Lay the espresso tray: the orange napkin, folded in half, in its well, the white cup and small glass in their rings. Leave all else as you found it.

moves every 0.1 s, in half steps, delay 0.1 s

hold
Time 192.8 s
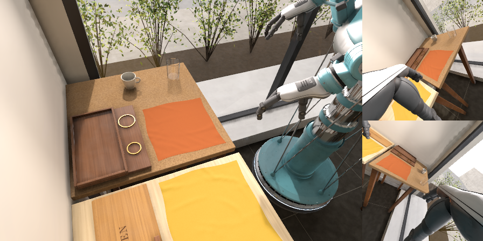C550 R596607444500600500400500506096t515488623i521606624m504606625e670605467 L572618354500600500600500494096t515512623i521394624m504394625e655599324

Re494500509
Re488502522
hold
hold
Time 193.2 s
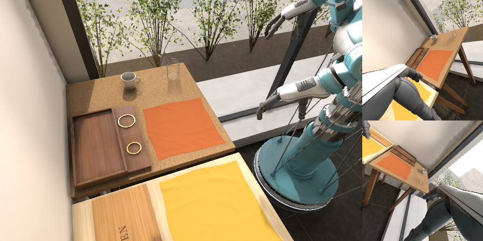C550 R596607444500600500400500506096t515488623i521606624m504606625e669606470 L572618354500600500600500494096t515512623i521394624m504394625e655599324

hold
hold
B506499504
B516499512
B528498520
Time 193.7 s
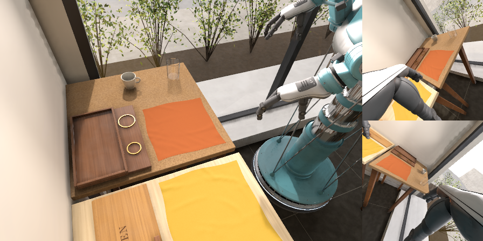C550 R595607443500600500400500505096t515488623i521606624m504606625e667606470 L571617354500600500600500495096t515512623i521394624m504394625e655599324

B539497527
B547497534
B554497539
B559497542
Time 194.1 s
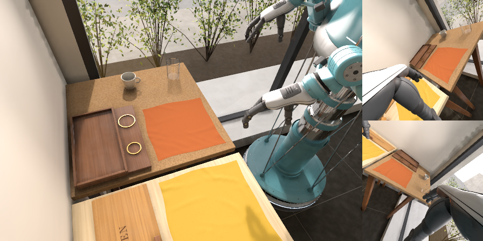C550 R574607438500600500400500496096t515488623i521606624m504606625e647606471 L558617346500600500600500504096t515512623i521394624m504394625e646599324

B562497544
B563497545
B562497545
B559497543
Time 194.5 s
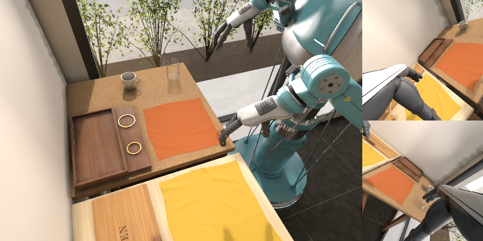C550 R543607425500600500402500482096t515488623i521606624m504606625e611606469 L540617333500600500598500518096t515512623i521394624m504394625e631599323

B553497539
B546497533
B537498527
B527498520
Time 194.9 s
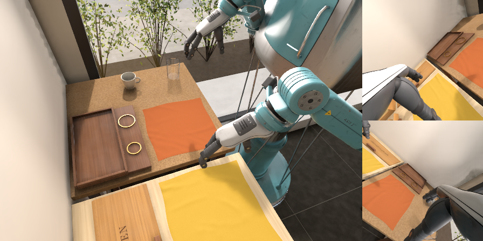C550 R519608412500600500404500471096t515488623i521606624m504606625e581606463 L528618320500600500596500529096t515512623i521394624m504394625e618599320

B517499512
hold
hold
hold
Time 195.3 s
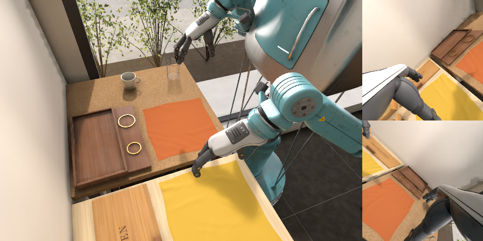C550 R513608408500600500405500468096t515488623i521606624m504606625e570606459 L524618316500600500595500532096t515512623i521394624m504394625e614599319

hold
hold
hold
hold
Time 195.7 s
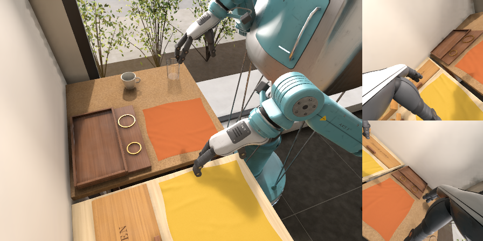C550 R514607408500600500405500468096t515488623i521606624m504606625e571606460 L525618316500600500595500532096t515512623i521394624m504394625e614599319

R500502500 L500502500
R500510500e500510500 L500510500e500510500
R500526500e498526500 L500526500e500524498
R500540500e500538500 L500540500e500538498
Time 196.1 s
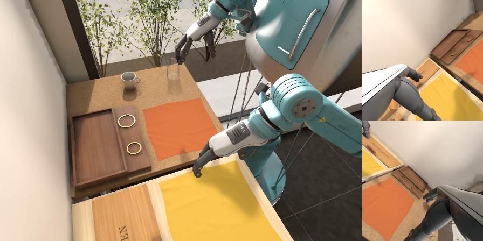C550 R514609408500600500405500468096t515488623i521606624m504606625e571606460 L525619316500600500595500532096t515512623i521394624m504394625e614600319

R498550500e503542505 L500550500e502542498
R500552500e503542505 L500552500e502542500
R500548500e502542502 L500548500e500542500
R500544500e500542500 L500544500500500500500e498542498
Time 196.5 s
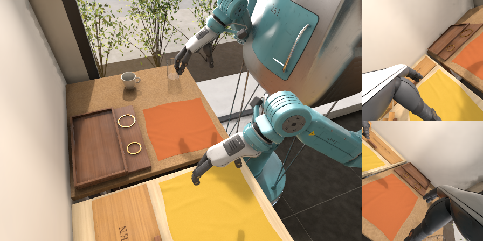C550 R514620408500600500405500468096t515488623i521606624m504606625e572615461 L525630316500600500595500532096t515512623i521394624m504394625e615608319

R500542500e496542499 L500542500e498542498
R500540500e496542499 L500540500e498542498
R498540500e496542497 L500540500e498542498
R498536498e493542493 L500532500e497542495
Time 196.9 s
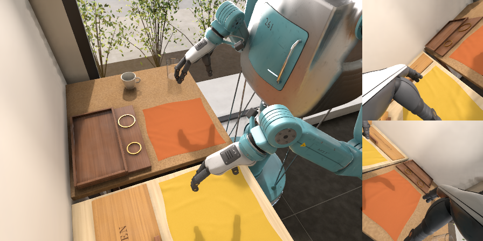C550 R514629408500600500405500468096t515488623i521606624m504606625e571624461 L525639316500600500595500532096t515512623i521394624m504394625e615618318

R498522498e490534488 L500518500e493532495
Re491514492
R500500500
hold
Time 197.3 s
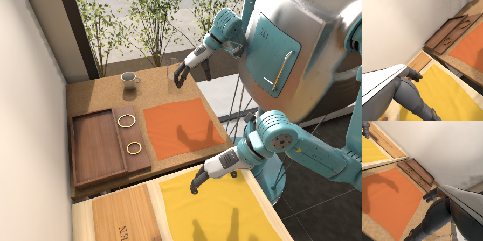C550 R513633407500600500405500468096t515488623i521606624m504606625e570631459 L525642316500600500595500532096t515512623i521394624m504394625e614624317

hold
hold
R493510496t500501500i500499500 L492504519t500499500i500501500
R483518493t500508502i500495501m500497500 L486508540t500492502i500505501m500503500
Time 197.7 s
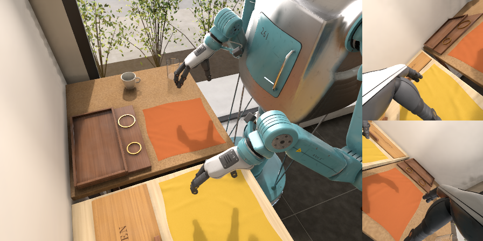C550 R513633407500600500405500468096t515488623i521606624m504606625e570631460 L525643316500600500595500532096t515512623i521394624m504394625e614624317

R471526490t500501500i500499500m500498500 L477512563t500499500i500501500m500502500
R463532489t500505501i500495501m500493500e471500513 L472514578t500495501i500505501m500507500
R460536486t500506500i500493500m500489500e452500527 L471514586500500502500t500494500i500507500m500511500
R458538486t500509500i500491500m500488500e442498534 L470516590t500491500i500509500m500512500
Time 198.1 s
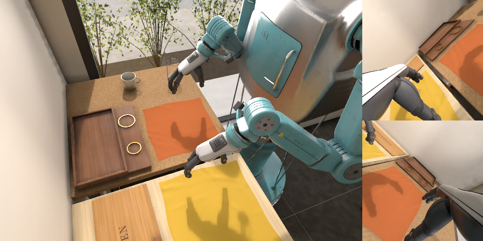C550 R507639405500600500405500468092t515493624i521600625m504601625e567631461 L520645331500600500595500532092t515507624i521400625m504399625e608627324

R460538486t500511500i500489500m500489500e445496530 L468514590t500489500i500511500m500511500e461510541
R462538488t500509501i500494501m500497500e452494525 L469514586t500491501i500506501m500503500e459504524
R467534490t500502500i500498500m500499500e459492523 L474514570t500498500i500502500m500501500e463500511
R475532491t500504500i500496500m500495500e467492522 L481518553t500496500i500504500m500505500e473498503
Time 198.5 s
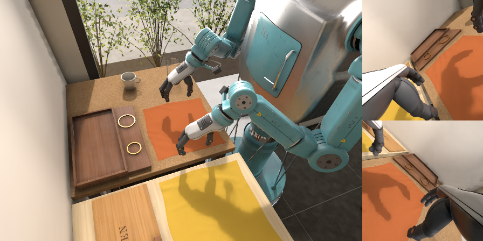C550 R498647402500600501405500468069t515505625i521589626m504590625e555630467 L513648349500600500595500532069t515495625i521411626m504410625e600630333

R487536495t500502500i500497500m500495500e484494519 L490530531t500498500i500503500m500505500e492498498
R496542499t500503500i500496500m500496500 L495540513t500497500i500504500m500505500e508500500
R500534500t500507500i500496500m500498500 L499536504t500493500i500504500m500502500e512502500
R500526500t501518498i500489499m500495499 L500528502t501482498i500511499m500505499e510502500
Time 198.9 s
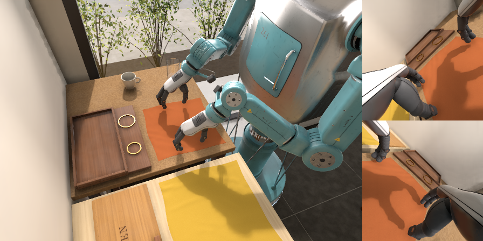C550 R496656401500600500405500468062t515508625i521585626m504585625e551629471 L511655355500600500595500532062t515492625i521415626m504415625e597629334

R500522500t500499500i500500499m500499500 L500522500t500501500i500500499m500501500e509500498
R500518500t500495500i500503500 L500518498t499505500i500497500m500499500
R502516502t500491500 L502514498t499509500
Rt500490500m500502500 Lt499510500
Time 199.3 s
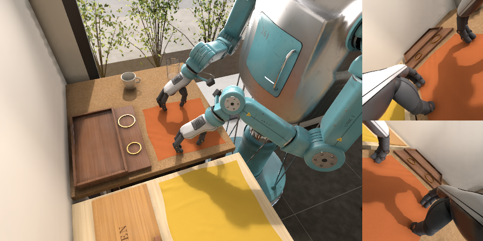C550 R495658401500600499405500468052t515516624i521583625m504583625e552629471 L510658355499600500595501532052t516483624i521417625m504417625e598629334

Rt500489500 Lt499511500
Rt500488500 Lt499512501m500498501
Rt500487500i500502500m500503501 Lt499513500m500497501
Rt500487500 Lt499515500
Rt499486500m500504501 Lt499516500
Rt499485500 Lt499515500m499496501
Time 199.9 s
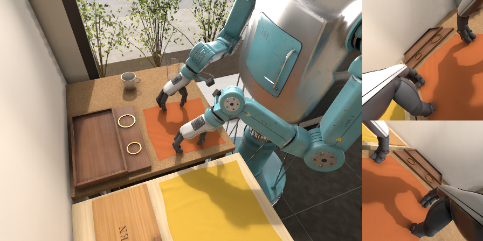C550 R495658401499600499405499468054t515514624i521584625m504583625e552629471 L510658355499600500595501532055t516487624i521416625m504418625e598629334

Rt500494501i500498500m500499501 Lt499505501i500503500m500501501
R506516503t500503501i500495500m500499500 L506514501t500497500i500504500m500501500
Rt501517498i500487499m500494499 L506516501t501483498i500511499m500506499
Rt502530494i499480497m500489498 Lt502470493i500519497m500511498
R502518502t503534491i499477496m500486498 Lt503464491i499521496m500515498
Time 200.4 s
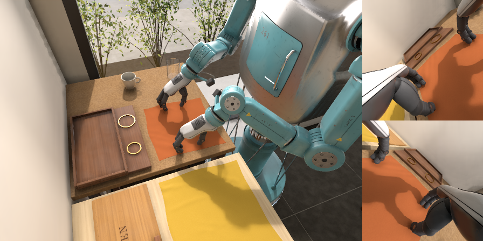C550 R496658401500600499405500468046t515518624i521579625m504579624e552629471 L511658356499600500595501532048t515484624i521424625m504419625e598629334

Rt503528491i500477495m500488498 Lt503465490i499518496m500513498
Rt501515494i500478494m500489498 L502512498500498500500t502480493i500514496m500513498
R511514504502498498500t500508498i500480495m500491499 L508510500500498500500i500510497m500512499
Rt500505499i499485496m500492499 L508510500500500500500t501491497i500511497m500512499
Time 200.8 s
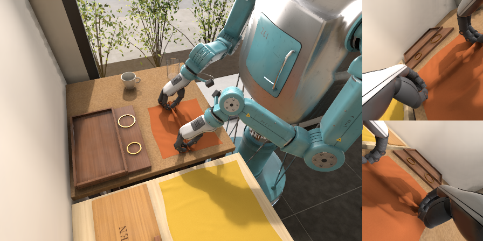C550 R495659401498600499405498468000t518551615i521563622m504563622e552629472 L510659355498600500595502533001t518452617i521440622m504433622e599630334

R507512504502500498500t500507497i499483495m500494499 L506510501498500500500t501489496i499514496m500508499
R507512504502500500500t500509496i499482494m500494499 L506510501498500500500t501488495i499516495m500506499
R507514504502500502500t501510496i500481494 L506510501498500502500t501487494i499517494m500505499
R506514503502500502500t501511495i500480493m500495499 L506512499497500504500t501486493i500518493m500505499
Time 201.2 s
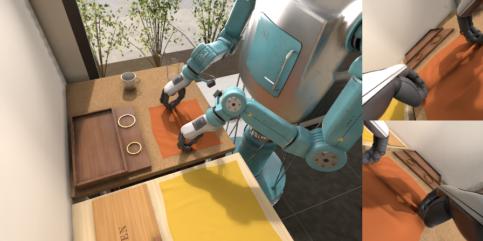C550 R495659401496600498405495468000t518551617i520561624m504557622e553629472 L510659356495600499594505532000t517451618i520440623m504444621e600630334

R508514502501500504500t501512495m500495499 L506512499497500504500t501485493i500519493
R510514500499498504500t501513494i498480492m501494499 L504512499497500504500m500504499
Rt501514493i498479492 L504512501500500502500t501484492i499520493m501504499
Rt501514493m500495498 Lm501505499
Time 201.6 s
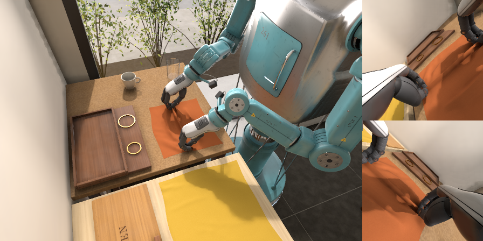C550 R495659401491599496406490468000t518551618i522561625m504554623e555629474 L510659355490599497594510532000t518451619i521440624m504446622e602630334

R506514499503500496500t501515492i497478491m500494497 Lt501483491i499521492
Rt500516492i495478491m500495498 Lt501482490m500505498
R504514503 Lt502481490i500521491m500505498
hold
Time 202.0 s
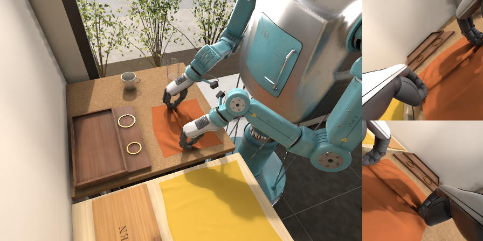C550 R496658400491599496406490468000t517551618i515561625m504550621e556629474 L510658356489599498594511532000t517452619i518441625m505447622e603630334

Rt502517491i504476490m500497499
R501514506t501514492i504477491m500499500 L504510493t502483492i503520492
R504502503t499508496i502481493m500502501 L503498494t501489496i503516495m500502500
R507486497t496504499i499484495m500504503 L503484494t501494498i503513496m500501500
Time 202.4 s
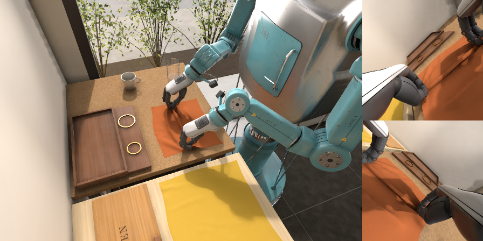C550 R495658401491600497406490468000t521552618i521560626m504547620e556629474 L510658356490599498594510532000t517452620i518440625m504447623e603630334

R504472499t496501500i500487495 L502470498t500496499i502512496m500501500
R500462500t496501500i500489496m500503502 L500462502t499497499i501511496
R498464498t498500500i499492497 L498462502t498498500i500509497m500500501
R498466498t498499501i499493498 L498466500t498499500
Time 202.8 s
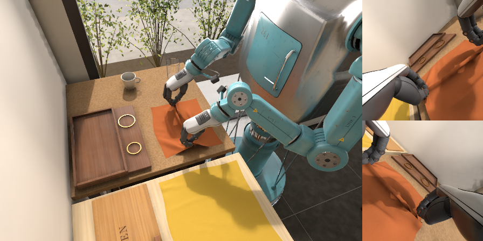C550 R496652401492600497406491468000t518550620i522557625m504551623e555630473 L511652356491600498594509533000t518453621i521441625m504447623e601630334

R500478500t497493504i500496500m500499502 L500480498t498500500i500508497m500499500
Ri500495500 Li500507498
Rt498496503i500493500 L500500500t499500500
Rt499501500i500495499 Lt499499500
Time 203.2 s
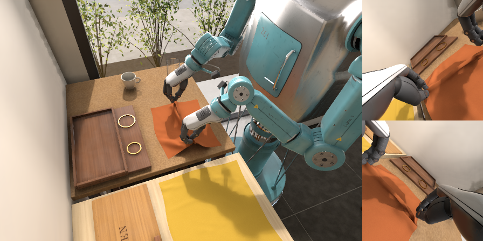C550 R496648401492600498406492468000t516543624i521555626m504551625e553629471 L511648356491600498594509533000t517455622i521442625m504446624e599630334

Rt500507498i499493497m500498499
Rt500508497i499493497m500497499
Rt501509497i499493497 L500500500
Rt501508497 Li499504499
R500502500 L500502500t500498500
R498510500501500496500t501503498i500497498m500501499 L500516500
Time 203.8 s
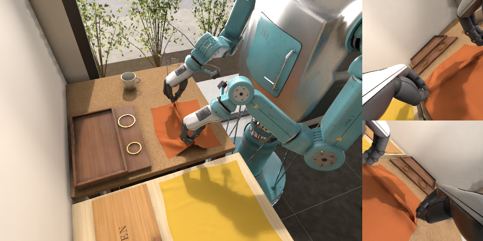C550 R496648401492600498406492468000t515544624i521553626m504550625e553629471 L511648356491600498594509533000t516456622i521443625m504446624e599630334

R498518500504500491500t500500499i500498499m500502500 L500532500
R498518500504500489500t500491501i500505500m500509501 L500540500i500505498
R498516500502500490500t500485501i500512501m500508500 L500536500m500501500
R498512500501500494500t500483501i500515500m500513500 L500522500
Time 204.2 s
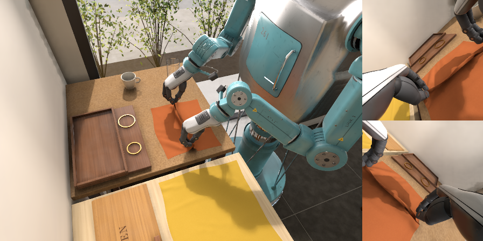C550 R496651401497600500405497468000t515542624i521554625m504553625e552629470 L511654356491600498594509533000t516456623i521443625m504446624e601630334

Rt500488500m500512500
hold
Lt500497499
hold
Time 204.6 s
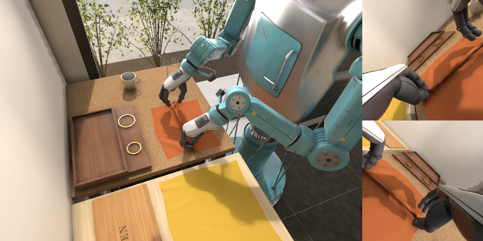C550 R496653401500600500405500468028t515525624i521568625m504568625e552629469 L511657356491600498594509533000t516456623i521443625m504446624e602630334

R500506500m500501500
R500514500
R502520502
R502522502
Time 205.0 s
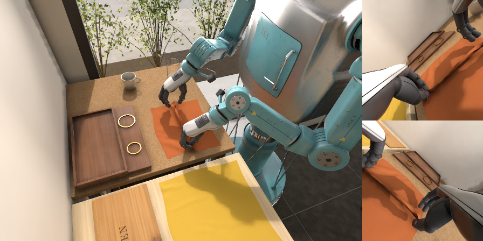C550 R496654401500600500405500468030t515524624i521569625m504569625e552629470 L511657356491600498594509533000t516456623i521443625m504446624e602630334

R500524500
R500522500
R500518500t500496500i500504500m500504500
Rt501496500i500505500m500505500
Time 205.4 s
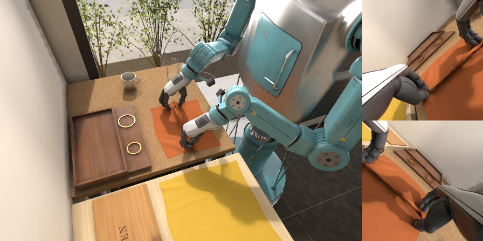C550 R496658401500600500405500468030t515524624i521569625m504569625e553630471 L511656356491600498594509533000t516456623i521443625m504446624e602630334

Rt501494500i500507500m500506500
Rt501490501i500511501m500509501
Rt501490501i500511501m500509501
Rt502485501i500515501m500512501
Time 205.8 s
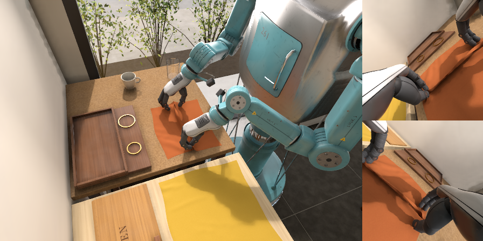C550 R495658401500600500405500468035t514523623i521572625m504574624e553630470 L511657356491600498594509533000t516456623i521443625m504446624e602630334

Rm500509501
Rt502479500i500517499m500513500
Rt502482500i500511499m500507500
Rt502475500i500512499m500510500
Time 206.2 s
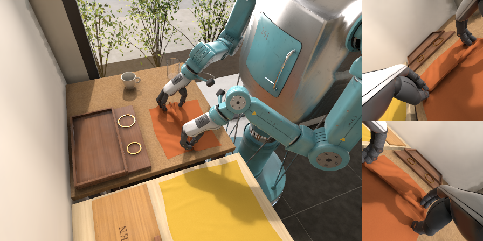C550 R495658401499600499405499468050t515519623i521584625m504583625e553630471 L511657356491600498594509533000t516456623i521443625m504446624e602630334

Rt502475499i500500501
Rt502468498i500501501m500512500
Rt502469497m500509500
Rt502473496
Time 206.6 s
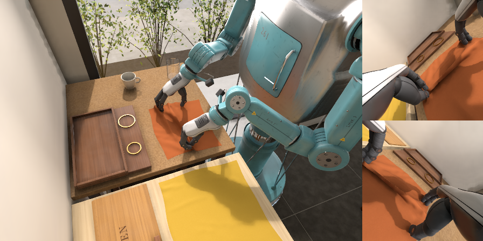C550 R494658401500600500405499468070t516508624i521592625m504593625e553629470 L511657356491600498594509533000t516456623i521443625m504446624e602630334

Rt500486497m500504500
Rt499520503i500491501m500495501
Rt499537503i500482501m500489501
Rt501548499i500474499m500485500
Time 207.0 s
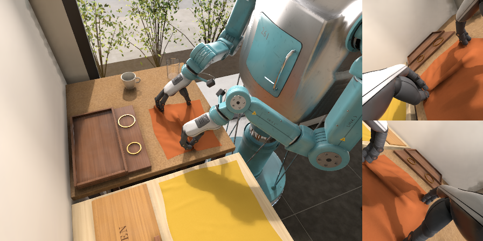C550 R495658401498600499405498468092t516489623i521594625m504597624e554630471 L511657356491600498594509533000t516456623i521443625m504446624e602630334

Rt501543497
Rt502534496m500492500
Rt502529494i500486497m500489499 L498502500
Ri500489497m500488499
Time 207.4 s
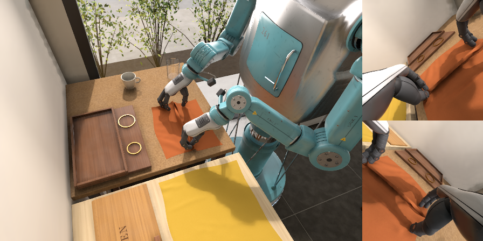C550 R497658401501600500405501468048t515514625i521572625m504582624e554630470 L511656356491600498594509533000t516456623i521443625m504446624e602630334

Rt502517496i500496499
Rt501506499i500501501m500493500
Rt500496502i500503502
Rt499494503i500504502m500497502
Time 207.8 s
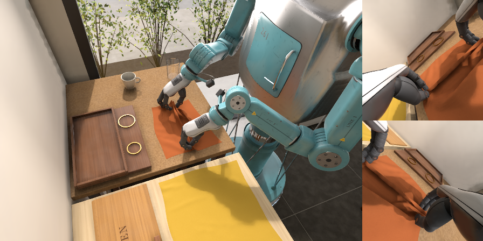C550 R495659400499600500405499468018t516535621i521562623m504573623e553630470 L511657356491600498594509533000t516456623i521443625m504446624e602630334

Rt499493502
Rm500496501 L500504500t500498499
Rt499493502 L500510500501500496500t500501500i500502499m500499500
L498514500502500492500t500508501i500498500m500495501e489500494
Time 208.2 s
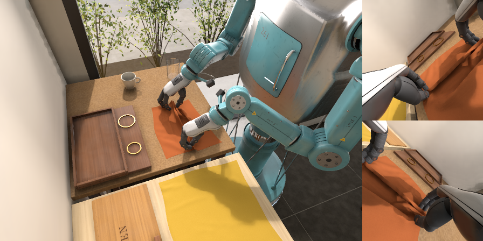C550 R495658400498600499405498468020t516533622i521564624m504572624e554630471 L511657356491600498594509533000t516456623i521443625m504446624e602630334

Rt499494502i500502501 L496514501502500492500t500512501i500494500m500491501
L498516500502500492500t500510502i500495501m500494501
Lt500517502i500490501m500491501
L502514500501500494500i500491501m500493501
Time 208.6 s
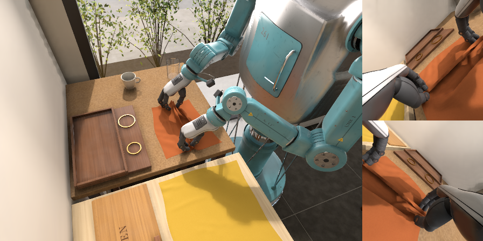C550 R495658400498600499405498468021t516532623i521565625m504572625e553630471 L510658356496600499594505533004t515460622i521442624m504441624e600630334

L502514500501500494500t500524502i500483501m500486501
Rt499492502i500503501m500498501 L502514500501500494500t500520503i501488502m500491502
Rt499483503i500512502m500507502 Lt500525502i501484501m500487501
Rt499490501i500506500m500500501 Lt500522502i501487501
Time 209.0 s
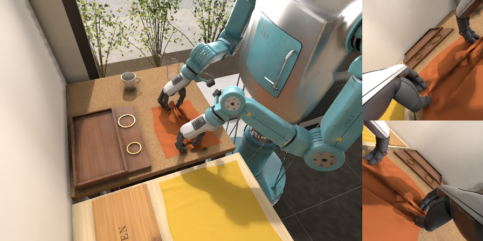C550 R495658400498600499405498468021t516532623i521565625m504572625e553630471 L510658356498600500594502533024t515471623i521433624m504432624e598630334

Rt499485501i500511500m500506500 Lt501528500i500482500m500484501
Rt499490501i500504500m500499500 Lt500524500i500489500m500490501
Rt499483501i501509500m500506500 Lt501529499i500487499m500487500
R504512503t499475501i501516500m500513501 L508514502t500529498i500494500m500488500
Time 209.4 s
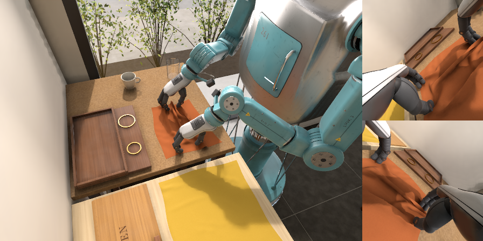C550 R495658401499600499405498468029t516528623i521571625m504573625e553630471 L510658355498600500594502533050t516482623i521416625m504419625e598630334

R504504503t499466499i501525499m500521500 L508504502t501533496i500496500m500482499
R504494503t500461497i500529498m500527499 L508496502t502530495m499486499
R504486503t500461493i500519499m500530497 L504484501t500518496i500495500m499483498
R500480500t500497500i499497501m500507500 L500478500t499492502i500499500m500501500
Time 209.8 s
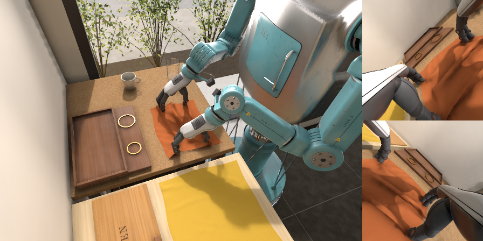C550 R496658401500600500405500468082t515497623i522596624m504593625e553630470 L511658356500600500594500533093t517513621i522409625m504403624e598630334

R498484498t500508503i500494502m500499501 L500484500t498479506i499509501m500508502e490496490
R498490500t500523505i500488502m500490502 L500492502t500469505i499516500m501513502e491494484
Rt501531503i500484502m500489501 L500496500t500492501i500503500m500504501
Rt502540499i499477500m500486500 Lt500496499i500499500m500505500
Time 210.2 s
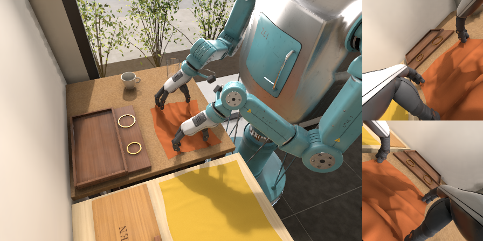C550 R496654401500600500405500468088t515495624i521595626m504601625e553630469 L511654356499600500595501533073t515498625i521416626m504406625e597629333

Rt500492499i500505499m500499500 Li500497500m500505500
Rt499485498i500508498m500499500 Lt500497500
Rt499488499i500504499m500495500 Lt500496500m500505500
Rt500499499i500498500m500495500 Lt500491500i500506500m500503500
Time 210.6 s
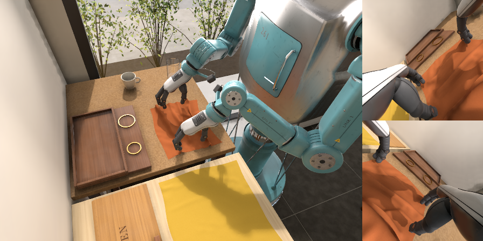C550 R495654401500600500405500468067t516508626i521588626m504593625e552629469 L511654356499600500595501533066t515494624i521415625m504412625e596629332

Rt500502500i500497500m500495500 Lt500499500i501500500m500501500
Rt500506500i500495500 Lt500501500i500499500m500502500
Rt501520498i500486499m500493499 Lt500502500
Rt500500499i500500499m500498500 Lm500501500
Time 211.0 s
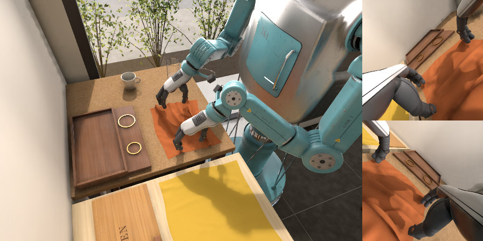C550 R495654401500600500405500468061t515509625i521584626m504586625e552629469 L511654356499600500595501533060t515490624i521417625m504414625e596629332

R502494500t500505499i500495499m500494499 L502496500t500496500i500505500m500504500
R506478501t499496500i500502500m500496500e490498500 L506480501t500495500m500505500
R514470503500500498500t500503500i500496500 L513470505500500498500t500491500i500505500m500505500
R527478509501500494500t500503501i500496501m500496501 L527476509503500494500t500496500i500505500m500505500
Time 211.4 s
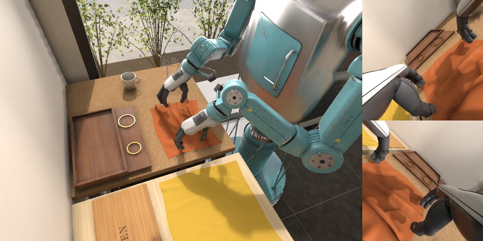C550 R496652401500600500405500468047t515517624i521578625m504580625e552629470 L511652356499600500594501533054t515488624i521420625m504419626e596629332

R544490513504500491500t500508500i500491500m500492500 L546488515504500491500t500493500i500509500m500509500
R566498519505500487500t500509500i500490500m500488500 L569496522505500487500t500490500i500512500m500512500
R573500522505500485500t500506499i500496499m500498499 L579502526505500485500t500489500i500512500m500513500
R569502522505500485500t500499500i500499500m499500500 L571504524505500485500t500489500i500506500m500508500
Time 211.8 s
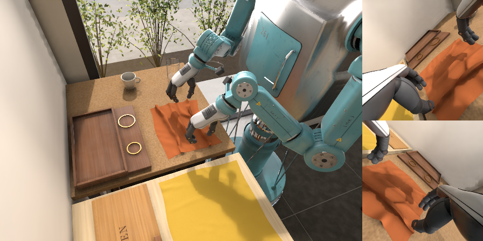C550 R506649404506600502406506468032t515523624i521569625m504571625e555630470 L521649359505600503594494533035t516479625i521429626m504428626e600630334

R556508515505500487500t500503500i500496500m500496500 L556510517502500488500t500491500i500506500m500506500
R537522509504500493500t500508501i500492501m500489501 L535522511502500492500t499496500i500505500m500505500
R519532506503500496500t500509500i500496500m500489500 L517530507501500494500t499497500
R506534503t500505500i500495500m500495500 L506534503t500495499i500505499m500503499
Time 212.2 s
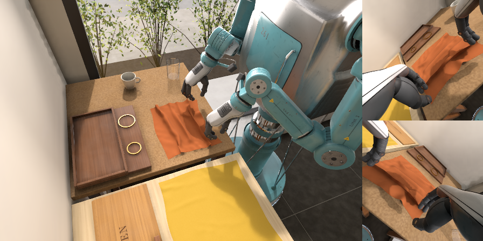C550 R518651408515599505406515468023t515528624i521564626m504566625e562630473 L534651363513599505594486532015t515468625i521438626m504438626e608630336

R500532500t500505499i500495499m500498499 L500532500t500498500i500501500m500501500
R500526500t501511496i500490497m500497498 L500526500
R504518503t499500500i500499500m500499500 L504518501
R515510505t500504499i500498500m500498500 L511510504e512498490
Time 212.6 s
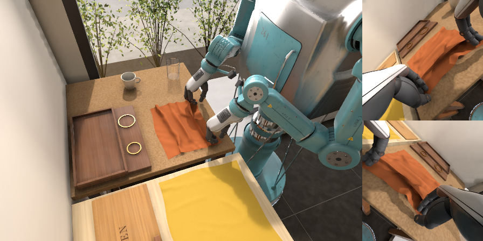C550 R519658408515599506407516468007t516537623i521557624m504559624e565630475 L534657364515599505593484532009t515465624i521442625m504441625e611630335

R529506510t501509497i500495498m500497499 L521510506i500498500m500499500
R536508513t500497501i500502501m500501501 L529510508
R536508513i500504501e517496520 L533512510
R533506510i500505502 L531514510i500506499
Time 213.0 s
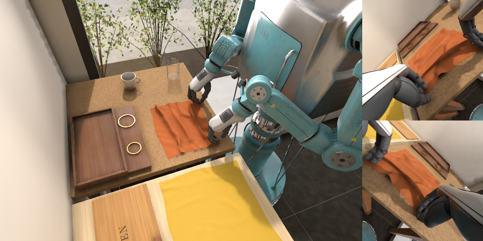C550 R523658409514599505406515468000t516542622i521556624m504557624e568629478 L536657364513599505593486533013t515466625i521435626m504441625e613629334

R529502510 L525506509i500508499
R519488506 L517488505i500511498
R500474500t500495500i500499499m500505500 L500472500500502498500t500504500i500506498m500496500
R473466491499500504500t500494500i500503499 L477466493499502504500t500505500i500497499m500495500
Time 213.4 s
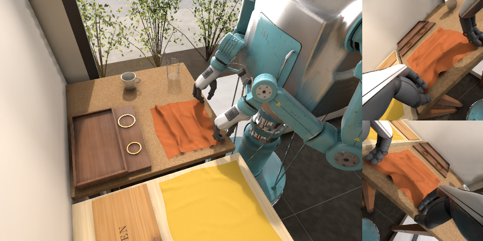C550 R528656411515599505406516468011t515534624i521562626m504560625e570629480 L541656366514599505593485533011t515466625i521440626m504440625e616629335

R452474484496500509500t500496500i500502499m500503500 L458476486496500507500t500503500i500495500m500497500
R432486481495500513500t500493500i500506500m500506500 L435486479495500513500t500507500i500491501m500494500
R421494476495500515500t500496500i500504500m500504500 L423494475495500517500t500503500i500495501m500497500
R421500476495500515500t500492500i500508500m500508500 L423500475495500515500t500508500i500492500m500492500
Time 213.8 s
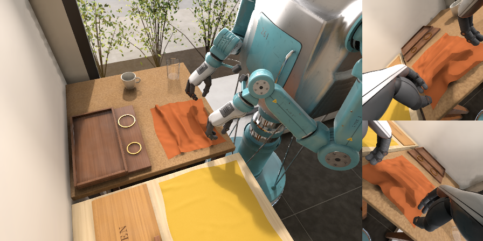C550 R518651408509600503406509468022t515528624i521565625m504565625e564630476 L532651363508600503594491532020t515471625i521436625m504435625e609630335

R432506481495500513500t500497500i500503500m500503500 L435504477496500511500t500502500i500498500m500498500
R450512486t500493500i500507500m500507500 L452510484t500507500i500493500m500494500e472496488
R467512490t500489500i500510500m500510500 L469512490499500504500t500510500i500490500m500490500
R485506495t500487500i500512500m500512500 L485506495t500514500i500486500m500486500
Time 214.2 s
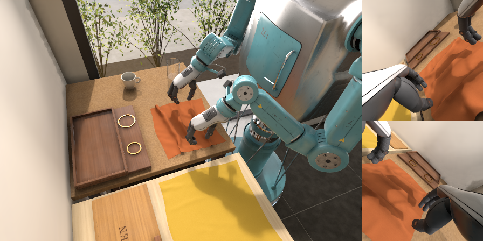C550 R503652404501600501405501468035t515522624i521572625m504572625e557630472 L517652358500600500595500532033t515477625i521430626m504429625e601630333

Rt500491500
L500500500
hold
hold
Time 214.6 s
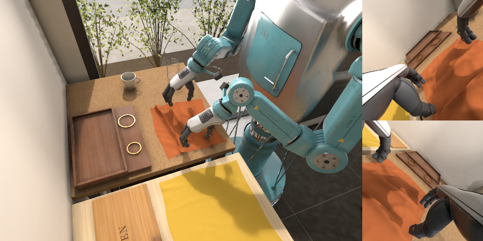C550 R501653403500600500405500468059t515510624i521584625m504584625e556630472 L515653357499600500595501532060t515490625i521416626m504416625e600629332

hold
R489512496t500499500i500501500m500501500 L496512499t501501500i500499500m500499500
R481522492t500498500i500502500m500502500 L493522496t501502500i500498500m500498500
R483524493t500498500i500502500m500503500e489498502 L494526497t500502500i500498500
R493520496m500502500 L498522500
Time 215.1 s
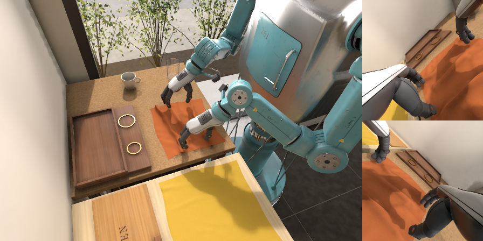C550 R499655402500600500405501468061t515509624i521585625m504585625e555630471 L515655357499600500595501532062t515491625i521415626m504415625e600629332

R498520500i500501500 L500520502
R500518500t500504500i500497500m500497500 L500520500t500498500i500502500m500503500
R502516500t500507500i500496500m500498500 Lt500496500i500504500m500504500
Rt501522498i500487499m500494499 Li500505500m500505500
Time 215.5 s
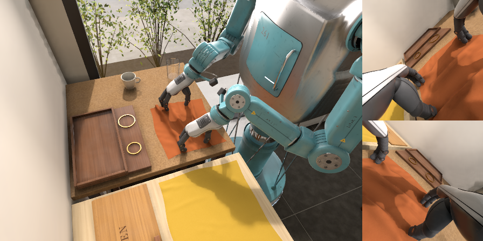C550 R498658401499600500405499468063t515507624i521585625m504586625e554629472 L514658357499600500595501532064t515493625i521414626m504414625e601629332

Rt503535494i499479498m501489499 Li500505500
Rt503539492i499477497m501487499 Lt501492500i500505500m500503500
Rt504534490i499478495m500487498 Lt501488500i500505500m501500500
R504516503t502518493i500477494m500487498 Lt501500500i500505500
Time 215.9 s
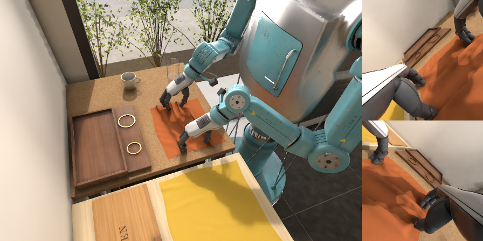C550 R497658401499600499405499468025t516535620i521574625m504576624e554629472 L514658357499600500595501532062t515494624i521420626m504415625e601629332

R506514503502500498500t501509497i500481495m500489498 Li500505500
Rt500505500m500491499 L502518498i500508500
Rt500506499i500487497m500494500 L504516501498500502500i500512500
R506512503502498498500t500508498i499485496m500495500 Lt501493500i500504499m500502500
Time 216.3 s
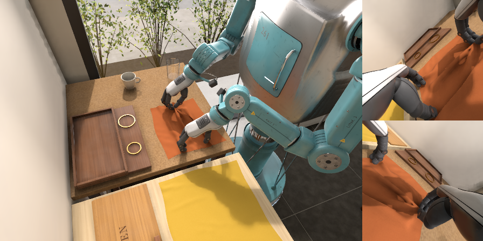C550 R497659401498600499405498468000t518549616i521561623m504562622e555629472 L514658357498600500595502532062t515495624i521421626m505416625e601629332

R506512503502498500500t500511496i499482494m500494499 Lt502478498i499512497m500508499
R506514501500500500500t500512495i499481493m500494499 L504518499499500504500t503464495i499518495m500513498
R504514503500500502500t501513494i500479493m500495499 L500516498496500507500t504460492i499519494m500513497
R504514503502500502500t501514493i500479492m500496499 L497516495495500507500t504460491i500514495m500511498
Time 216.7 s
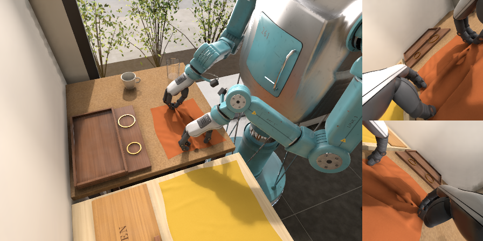C550 R498658401496600498405496468000t518550618i520562624m504556622e555629473 L515658358498600500595502532046t514490624i521436623m505423624e602629332

R504514501501500504500t501515493i499478491m500496499 L495518495496500511500t504465490i500510497m500509499
R506514501499500504500i498478491m500496499 L498510498496500511500t502483494i500509498m500509499
R504514503t501516492 Lt501489496i499510498m500508500
Ri502477491 Lt501489496i499512497m500509499
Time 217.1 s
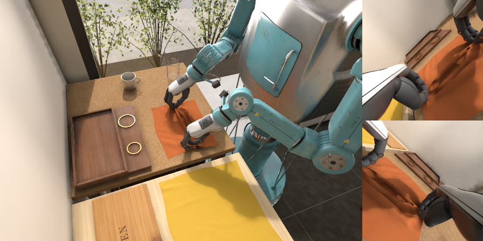C550 R498658401491600496406491468000t517550618i518561625m504554622e557629474 L514659357492600498594509532000t517455617i521448620m505435622e604629332

Rt502517491m501496499 Lt502488495i499513495m500507499
Ri502477491 Lt503485494i500515495m500507499
Ri498477490m501496498 Lt504484493i500516494m500506499
Rt500518491i497477490 Lt505482492i502517493m500505499
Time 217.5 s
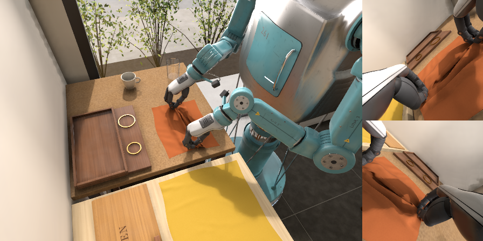C550 R497658402491600497406490468000t519549619i523560625m504552622e557629475 L514659358491600497594510532000t513456619i518449622m505444621e605629332

Ri497477490m500496498 Lt506480491i502518492m500506498
R505512497t500516492i498478491 Lt505482492i500517492m500506498
R502502500t500510496i500482494m500498500 L502500500t504488496i500513495m500504499
R502486500t500506498i500485495m500500501 L502484500t504492498i500510497m500502500
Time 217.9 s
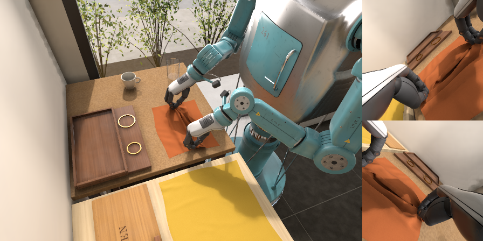C550 R498658401491600497406490468000t518550619i520560625m504552622e557629475 L514658357490599497594510532000t513456620i520451623m504445623e605629332

R502472498t499504499i499486495 L500470498t504494499i501509497m500502500
R500462498t498502500i499488496 L500462500t503495499i501509497
R500462500t498501500i500489496m500501500 L498462502t503496499i500507497m500501500
R500466500t498500500i500490497 L498466502t503496500i499506498
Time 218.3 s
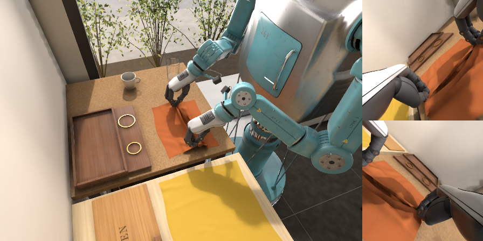C550 R498653401492600497406492468000t518548621i521559626m504553623e556630473 L514653357491600497594509532000t513458622i521451625m504446623e603629332

R500480500m500501500 L500480500t503497500m500500501
R500492500t499501500i499493498
L500500500m500501501
Lt502496499m500501500
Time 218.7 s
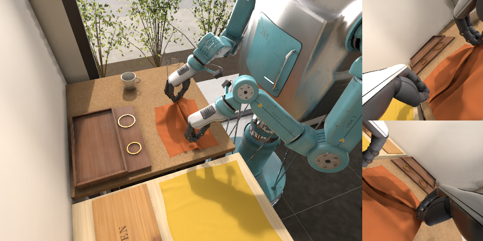C550 R498648401492600497406492468000t516545622i521556625m504554624e555630472 L514648357491600497594509532000t514459623i521451625m504447624e601629333

Ri500495498 L500500500
Li500504498
Rt500502499
hold
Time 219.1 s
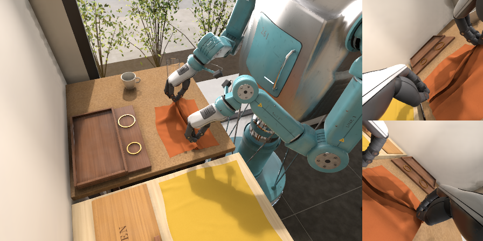C550 R498648401492600497406492468000t515545623i521554625m504554624e555630471 L514648357491600497594509532000t513459623i521451625m504448624e601629333

Rm500500501 Lt502497499
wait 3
L498504500500500498500
L498506500503500496500t502499500i499502499m500499500
L498506500503500496500t502506501i500493501m500494501
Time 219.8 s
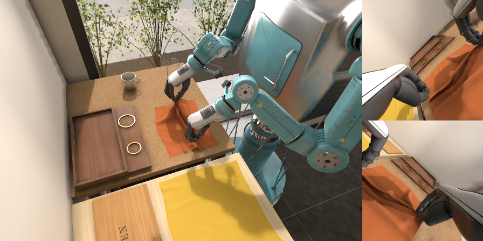C550 R498648401492600497406492468000t515544622i521554625m504554625e555630471 L514649357492600497594508532000t514458623i521451625m504447624e601629333

L498508500501500494500t502505502i500492501m500495501
L496508499501500494500t501510501i500488500m500491501
L496508499503500494500t500504501i500495500m500497501
L498516500t500507500i500493500m500494500e495500495
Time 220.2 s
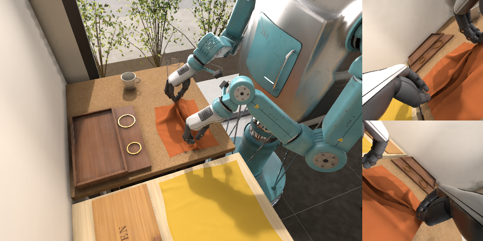C550 R498648401492600497406492468000t515544622i521554625m504554625e555630471 L514650357496600499595504532008t515464624i521442625m504441625e599629333

L500524500500500498500t500508500i500492500m500493500e501500494
L500528500
L500526500m500496500
L500524500
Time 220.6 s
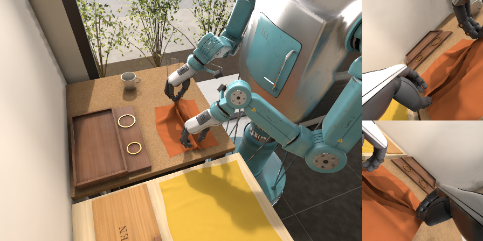C550 R498648401492600497406492468000t515544622i521554625m504554625e555630471 L513655357498600500595502532025t515473624i521433625m504433625e600630333

L500520500t500496500i500503500m500503500
L500514500i500502500m500501500
Lt501492498i500503499m500502499
L500510498500500502500t502488498i500505499m500503499
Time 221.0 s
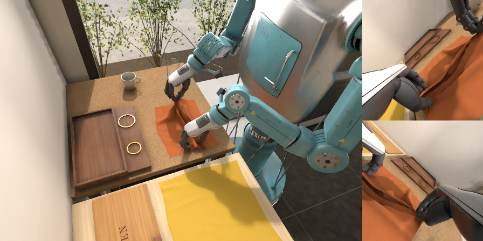C550 R498648401492600497406492468000t515544622i521554625m504554625e555630471 L513658357497600500595503532025t514474624i521434625m504434625e601630333

L500508498497500504500i500505499
L500508498497498506500
L498508498496498507500t501489497i500502499m500502499
L498506498496500507500i500502500m500502500
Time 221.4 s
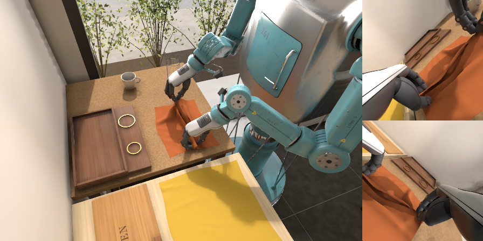C550 R498648401492600497406492468000t515544622i521554625m504554625e555630471 L514658357496600499595504532018t515470624i521439624m504436624e602630333

L498504498496500507500
Lt501495499i500501500
L500498500i500502500m500501500
Lt500498500
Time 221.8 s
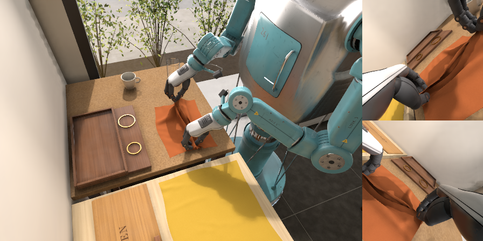C550 R498648401492600497406492468000t515544622i521554625m504554625e555630471 L513658357492600497594509532007t516461621i521441624m504438624e604630333

Lt500498500m500502500
Lt500498500i500502499
Lt500498500m500502500
Lt500498500
Li500501500m500502500
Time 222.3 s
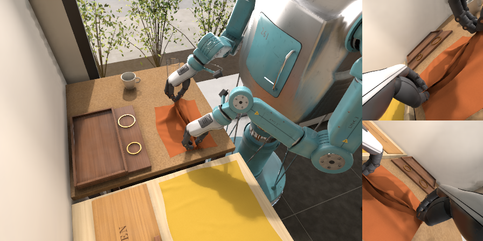C550 R498648401492600497406492468000t515544622i521554625m504554625e555630471 L513658357491600497594509532002t516459622i521443623m504440624e604630332

Lt500498500i500502500
hold
Lt500497499m500502499
L500496500i500503499
L500484500
L500472502t500497499
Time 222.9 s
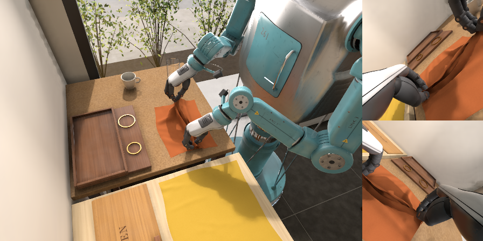C550 R498648401492600497406492468000t515544622i521554625m504554625e555630471 L513658357491600497594509532000t516458622i521444624m504442624e604630332

L500468502
L500470502
L500470500
L500476500
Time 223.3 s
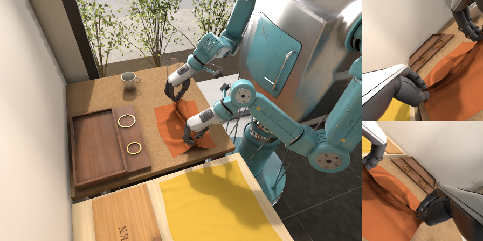C550 R498648401492600497406492468000t515544622i521554625m504554625e555630471 L513651357491600497594509532000t516458622i521444624m504443624e602630333

L500488500
hold
hold
hold
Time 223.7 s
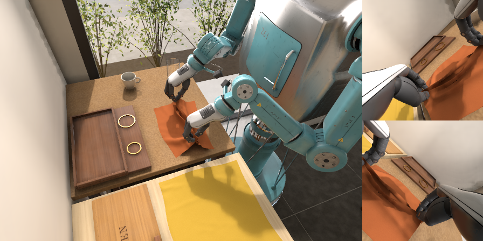C550 R498648401492600497406492468000t515544622i521554625m504554625e555630471 L513648357491600497594509532000t516458622i521444624m504443624e600630334

hold
R500510500t501503499i500496499m500499499
R500520502t501504499
R500522502500500498500t501501500i500498499m500501500
R500520500501500496500t500495501i500502500m500503501
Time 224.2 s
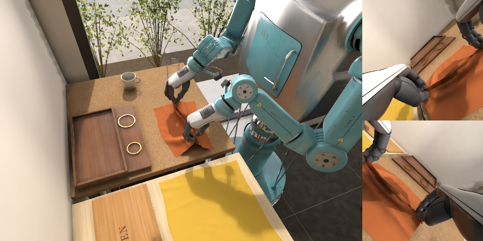C550 R498651402492600498406492468000t515544622i521554625m504554624e556630472 L513648357491600497594509532000t516458622i521444624m504443624e600630334

R500514498503500494500t500486502i500510501m500510502
R498506500503500494500t500492502i500504501m500504501
R498500500501500494500t500490501i500507500m500506500
R500498500501500494500t500489500i500509500m500509500
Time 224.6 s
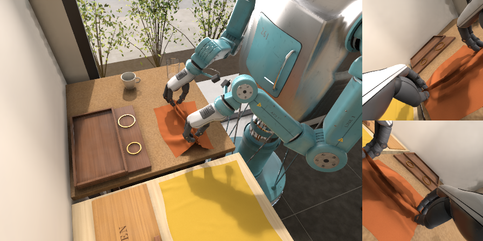C550 R498653402496600499405496468011t515534625i521560626m504561626e555630471 L513648357491600497594509532000t516458622i521444624m504443624e600630334

Rt500489500i500511500m500511500
R500498500500500498500
hold
hold
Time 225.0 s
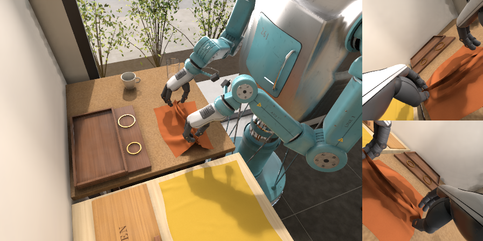C550 R498653402499600500405499468033t515523625i521571626m504571625e554630471 L513648357491600497594509532000t516458622i521444624m504443624e600630334

hold
hold
R498512498
R497522495e497498504
R499522496
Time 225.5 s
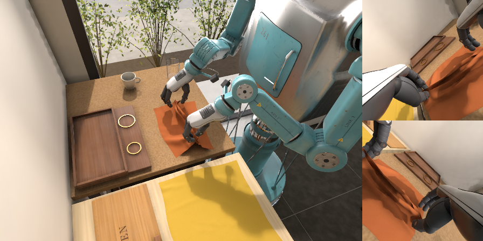C550 R498655401499600500405499468034t515523625i521571626m504572625e554630470 L513648357491600497594509532000t516458622i521444624m504443624e600630334

R500520498
R500516498
R500510500t500504500i500497500m500497500
Ri500498500m500499500
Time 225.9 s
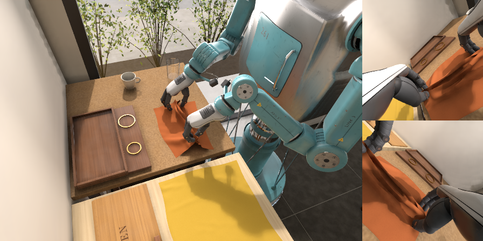C550 R498658401499600500405499468034t514522625i521571626m504572625e555630471 L514648357491600497594509532000t516458622i521444624m504443624e600630334

Rt501509498i500496499m500498499
R500508500500500502500t502513497i499494498m500497499
Rt502510498i500496499m500498499
R498508502499500504500t502511498i500497500m500498500
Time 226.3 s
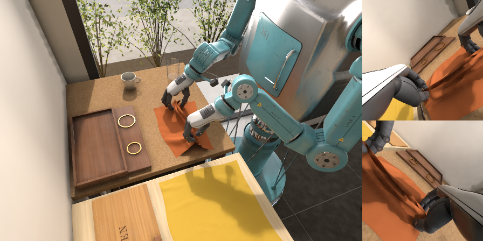C550 R498658401499600499405499468026t514526624i521565624m504568625e555630471 L514648357491600497594509532000t516458622i521444624m504443624e601630334

R498506502499500506500t501506499i500500501m500499500
R498506502498500508500t502508499i500498500m500499500
R496506501498500508500t502510498i500497499m500498500
R498506502498500508500
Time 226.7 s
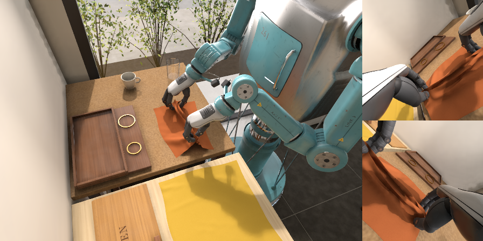C550 R498658401496600498406495468023t514528624i521564625m504567624e556630472 L514648357491600497594509532000t516458622i521444624m504443624e601630334

R498504502498500508500t501510498m500498500
Ri500498500
Rm500499500
R498502500t500503500i500498500m500498500
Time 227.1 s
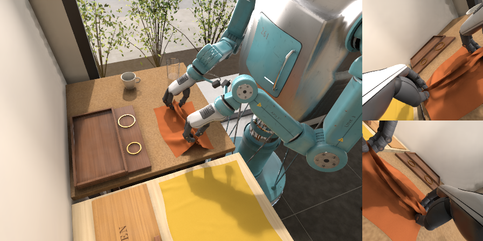C550 R498658401492600497406492468011t516536622i521561624m504565624e557630474 L513648357491600497594509532000t516458622i521444624m504443624e600630334

Rt500503500
Rt500504500i500498500m500498500
R498500500t500504499i500498500m500498500
R498496500t501505499i500498500m500498500
R498488500i500498500m500498500
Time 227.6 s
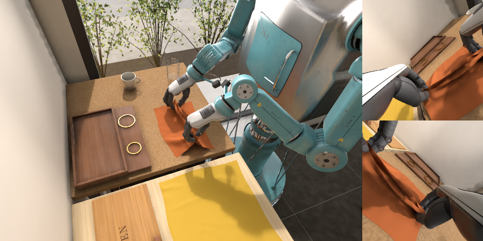C550 R498658401492600498406492468005t516540622i521558624m504562624e557630474 L513648357491600497594509532000t516458622i521444624m504443624e600630334

R500478500t500503499i500498499m500498499
R500474500i500498500
R500474500m500498500
R500474500
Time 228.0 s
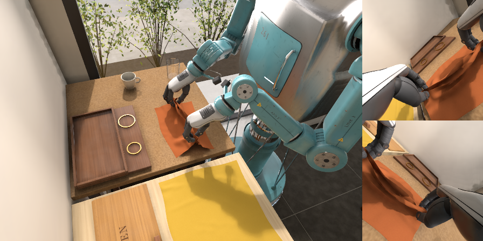C550 R498653401492600497406491468001t516542621i521557624m504560624e556630473 L513648357491600497594509532000t516458622i521444624m504443624e600630334

R500476500t500502500i500498499
R500480500i500497499
R500488500t500503500m500499500
hold
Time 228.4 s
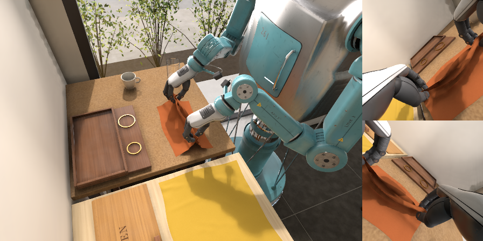C550 R498649401492600497406491468000t516542622i521557624m504559624e555630471 L513648357491600497594509532000t516458622i521444624m504443624e600630334

Ri499496499m500499500
Rt501504499m500498500
hold
Ri500495499
hold
Rt501505498m500499499
Ri500495498m500498499
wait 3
R496482497500500502500 L496480497499500504500
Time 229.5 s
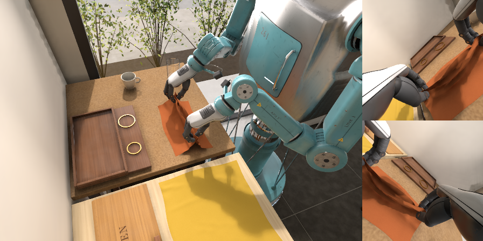C550 R498649401492600497406491468000t516542623i521556625m504556624e555630471 L513648357491600497594509532000t516458622i521444624m504443624e600630334

R493460496499500506500 L491460496499500506500e481498494
R481444494496500507500 L479444492498500508500e465496493
R467438490496500509500e445490487 L464438487496500509500e451492490
R447438481495500513500e423482487 L445438481496500511500e434482473
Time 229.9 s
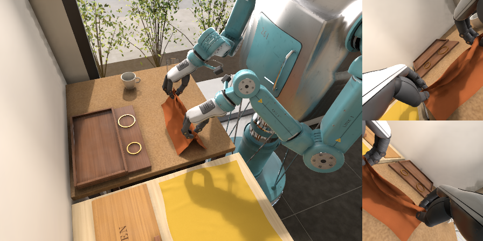C550 R496641400488599496406488468000t516542623i521556625m504556624e552630469 L511641356487599496594513532000t516458622i521444624m504443624e597629333

R429444476495500513500e427480478 L427446476495500513500e428478470
R416460471495500513500e440480472 L414462471495500513500e436478481
R408476470495500513500e441476480 L408476472495500513500e445480491
R404490471495500513500e436470492 L404488471495500515500e447474477
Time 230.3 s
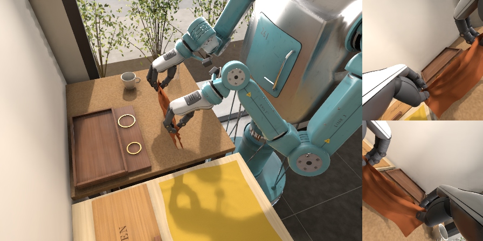C550 R481629395479597493408478468000t516542623i521556625m504556624e537626464 L496629351478597493592523532000t516458622i521444624m504443624e582625328

R402498471495500513500e444472493 L402498469495500515500e449468470
R402500469495500513500e456474483 L403500467495500513500e453470481
R402502469495500513500e460474478 L404502469497500514500e455472491
R402502471493500515500e450466486 L404502469497500514500e450464484
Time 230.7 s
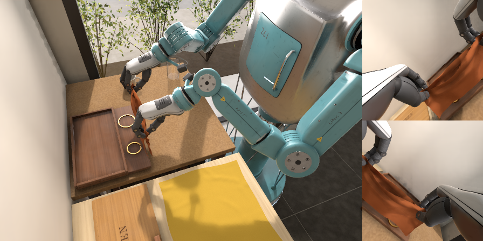C550 R460628388470595491410468469000t516542623i521556625m504556624e525619461 L475628344469595489589533531000t516458622i521444624m504443624e571619324

R402504471493498515500e452464484 L404502469495500513500e450462486
R402504471495498513500e461464470 L403500467495500515500
R404504469495500513500e468464457 L404500469497502516500
R408504470495500513500e470464453 L410504472497502514500
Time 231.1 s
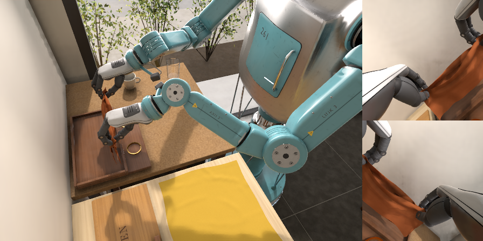C550 R438628381461591487414459470000t516542623i521556625m504555624e515612455 L453628337460591486586542530000t516458622i521444624m504443624e559611323

R416508471496500511500e473462452 L416508473496500509500
R429512476496500507500 L427512478496500507500
R443514481497500506500 L439514480499500506500
R452518484 L452518484
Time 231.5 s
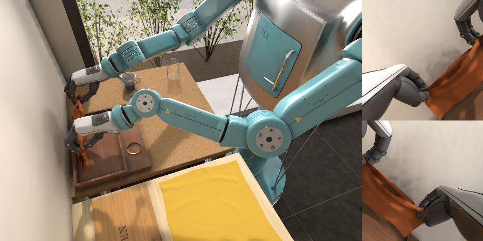C550 R419629375455588485417452472000t516542622i521556625m504555624e509603445 L435629331454587484583549529000t516458622i521444624m504443624e548602328

R462518486 L463518489
R479512494 L481514494
L494506499
R502502500
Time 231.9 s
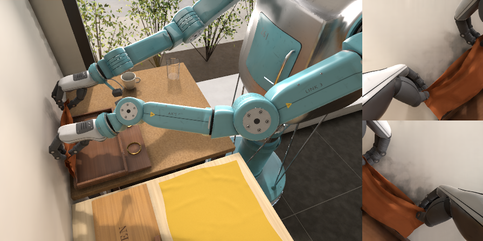C550 R411632372453587484418451472000t516542622i521556625m504555624e507596437 L427632328453587484582550529000t516458622i521444624m504443624e541595333

hold
hold
hold
R504514501 L504514501
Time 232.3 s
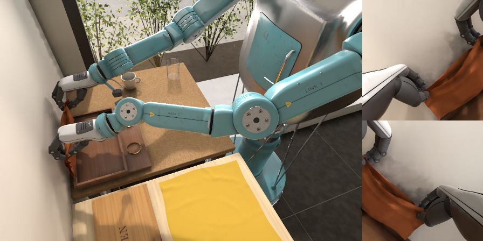C550 R411632372453587484418451472000t516542622i521556625m504555624e507596437 L427632328453587484582550529000t516458622i521444624m504443624e541595333

R509528504 L510528502
R523530507 L521530506
R533526510 L531524510
R536524513 L538524512
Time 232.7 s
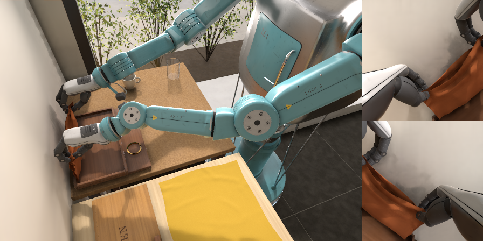C550 R414637373453587484418451472000t516542622i521556625m504555624e508599438 L429636329453587484582550529000t516458622i521444624m504443624e543598333

R536524513500500498500 L538524514
R538526514503500496500 L538526512501500496500
R538528514503500494500 L538528512
R534530513 L535530511501500494500
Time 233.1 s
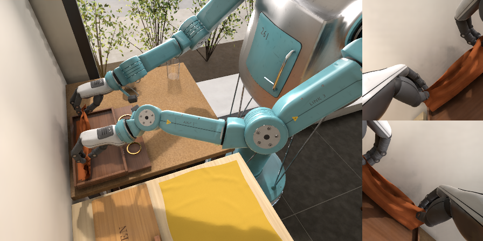C550 R422642376454588485417452472000t516542622i521556625m504555624e513607444 L437642332454587484582549529000t516458622i521444624m504443624e551607331

R532532512501500494500 L533530510503500494500
R530532512501500494500 L529530510503500494500
R529532510503500494500 L529532508501500494500e518512493
R525528507503500494500 L525530507501500494500
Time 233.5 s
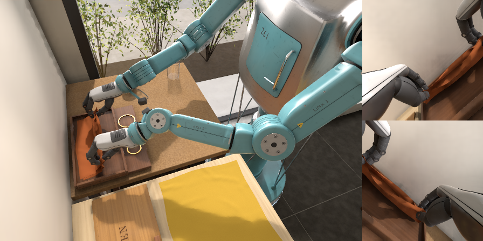C550 R429649379458590486415455471000t516542622i521556625m504555624e518612448 L444648334457589486584545530000t516458622i521444624m504443624e557612330

R519522506 L519524506
R511512504500500498500t500502499i499497499m500501500 Lt500499500i499501500m500500501
R504502503t500496501i500501500m500503501 L502500500500502498500t500506501i500497501m500497501
R500496500t500486502i500509501m500510502 L500494500t499514502i500491501m500491501
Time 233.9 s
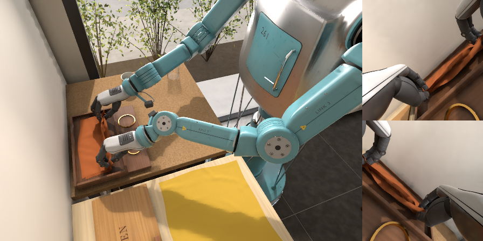C550 R434654380460591487414458471000t515542623i521556625m504556624e520615450 L449653335459590486585543530000t516458622i521444624m504443624e560614329

R500492500500500498500t500491502i500505501m500504501 L500492500t499509502i500495501m500496501
R502484500501498494500t500489501i500508501m500507501e488494510 L504486501501498496500t500510502i500492501m500493501
R506476501502498490500t500493500i500506500m500505500e484490511 L504476501504498491500t500506500
R506474501504500489500e483486505 L504472501505500487500t500505500m500496500
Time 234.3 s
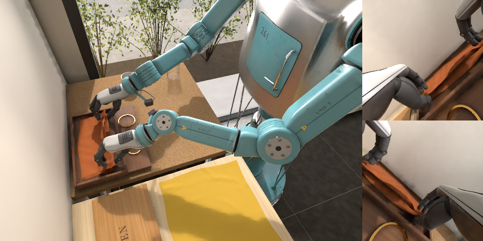C550 R434652380462592487413460470017t515531624i521563626m504563625e519614451 L449651336461591487586541530018t515469624i521436625m504436625e559613328

R502474500505502487500 L504474503505500485500
R502478500505500485500 L502478502505500485500
R502480500505500487500 L502480502505500487500
R502488502504500493500
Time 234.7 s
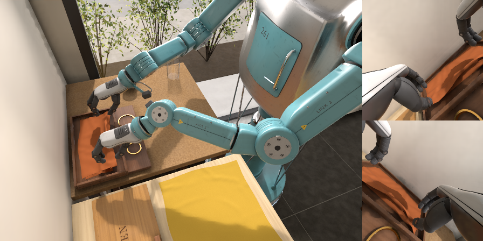C550 R435647380471595490410469469026t515526624i521568625m504567625e515611451 L450646336471595490590531531027t515474624i521432626m504433625e556610327

L500496500
R500500500
hold
L500500500
hold
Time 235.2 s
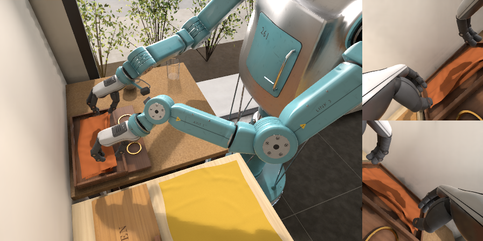C550 R435645381474596492409473469027t515526624i521568625m504567625e514610451 L450644336474596491591528532027t515474624i521432626m504433625e555609326

hold
R495510505502498492500t500502500i500497500m500498500 L499512494504500493500t500497500i500503500m500503500
R490522508505498487500t500505500i500495500m500495500 L498522489505498487500t500494500i500506500m500505500
R488530508505498487500i500495500m500495500 L496528489504498489500i500506500m500505500
R493534505504498491500t500504500i500494500m500495500 L498534491504498491500t500495500i500505500m500505500
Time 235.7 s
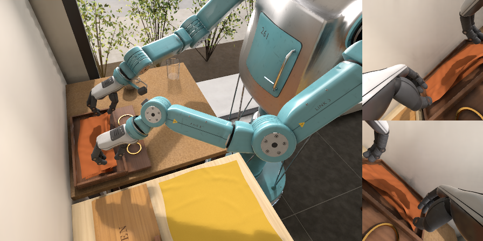C550 R434648382480598493408479467020t515529624i521564626m504564625e513608450 L450647335480598493592522533019t515470624i521436626m504436626e554608327

R498534502501498494500t500504500m500496500 L499534496t500497499i500503499m500502499
R500530500t500499500i500499500m500499500 L500530500501500496500t501488496i500509497m500505498
R500518500500500498500t500507498i500495498m500497499 L500520500500500498500t500498499i500502499m500501499
Rt500501500i500499500m500499500 Lt501494498i500505498m500503499
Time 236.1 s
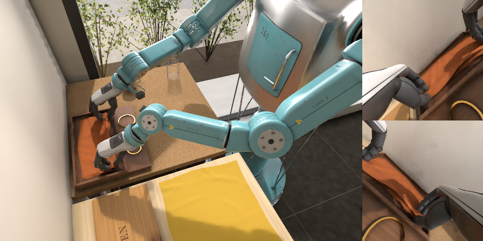C550 R434654382484599494408483466012t515533624i521560625m504560625e513607448 L450654334484599494593517534005t515462622i521444624m504441624e552607329

Rt500503499i500497499m500498499 Lt501489497i499508498m500504499
Rt501509498i499493498m500496499 Lt502485494i499510496m500505498
Rt502515495i499489496m500494498 Lt501488496i499508497
Rt501511496i499492497m500496498 Lt501492498i500506498m500502500
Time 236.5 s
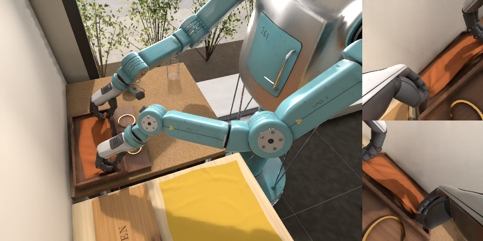C550 R434655382485599495407484466001t516540622i521554624m504557624e513607448 L450655334484598494592517534000t515458621i521446624m504445623e552607329

Rt501506498i500494498m500498499 Lt501497499i500504499m500499501
R502488502t500504499i500496499m500499500 L502486500500500498500t501499499i500503499
R504466503501500496500t500500501i501500500m500502501 L506462501501500496500t500502501i500501500m500498501
R515448507501500494500t499490502i500509501m500510502 L523448498501504496500t500511502i500492501m500492501
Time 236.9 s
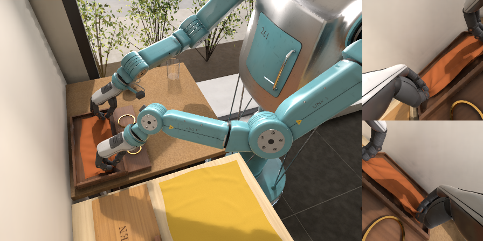C550 R434653383485599495407484466000t516540622i521554624m504554624e513607448 L451652334484599495593516534000t516458622i521446624m504445624e552607329

R529444510503500494500t499488502i500512502m500511502 L544448496500510498500i500491502m500493502
R546452517504500493500t500491501i500508501m500507501 L569456491502516500500t500510501i500491501m500493501e555522437
R558460526504502493500t500494500i500505500m500504500 L591464485502520502500t500504501m500498501
R568466530504502493500t500496500i500503500m500503500 L603470484499524504500t500505501i500495500m500495500
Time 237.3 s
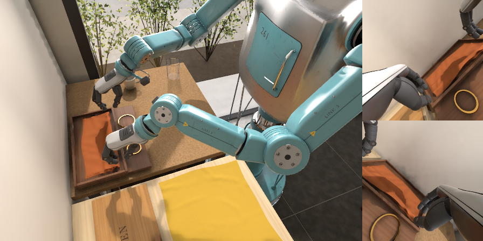C550 R442642386490599496407489466020t515530624i521564625m504565626e512608453 L462642333484599496595516526018t515469624i521437625m504436625e559610320

R570466528504502493500t500495500i500505500m500505500e513514537 L607470486499526506500t500501500i500499500m500499500
R570466528504502491500t500496500i500504500 L607472486499526504500t500504500i500496500m500496500
R570468530504502491500t500495500i500505500m500505500 L605474484501526504500t499500500i501500500m500501500
R570470528502502490500t500495500i500504500m500504500 L603474485501526504500t500504500i500497500m500497500
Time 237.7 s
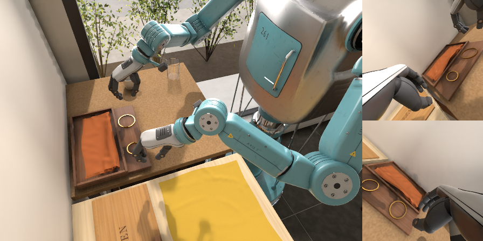C550 R457635392495600499406495467030t515525624i521570625m504570625e515612461 L484635330479598499598521508025t515473624i521433625m504433625e580613304

R566470527502502492500t500496500i500505500m500505500 L601472485499524504500t500501500i500501500m500500499
R555474523504500493500t500495500i500504500m500504500 L584476488500520502500t500503500i500497500m500497500
R539482518t500491500i500508500m500508500 L561482492502514502500i500498500
R522490511503502496500t500487500i500512500m500512500 L534490494502508500500
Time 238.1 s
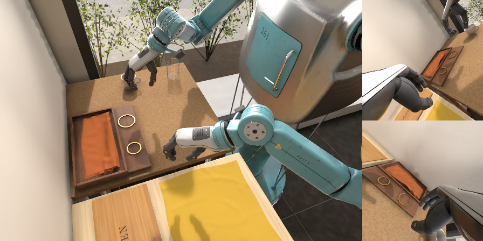C550 R470629397499600500405499468042t515519624i521575625m504576626e518614465 L504630327476597502597524492029t515475624i521431625m504432625e600606291

Rt500484500i500516500m500516500 L515498497m500499500
R500500498500500498500t500485500i500515500m500515500 L502500498
hold
R500500500
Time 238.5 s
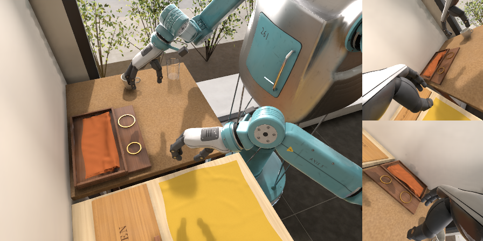C550 R472628398501600501405501468078t515501624i521594626m504594626e519615465 L507629327476597503596524490031t515476624i521430625m504430625e605603289

B499501500
B499509500
B498523500
B497537500
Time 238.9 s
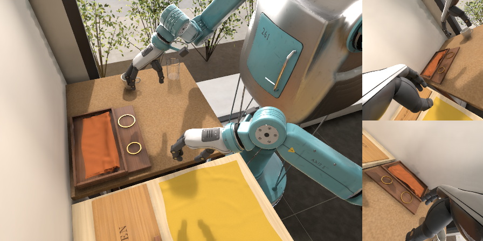C550 R473628397501600500405501468083t515498624i521596626m504596626e519615464 L508628325476597503597524490031t515476624i521430625m504430625e605603287

B496548500
B496553500
B496552500
B497544500
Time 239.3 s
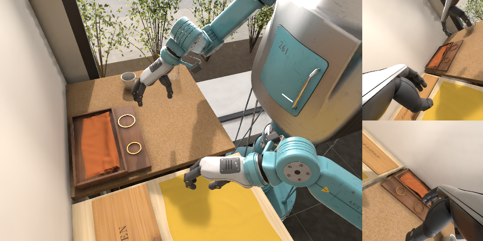C550 R482628376501600501405501468083t515498624i521596626m504596626e527615446 L516629304476597503596524490031t515476624i521430625m504430625e613603269

B498532500
B499517500
hold
hold
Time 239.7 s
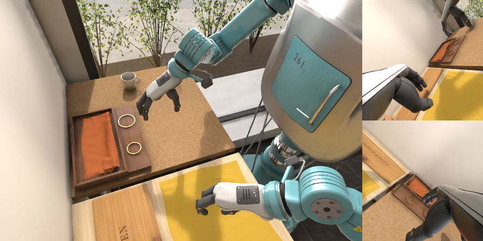C550 R487628364501600501405501468083t515498624i521596626m504596626e533615432 L521629292476597503596524490031t515476624i521430625m504430625e619603255

hold
hold
hold
hold
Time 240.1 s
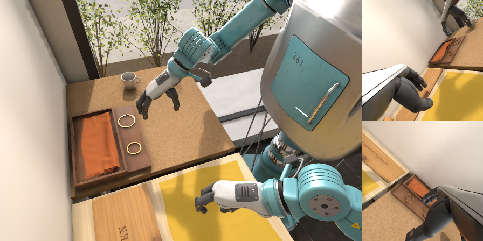C550 R486628365501600501405501468083t515498624i521596626m504596626e533615432 L521629293476597503596524490031t515476624i521430625m504430625e619603255

hold
R490502518500496500500
R478506540500492500500
R463510562500488500500
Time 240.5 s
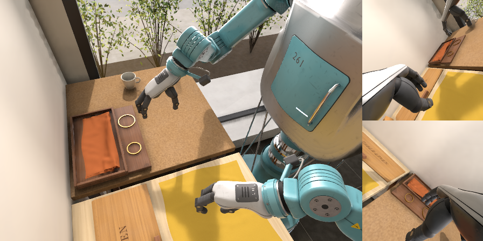C550 R485628368501600501406501466083t515498624i521596626m504596626e533615434 L521629293476597503596524490031t515476624i521430625m504430625e619603255

R456512577500484500500
R453512585500482500500
R452510586498482500500
R450512588498482502500
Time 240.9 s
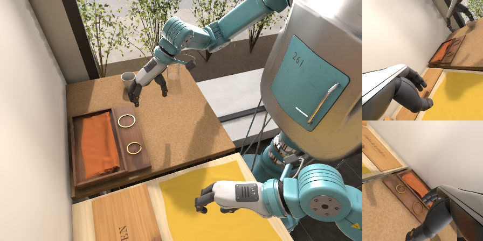C550 R475631384501600501411501455083t515498624i521596626m504596626e534612448 L521629293476597503596524490031t515476624i521430625m504430625e619603255

R450512588500482502500
R450512588500484500500
R451514586500484500500
R452514586500482500500
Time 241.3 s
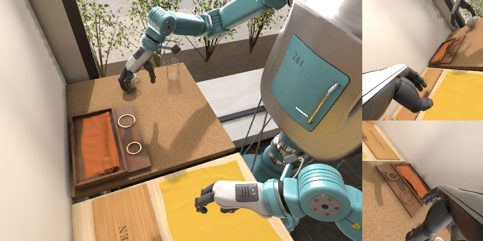C550 R464633403501600500417501444083t515498624i521596626m504596626e535606462 L521629293476597503596524490031t515476624i521430625m504430625e619603255

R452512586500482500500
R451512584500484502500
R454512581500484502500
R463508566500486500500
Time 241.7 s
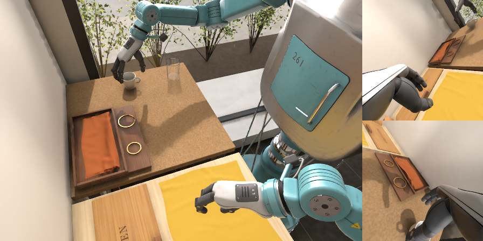C550 R454636422500600500425500433083t515498624i521596626m504596626e534600469 L521629293476597503596524490031t515476624i521430625m504430625e619603255

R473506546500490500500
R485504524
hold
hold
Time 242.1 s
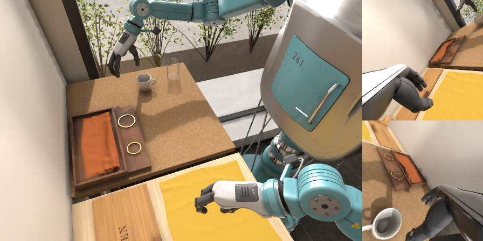C550 R449637430500600499430500429083t515498624i521596626m504596626e532597469 L521629293476597503596524490031t515476624i521430625m504430625e619603255

hold
hold
R518500500502502500500
R537500497500506500500
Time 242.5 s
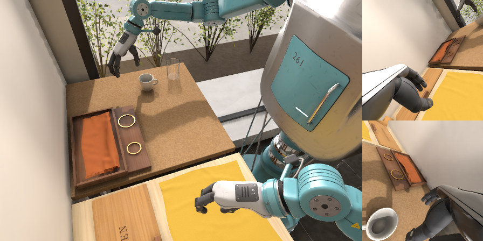C550 R449637430500600500429500429083t515498624i521596626m504596626e532597469 L521629293476597503596524490031t515476624i521430625m504430625e619603255

R554498496500508500500
R562498496500510500500
R556500497500508500500
R542500496500506500500
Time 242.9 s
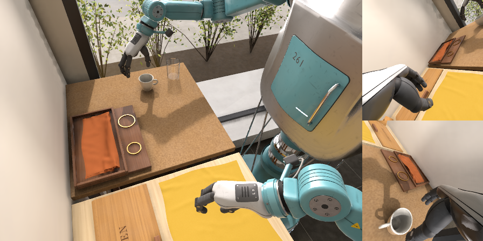C550 R461637429500600500425500434083t515498624i521596626m504596626e540598477 L521629293476597503596524490031t515476624i521430625m504430625e619603255

R521500496
hold
hold
hold
hold
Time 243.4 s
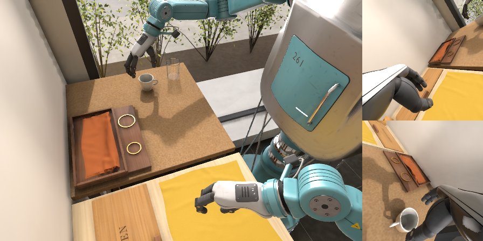C550 R465637429500600500424500435083t515498624i521596626m504596626e544598480 L521629293476597503597524490031t515476624i521430625m504430625e619603255

R506520499t501502501i500499500
R512540500t501508501i500496501m500498500
R510548500t500504500i500496500m500496500
R504546501m500495500
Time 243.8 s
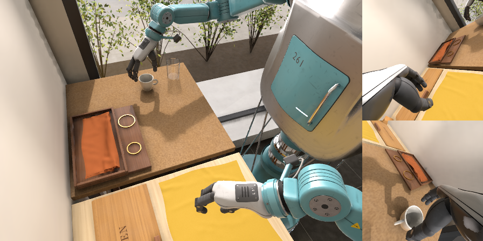C550 R466643429500600500424500435077t515502625i521593626m504595626e546600480 L521629293476597503596524490031t515476624i521430625m504430625e619603255

R502544500t500501499i500498499m500495499
R500540500t500505500i500495500m500494500
R500524500t500510500i500490500m500490500
Rt500512500i500488500m500488500
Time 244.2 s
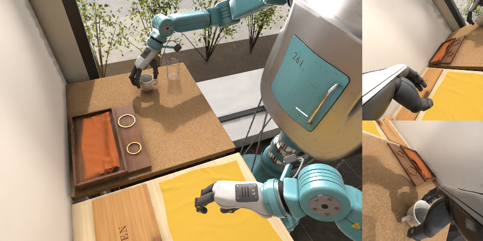C550 R467652429500600500424500435067t515506624i521588626m504588625e548603478 L521629293476597503596524490031t515476624i521430625m504430625e619603255

Rt500506500i500494500m500494500
Rt500505500i500497500
Rt500511499i500494499m500497499
Rt501519497i499489498m500494498
Rm500494499
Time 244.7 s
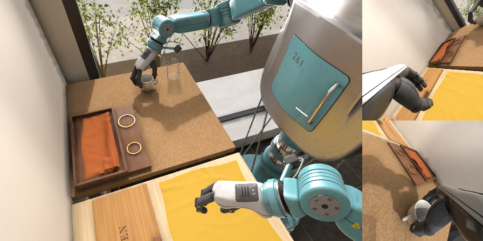C550 R467652429500600500424500435050t515514625i521580625m504580625e548603478 L521629293476597503596524490031t515476624i521430625m504430625e619603255

Rt501520497i499486499m500491499
R500498498
R500496498i500486498
R500478498
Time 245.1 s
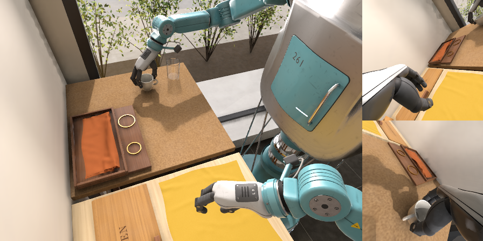C550 R467652428500600500424500435049t515515625i521579626m503579625e548603478 L521629293476597503596524490031t515476624i521430625m504430625e619603255

R502458500
R500448500
R500450500t501520496i499489498m501493498
R500468500
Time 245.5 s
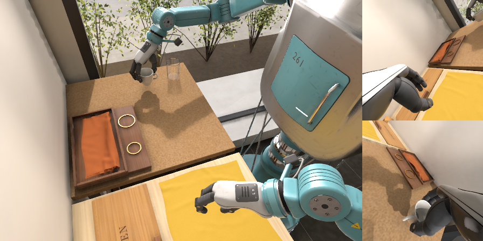C550 R467643428499600501424500435049t515515625i522578625m503578625e547601480 L521629293476597503596524490031t515476624i521430625m504430625e619603255

hold
hold
hold
hold
R500498480500502500500
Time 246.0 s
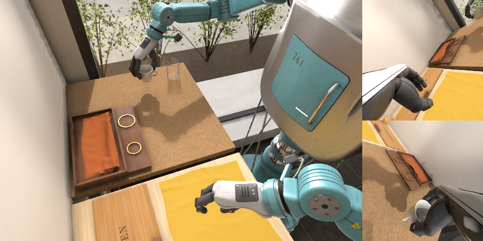C550 R467641428500600500424500435049t515515624i521579625m504579625e546599480 L521629293476597503596524490031t515476624i521430625m504430625e619603255

R498498457500504500500
R499500433500506500500
R496500416500508500500
R496498405498510500500
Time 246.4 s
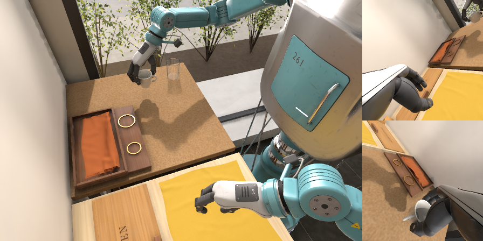C550 R467641418500600500422500438049t515515624i521579625m504579625e544602476 L521629293476597503597524490031t515476624i521430625m504430625e619603255

R495498401498510500500
R496500397500510500500
R498500396500510500500
R498498398500508502500
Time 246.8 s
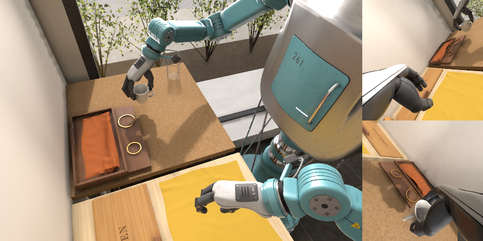C550 R466641396501600500417500444049t515515624i521579625m504579625e537609461 L521629293476597503597524490031t515476624i521430625m504430625e619603255

R497498400500508502500
R495498399500510500500
R496498397500510500500
R497498400500510500500
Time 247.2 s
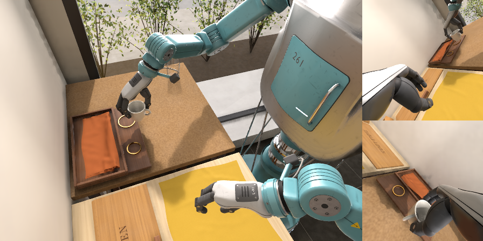C550 R465640374500600500413500450049t515515624i521579625m504579625e531612442 L521629293476597503597524490031t515476624i521430625m504430625e619603255

R498500404500508502500
R500506418500506502500
R498514436500506500500e486484457
R498518457e489486475
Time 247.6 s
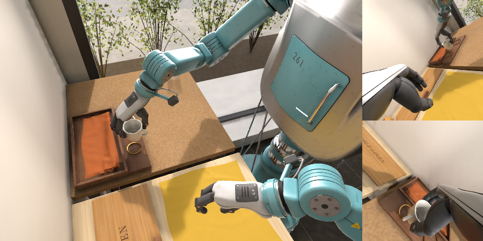C550 R465641355500600500410500455049t515515624i521579625m504579625e528611424 L521629293476597503597524490031t515476624i521430625m504430625e619603255

R497520473500504502500e498494481
R499512485
hold
hold
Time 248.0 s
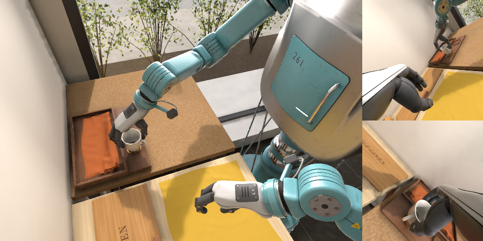C550 R464645349500600500409500458049t515515624i521579625m504579625e527609419 L521629293476597503596524490031t515476624i521430625m504430625e619603255

R500500502
hold
hold
R500506502
R500512502
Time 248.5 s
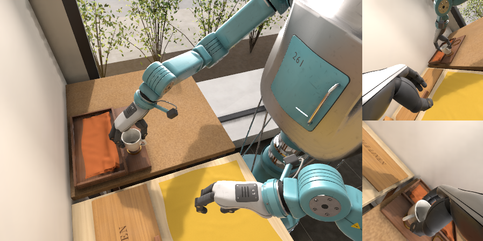C550 R464645350499600500409500458049t515515624i521579625m504579625e527609420 L521629293476597503596524490031t515476624i521430625m504430625e619603255

R500514502
R500512500
R500512500
R500512500
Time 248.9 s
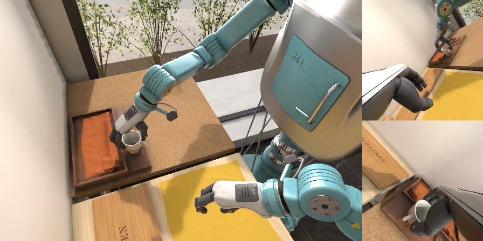C550 R464648350499600500409500458049t515515624i521579625m504579625e528609420 L521629293476597503596524490031t515476624i521430625m504430625e619603255

hold
hold
hold
Ri499487498
hold
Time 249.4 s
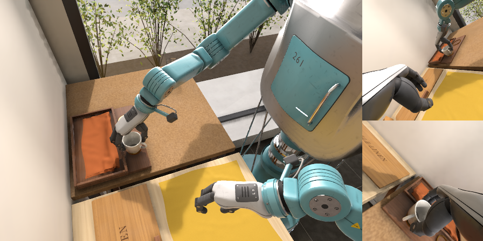C550 R464649350500600500409500458049t515515624i521579625m504579625e528610420 L521629293476597503596524490031t515476624i521430625m504430625e619603255

hold
R500500502t500510499i499494499m501496499
Rt500501500i501500500m500499500
Rt500499500i500501500m500501500
Rt500499500i500502500m500502500
Rt500498500i499502500m500502500
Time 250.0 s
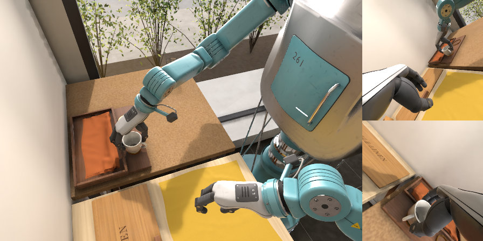C550 R464649350499600500409500458052t515513624i522580625m504580625e528610420 L521629293476597503596524490031t515476624i521430625m504430625e619603255

Rt500498500i500503500m500503500
Rt500492500i500508500m500508500
R500496500t500488500i500512500m500512500
R500478500
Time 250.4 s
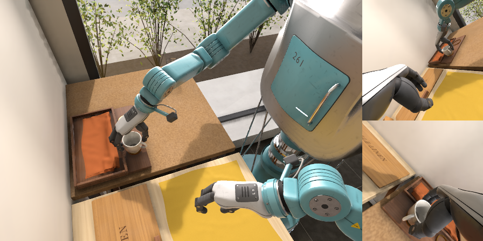C550 R464649350500600500409500458064t515508625i521587625m504586625e528610420 L521629293476597503596524490031t515476624i521430625m504430625e619603255

R500460500
R501450504
R504450511t500499500
R510462531
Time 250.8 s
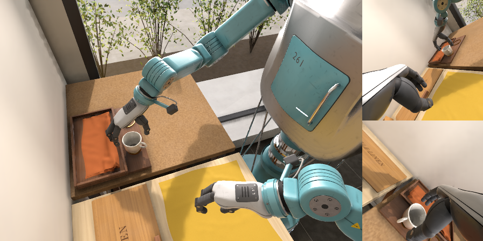C550 R464640351499600500409499458079t515500624i521594625m504594625e527608420 L521629293476597503596524490031t515476624i521430625m504430625e619603255

R518476554t500499500i500501500m500501500
R524482576
R527484589t500499500i500501500m500502500
R529482593500500498500i500501500
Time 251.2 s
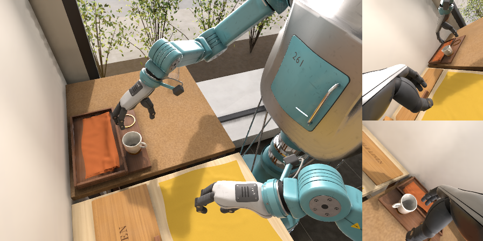C550 R469635364499600500409499458081t515499624i521595625m504594625e527610430 L521629293476597503596524490031t515476624i521430625m504430625e619603255

R530482596t500499500
R530484598
R530488598
R530494598
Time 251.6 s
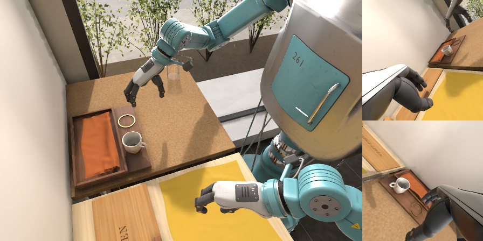C550 R475631385499600500409499458083t515498624i521595625m504596625e533611449 L521629293476597503596524490031t515476624i521430625m504430625e619603255

R529500600e544478598
R529502600
R532502598
R532502598
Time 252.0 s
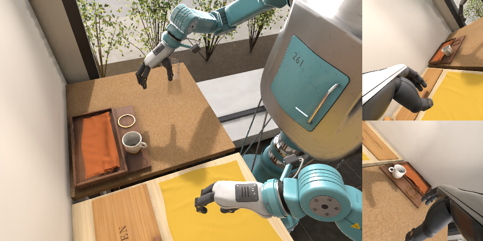C550 R481631406499600500409499458083t515498624i521595625m504596625e543607470 L521629293476597503596524490031t515476624i521430625m504430625e619603255

R532502598
R532500598e573444575
R532500598e578450560
R530500596e581466542
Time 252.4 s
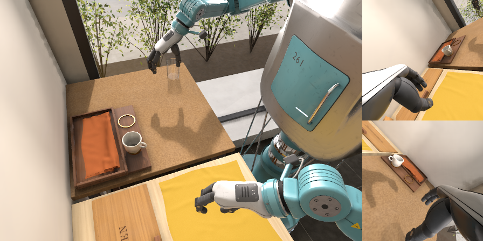C550 R488630427499600500410499457083t515498624i521595625m504596625e558596488 L521629293476597503596524490031t515476624i521430625m504430625e619603255

R527500591e579484526
R522500576
R516500554
R509500528
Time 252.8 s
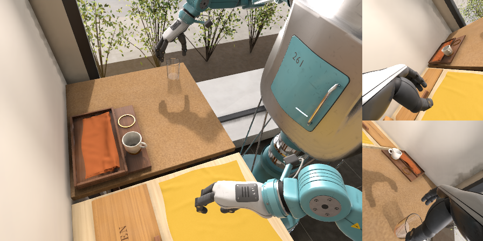C550 R494630445499600500410499457083t515498624i521595625m504596625e574592495 L521629293476597503596524490031t515476624i521430625m504430625e619603255

R502502509
R500502502
hold
hold
hold
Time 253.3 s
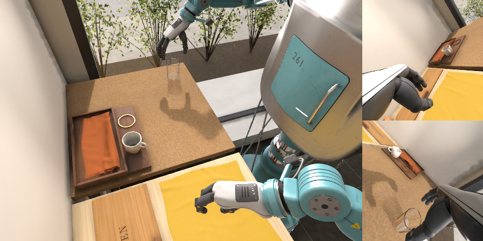C550 R494631447500600500409500458083t515498624i521595625m504596625e577592495 L521629293476597503596524490031t515476624i521430625m504430625e619603255

R500520500t500502500i500498500m500499500
R500540500t500508501i500494501m500497500
R498548498t500504500i500496500m500496500
R498546498t500504500i500497500m500498500
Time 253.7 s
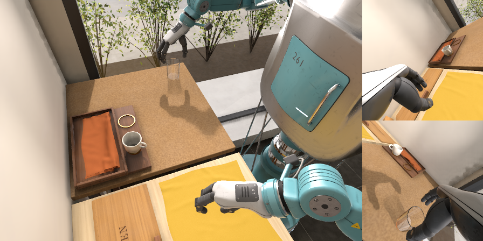C550 R494636447500600500409500458076t515502625i521592626m504594625e578593494 L521629293476597503596524490031t515476624i521430625m504430625e619603255

R500542500t500499500i500500499m500498500
R500536500t500504500i500496500m500494500
R500522500t500510500i500491500m500489500
R500508500i500487500m500488500
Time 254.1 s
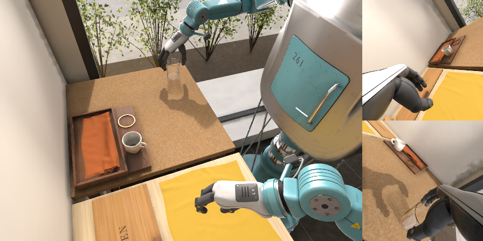C550 R494644447500600500409500458069t515505625i521588625m504589625e579596493 L521629293476597503596524490031t515476624i521430625m504430625e619603255

Rt500509500i500490500m500490500
Rt500502500m500495500
Ri500499500m500499500
Rt500509499i500495499m501498499
Rt501517498i499490499m501495499
Rt501519497i499489498m500494498
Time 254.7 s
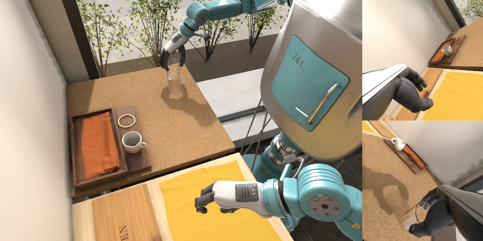C550 R494645447500600500409500458051t515512625i521577625m504579625e579596492 L521629293476597503596524490031t515476624i521430625m504430625e619603255

Rt501520497i499486498m500491499
R500496500t501520497
R500478500
R500458500m500491498
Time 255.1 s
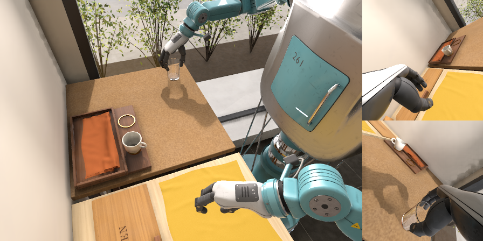C550 R494645447500600500409500458049t515514625i521576625m504579626e579596492 L521629293476597503596524490031t515476624i521430625m504430625e619603255

R500450500
R500452498
R500468500t500518497i500488498m501492498
hold
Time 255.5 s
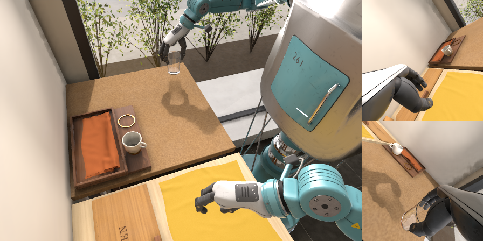C550 R494635447500600500409500458049t516514625i521576625m503578626e578593494 L521629293476597503596524490031t515476624i521430625m504430625e619603255

Ri500489498m501493498
R500500500
Rt501518497
hold
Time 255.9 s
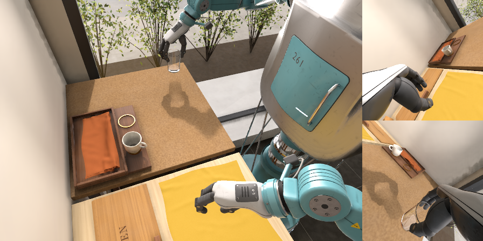C550 R494634447500600500409500458049t515513624i522576625m504578625e577593494 L521629293476597503596524490031t515476624i521430625m504430625e619603255

hold
R489500482
R477500463t501519497i499489498
R464498444
R457500428
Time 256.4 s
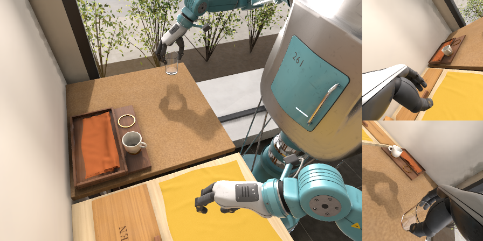C550 R491634441500600500409500458049t515513624i521576625m504578625e573593494 L521629293476597503597524490031t515476624i521430625m504430625e619603255

R451498419
R448498414e417536447
R446498410e422554428
R447498408
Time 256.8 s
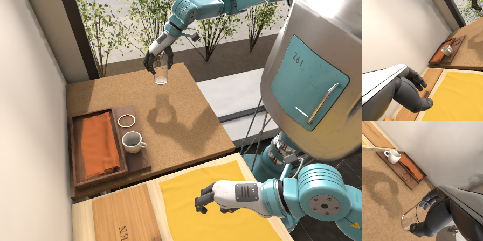C550 R480634424500600501409501458049t515513624i521576625m504578625e555596487 L521629293476597503597524490031t515476624i521430625m504430625e619603255

R447498408
R447496408
R448498410
R448498412
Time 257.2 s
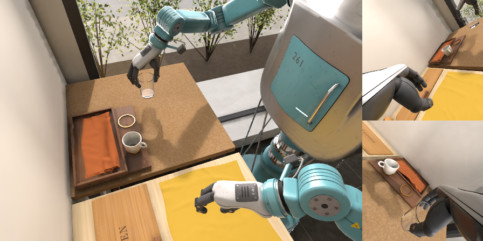C550 R469634404501600500409501458049t515513624i521576625m504578625e539605469 L521629293476597503597524490031t515476624i521430625m504430625e619603255

R448500412
R451502417
R459506431
R468512445
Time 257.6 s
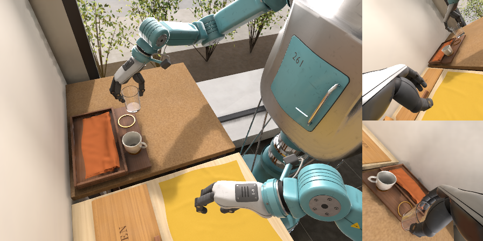C550 R458634386501600501409501458049t515513624i521576625m504578625e528606449 L521629293476597503597524490031t515476624i521430625m504430625e619603255

R477518463
R484520477
R490512488
hold
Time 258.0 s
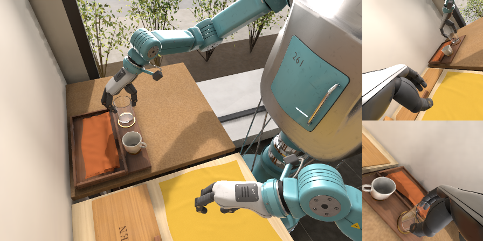C550 R453638378500600500409501458049t515513624i521576625m504578625e525606440 L521629293476597503597524490031t515476624i521430625m504430625e619603255

hold
hold
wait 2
R500506502
R500512502
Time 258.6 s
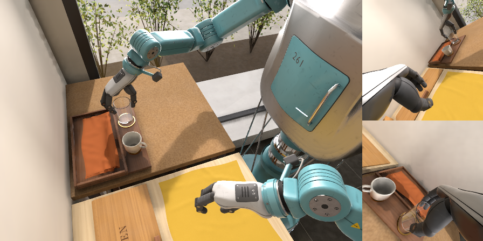C550 R453638378500600500409500458049t515513624i521576625m504578625e525606439 L521629293476597503596524490031t515476624i521430625m504430625e619603255

R500514502
R500512502
R500512500
R500512500
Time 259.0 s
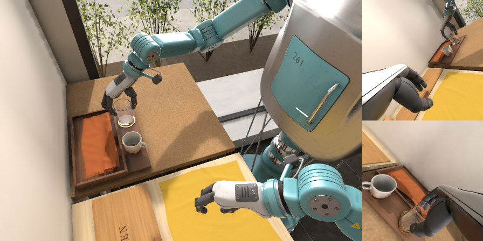C550 R453641379500600500409500458049t515513624i521576625m504578625e525607439 L521629293476597503596524490031t515476624i521430625m504430625e619603255

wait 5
R500504502t500510499i500494499m500496499
Rt500499500i500499500m500499500
Ri500501500m500501500
Rt500499500i500502500m500502500
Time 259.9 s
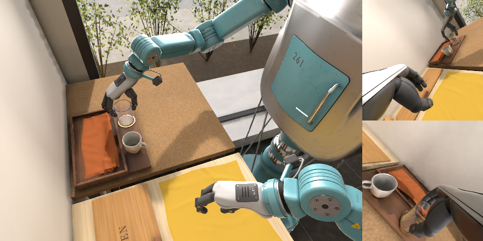C550 R453642378500600500409500458051t516511624i522576625m504578625e526607439 L521629293476597503596524490031t515476624i521430625m504430625e619603255

R500502500t500499500i500502500m500503500
Rt500498500i500503500m500503500
Rt500493500i500511500m500508500
R500496500t500488500i500515500m500512500
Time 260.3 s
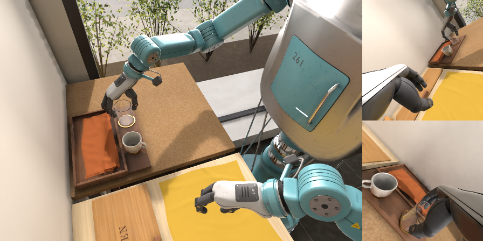C550 R453642379500600500409500458056t516510624i522580625m504582625e526607439 L521629293476597503596524490031t515476624i521430625m504430625e619603255

R500476500t500491500m500511500
R502456500m500506500
R507446505
R520446514i499502500m500501500
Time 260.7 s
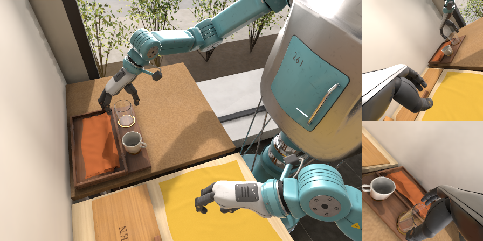C550 R453636379500600500409500458079t516500624i522593625m504594625e525606440 L521629293476597503596524490031t515476624i521430625m504430625e619603255

R541456528m500501500
R563470543t500499500m500502500
R576474551
R577476552t500499500i500501500
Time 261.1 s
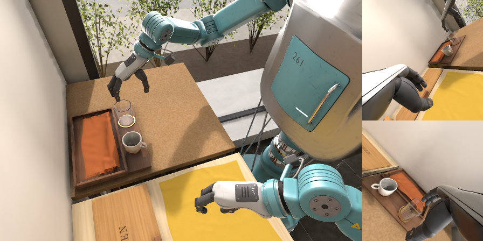C550 R464627386499600500409499458081t515499624i521595625m504595625e527606447 L521629293476597503596524490031t515476624i521430625m504430625e619603255

R564480545
R546486534
R525494519
hold
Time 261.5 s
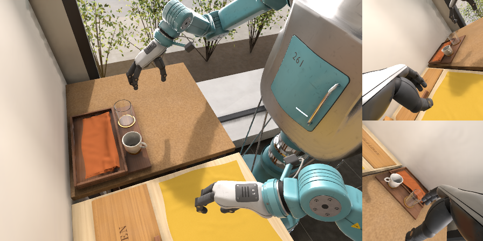C550 R476623395499600500409499458083t515498624i521596625m504596625e534607459 L521629293476597503596524490031t515476624i521430625m504430625e619603255

hold
hold
hold
hold
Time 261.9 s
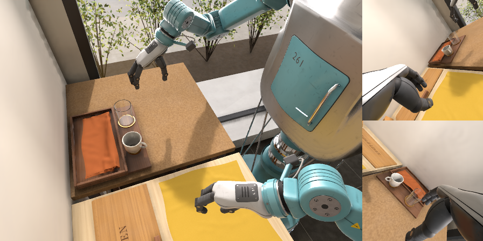C550 R476624395500600500409500458083t515498624i521596625m504596625e534607460 L521629293476597503597524490031t515476624i521430625m504430625e619603255

hold
hold
hold
hold
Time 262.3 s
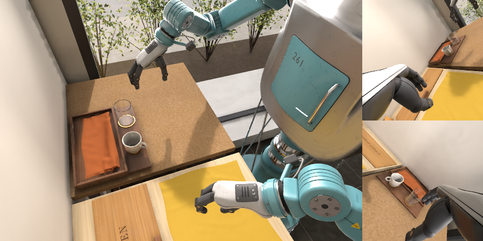C550 R476624395500600500409500458083t515498624i521596625m504596625e534607460 L521629293476597503596524490031t515476624i521430625m504430625e619603255

hold
hold
hold
hold
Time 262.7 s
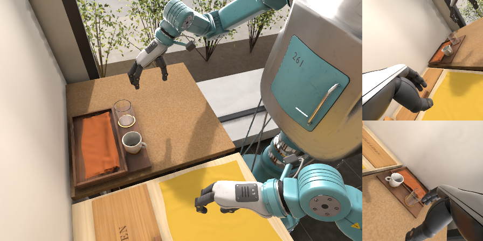C550 R476624395500600500409500458083t515498624i521596625m504596625e534607460 L521629293476597503596524490031t515476624i521430625m504430625e619603255

done
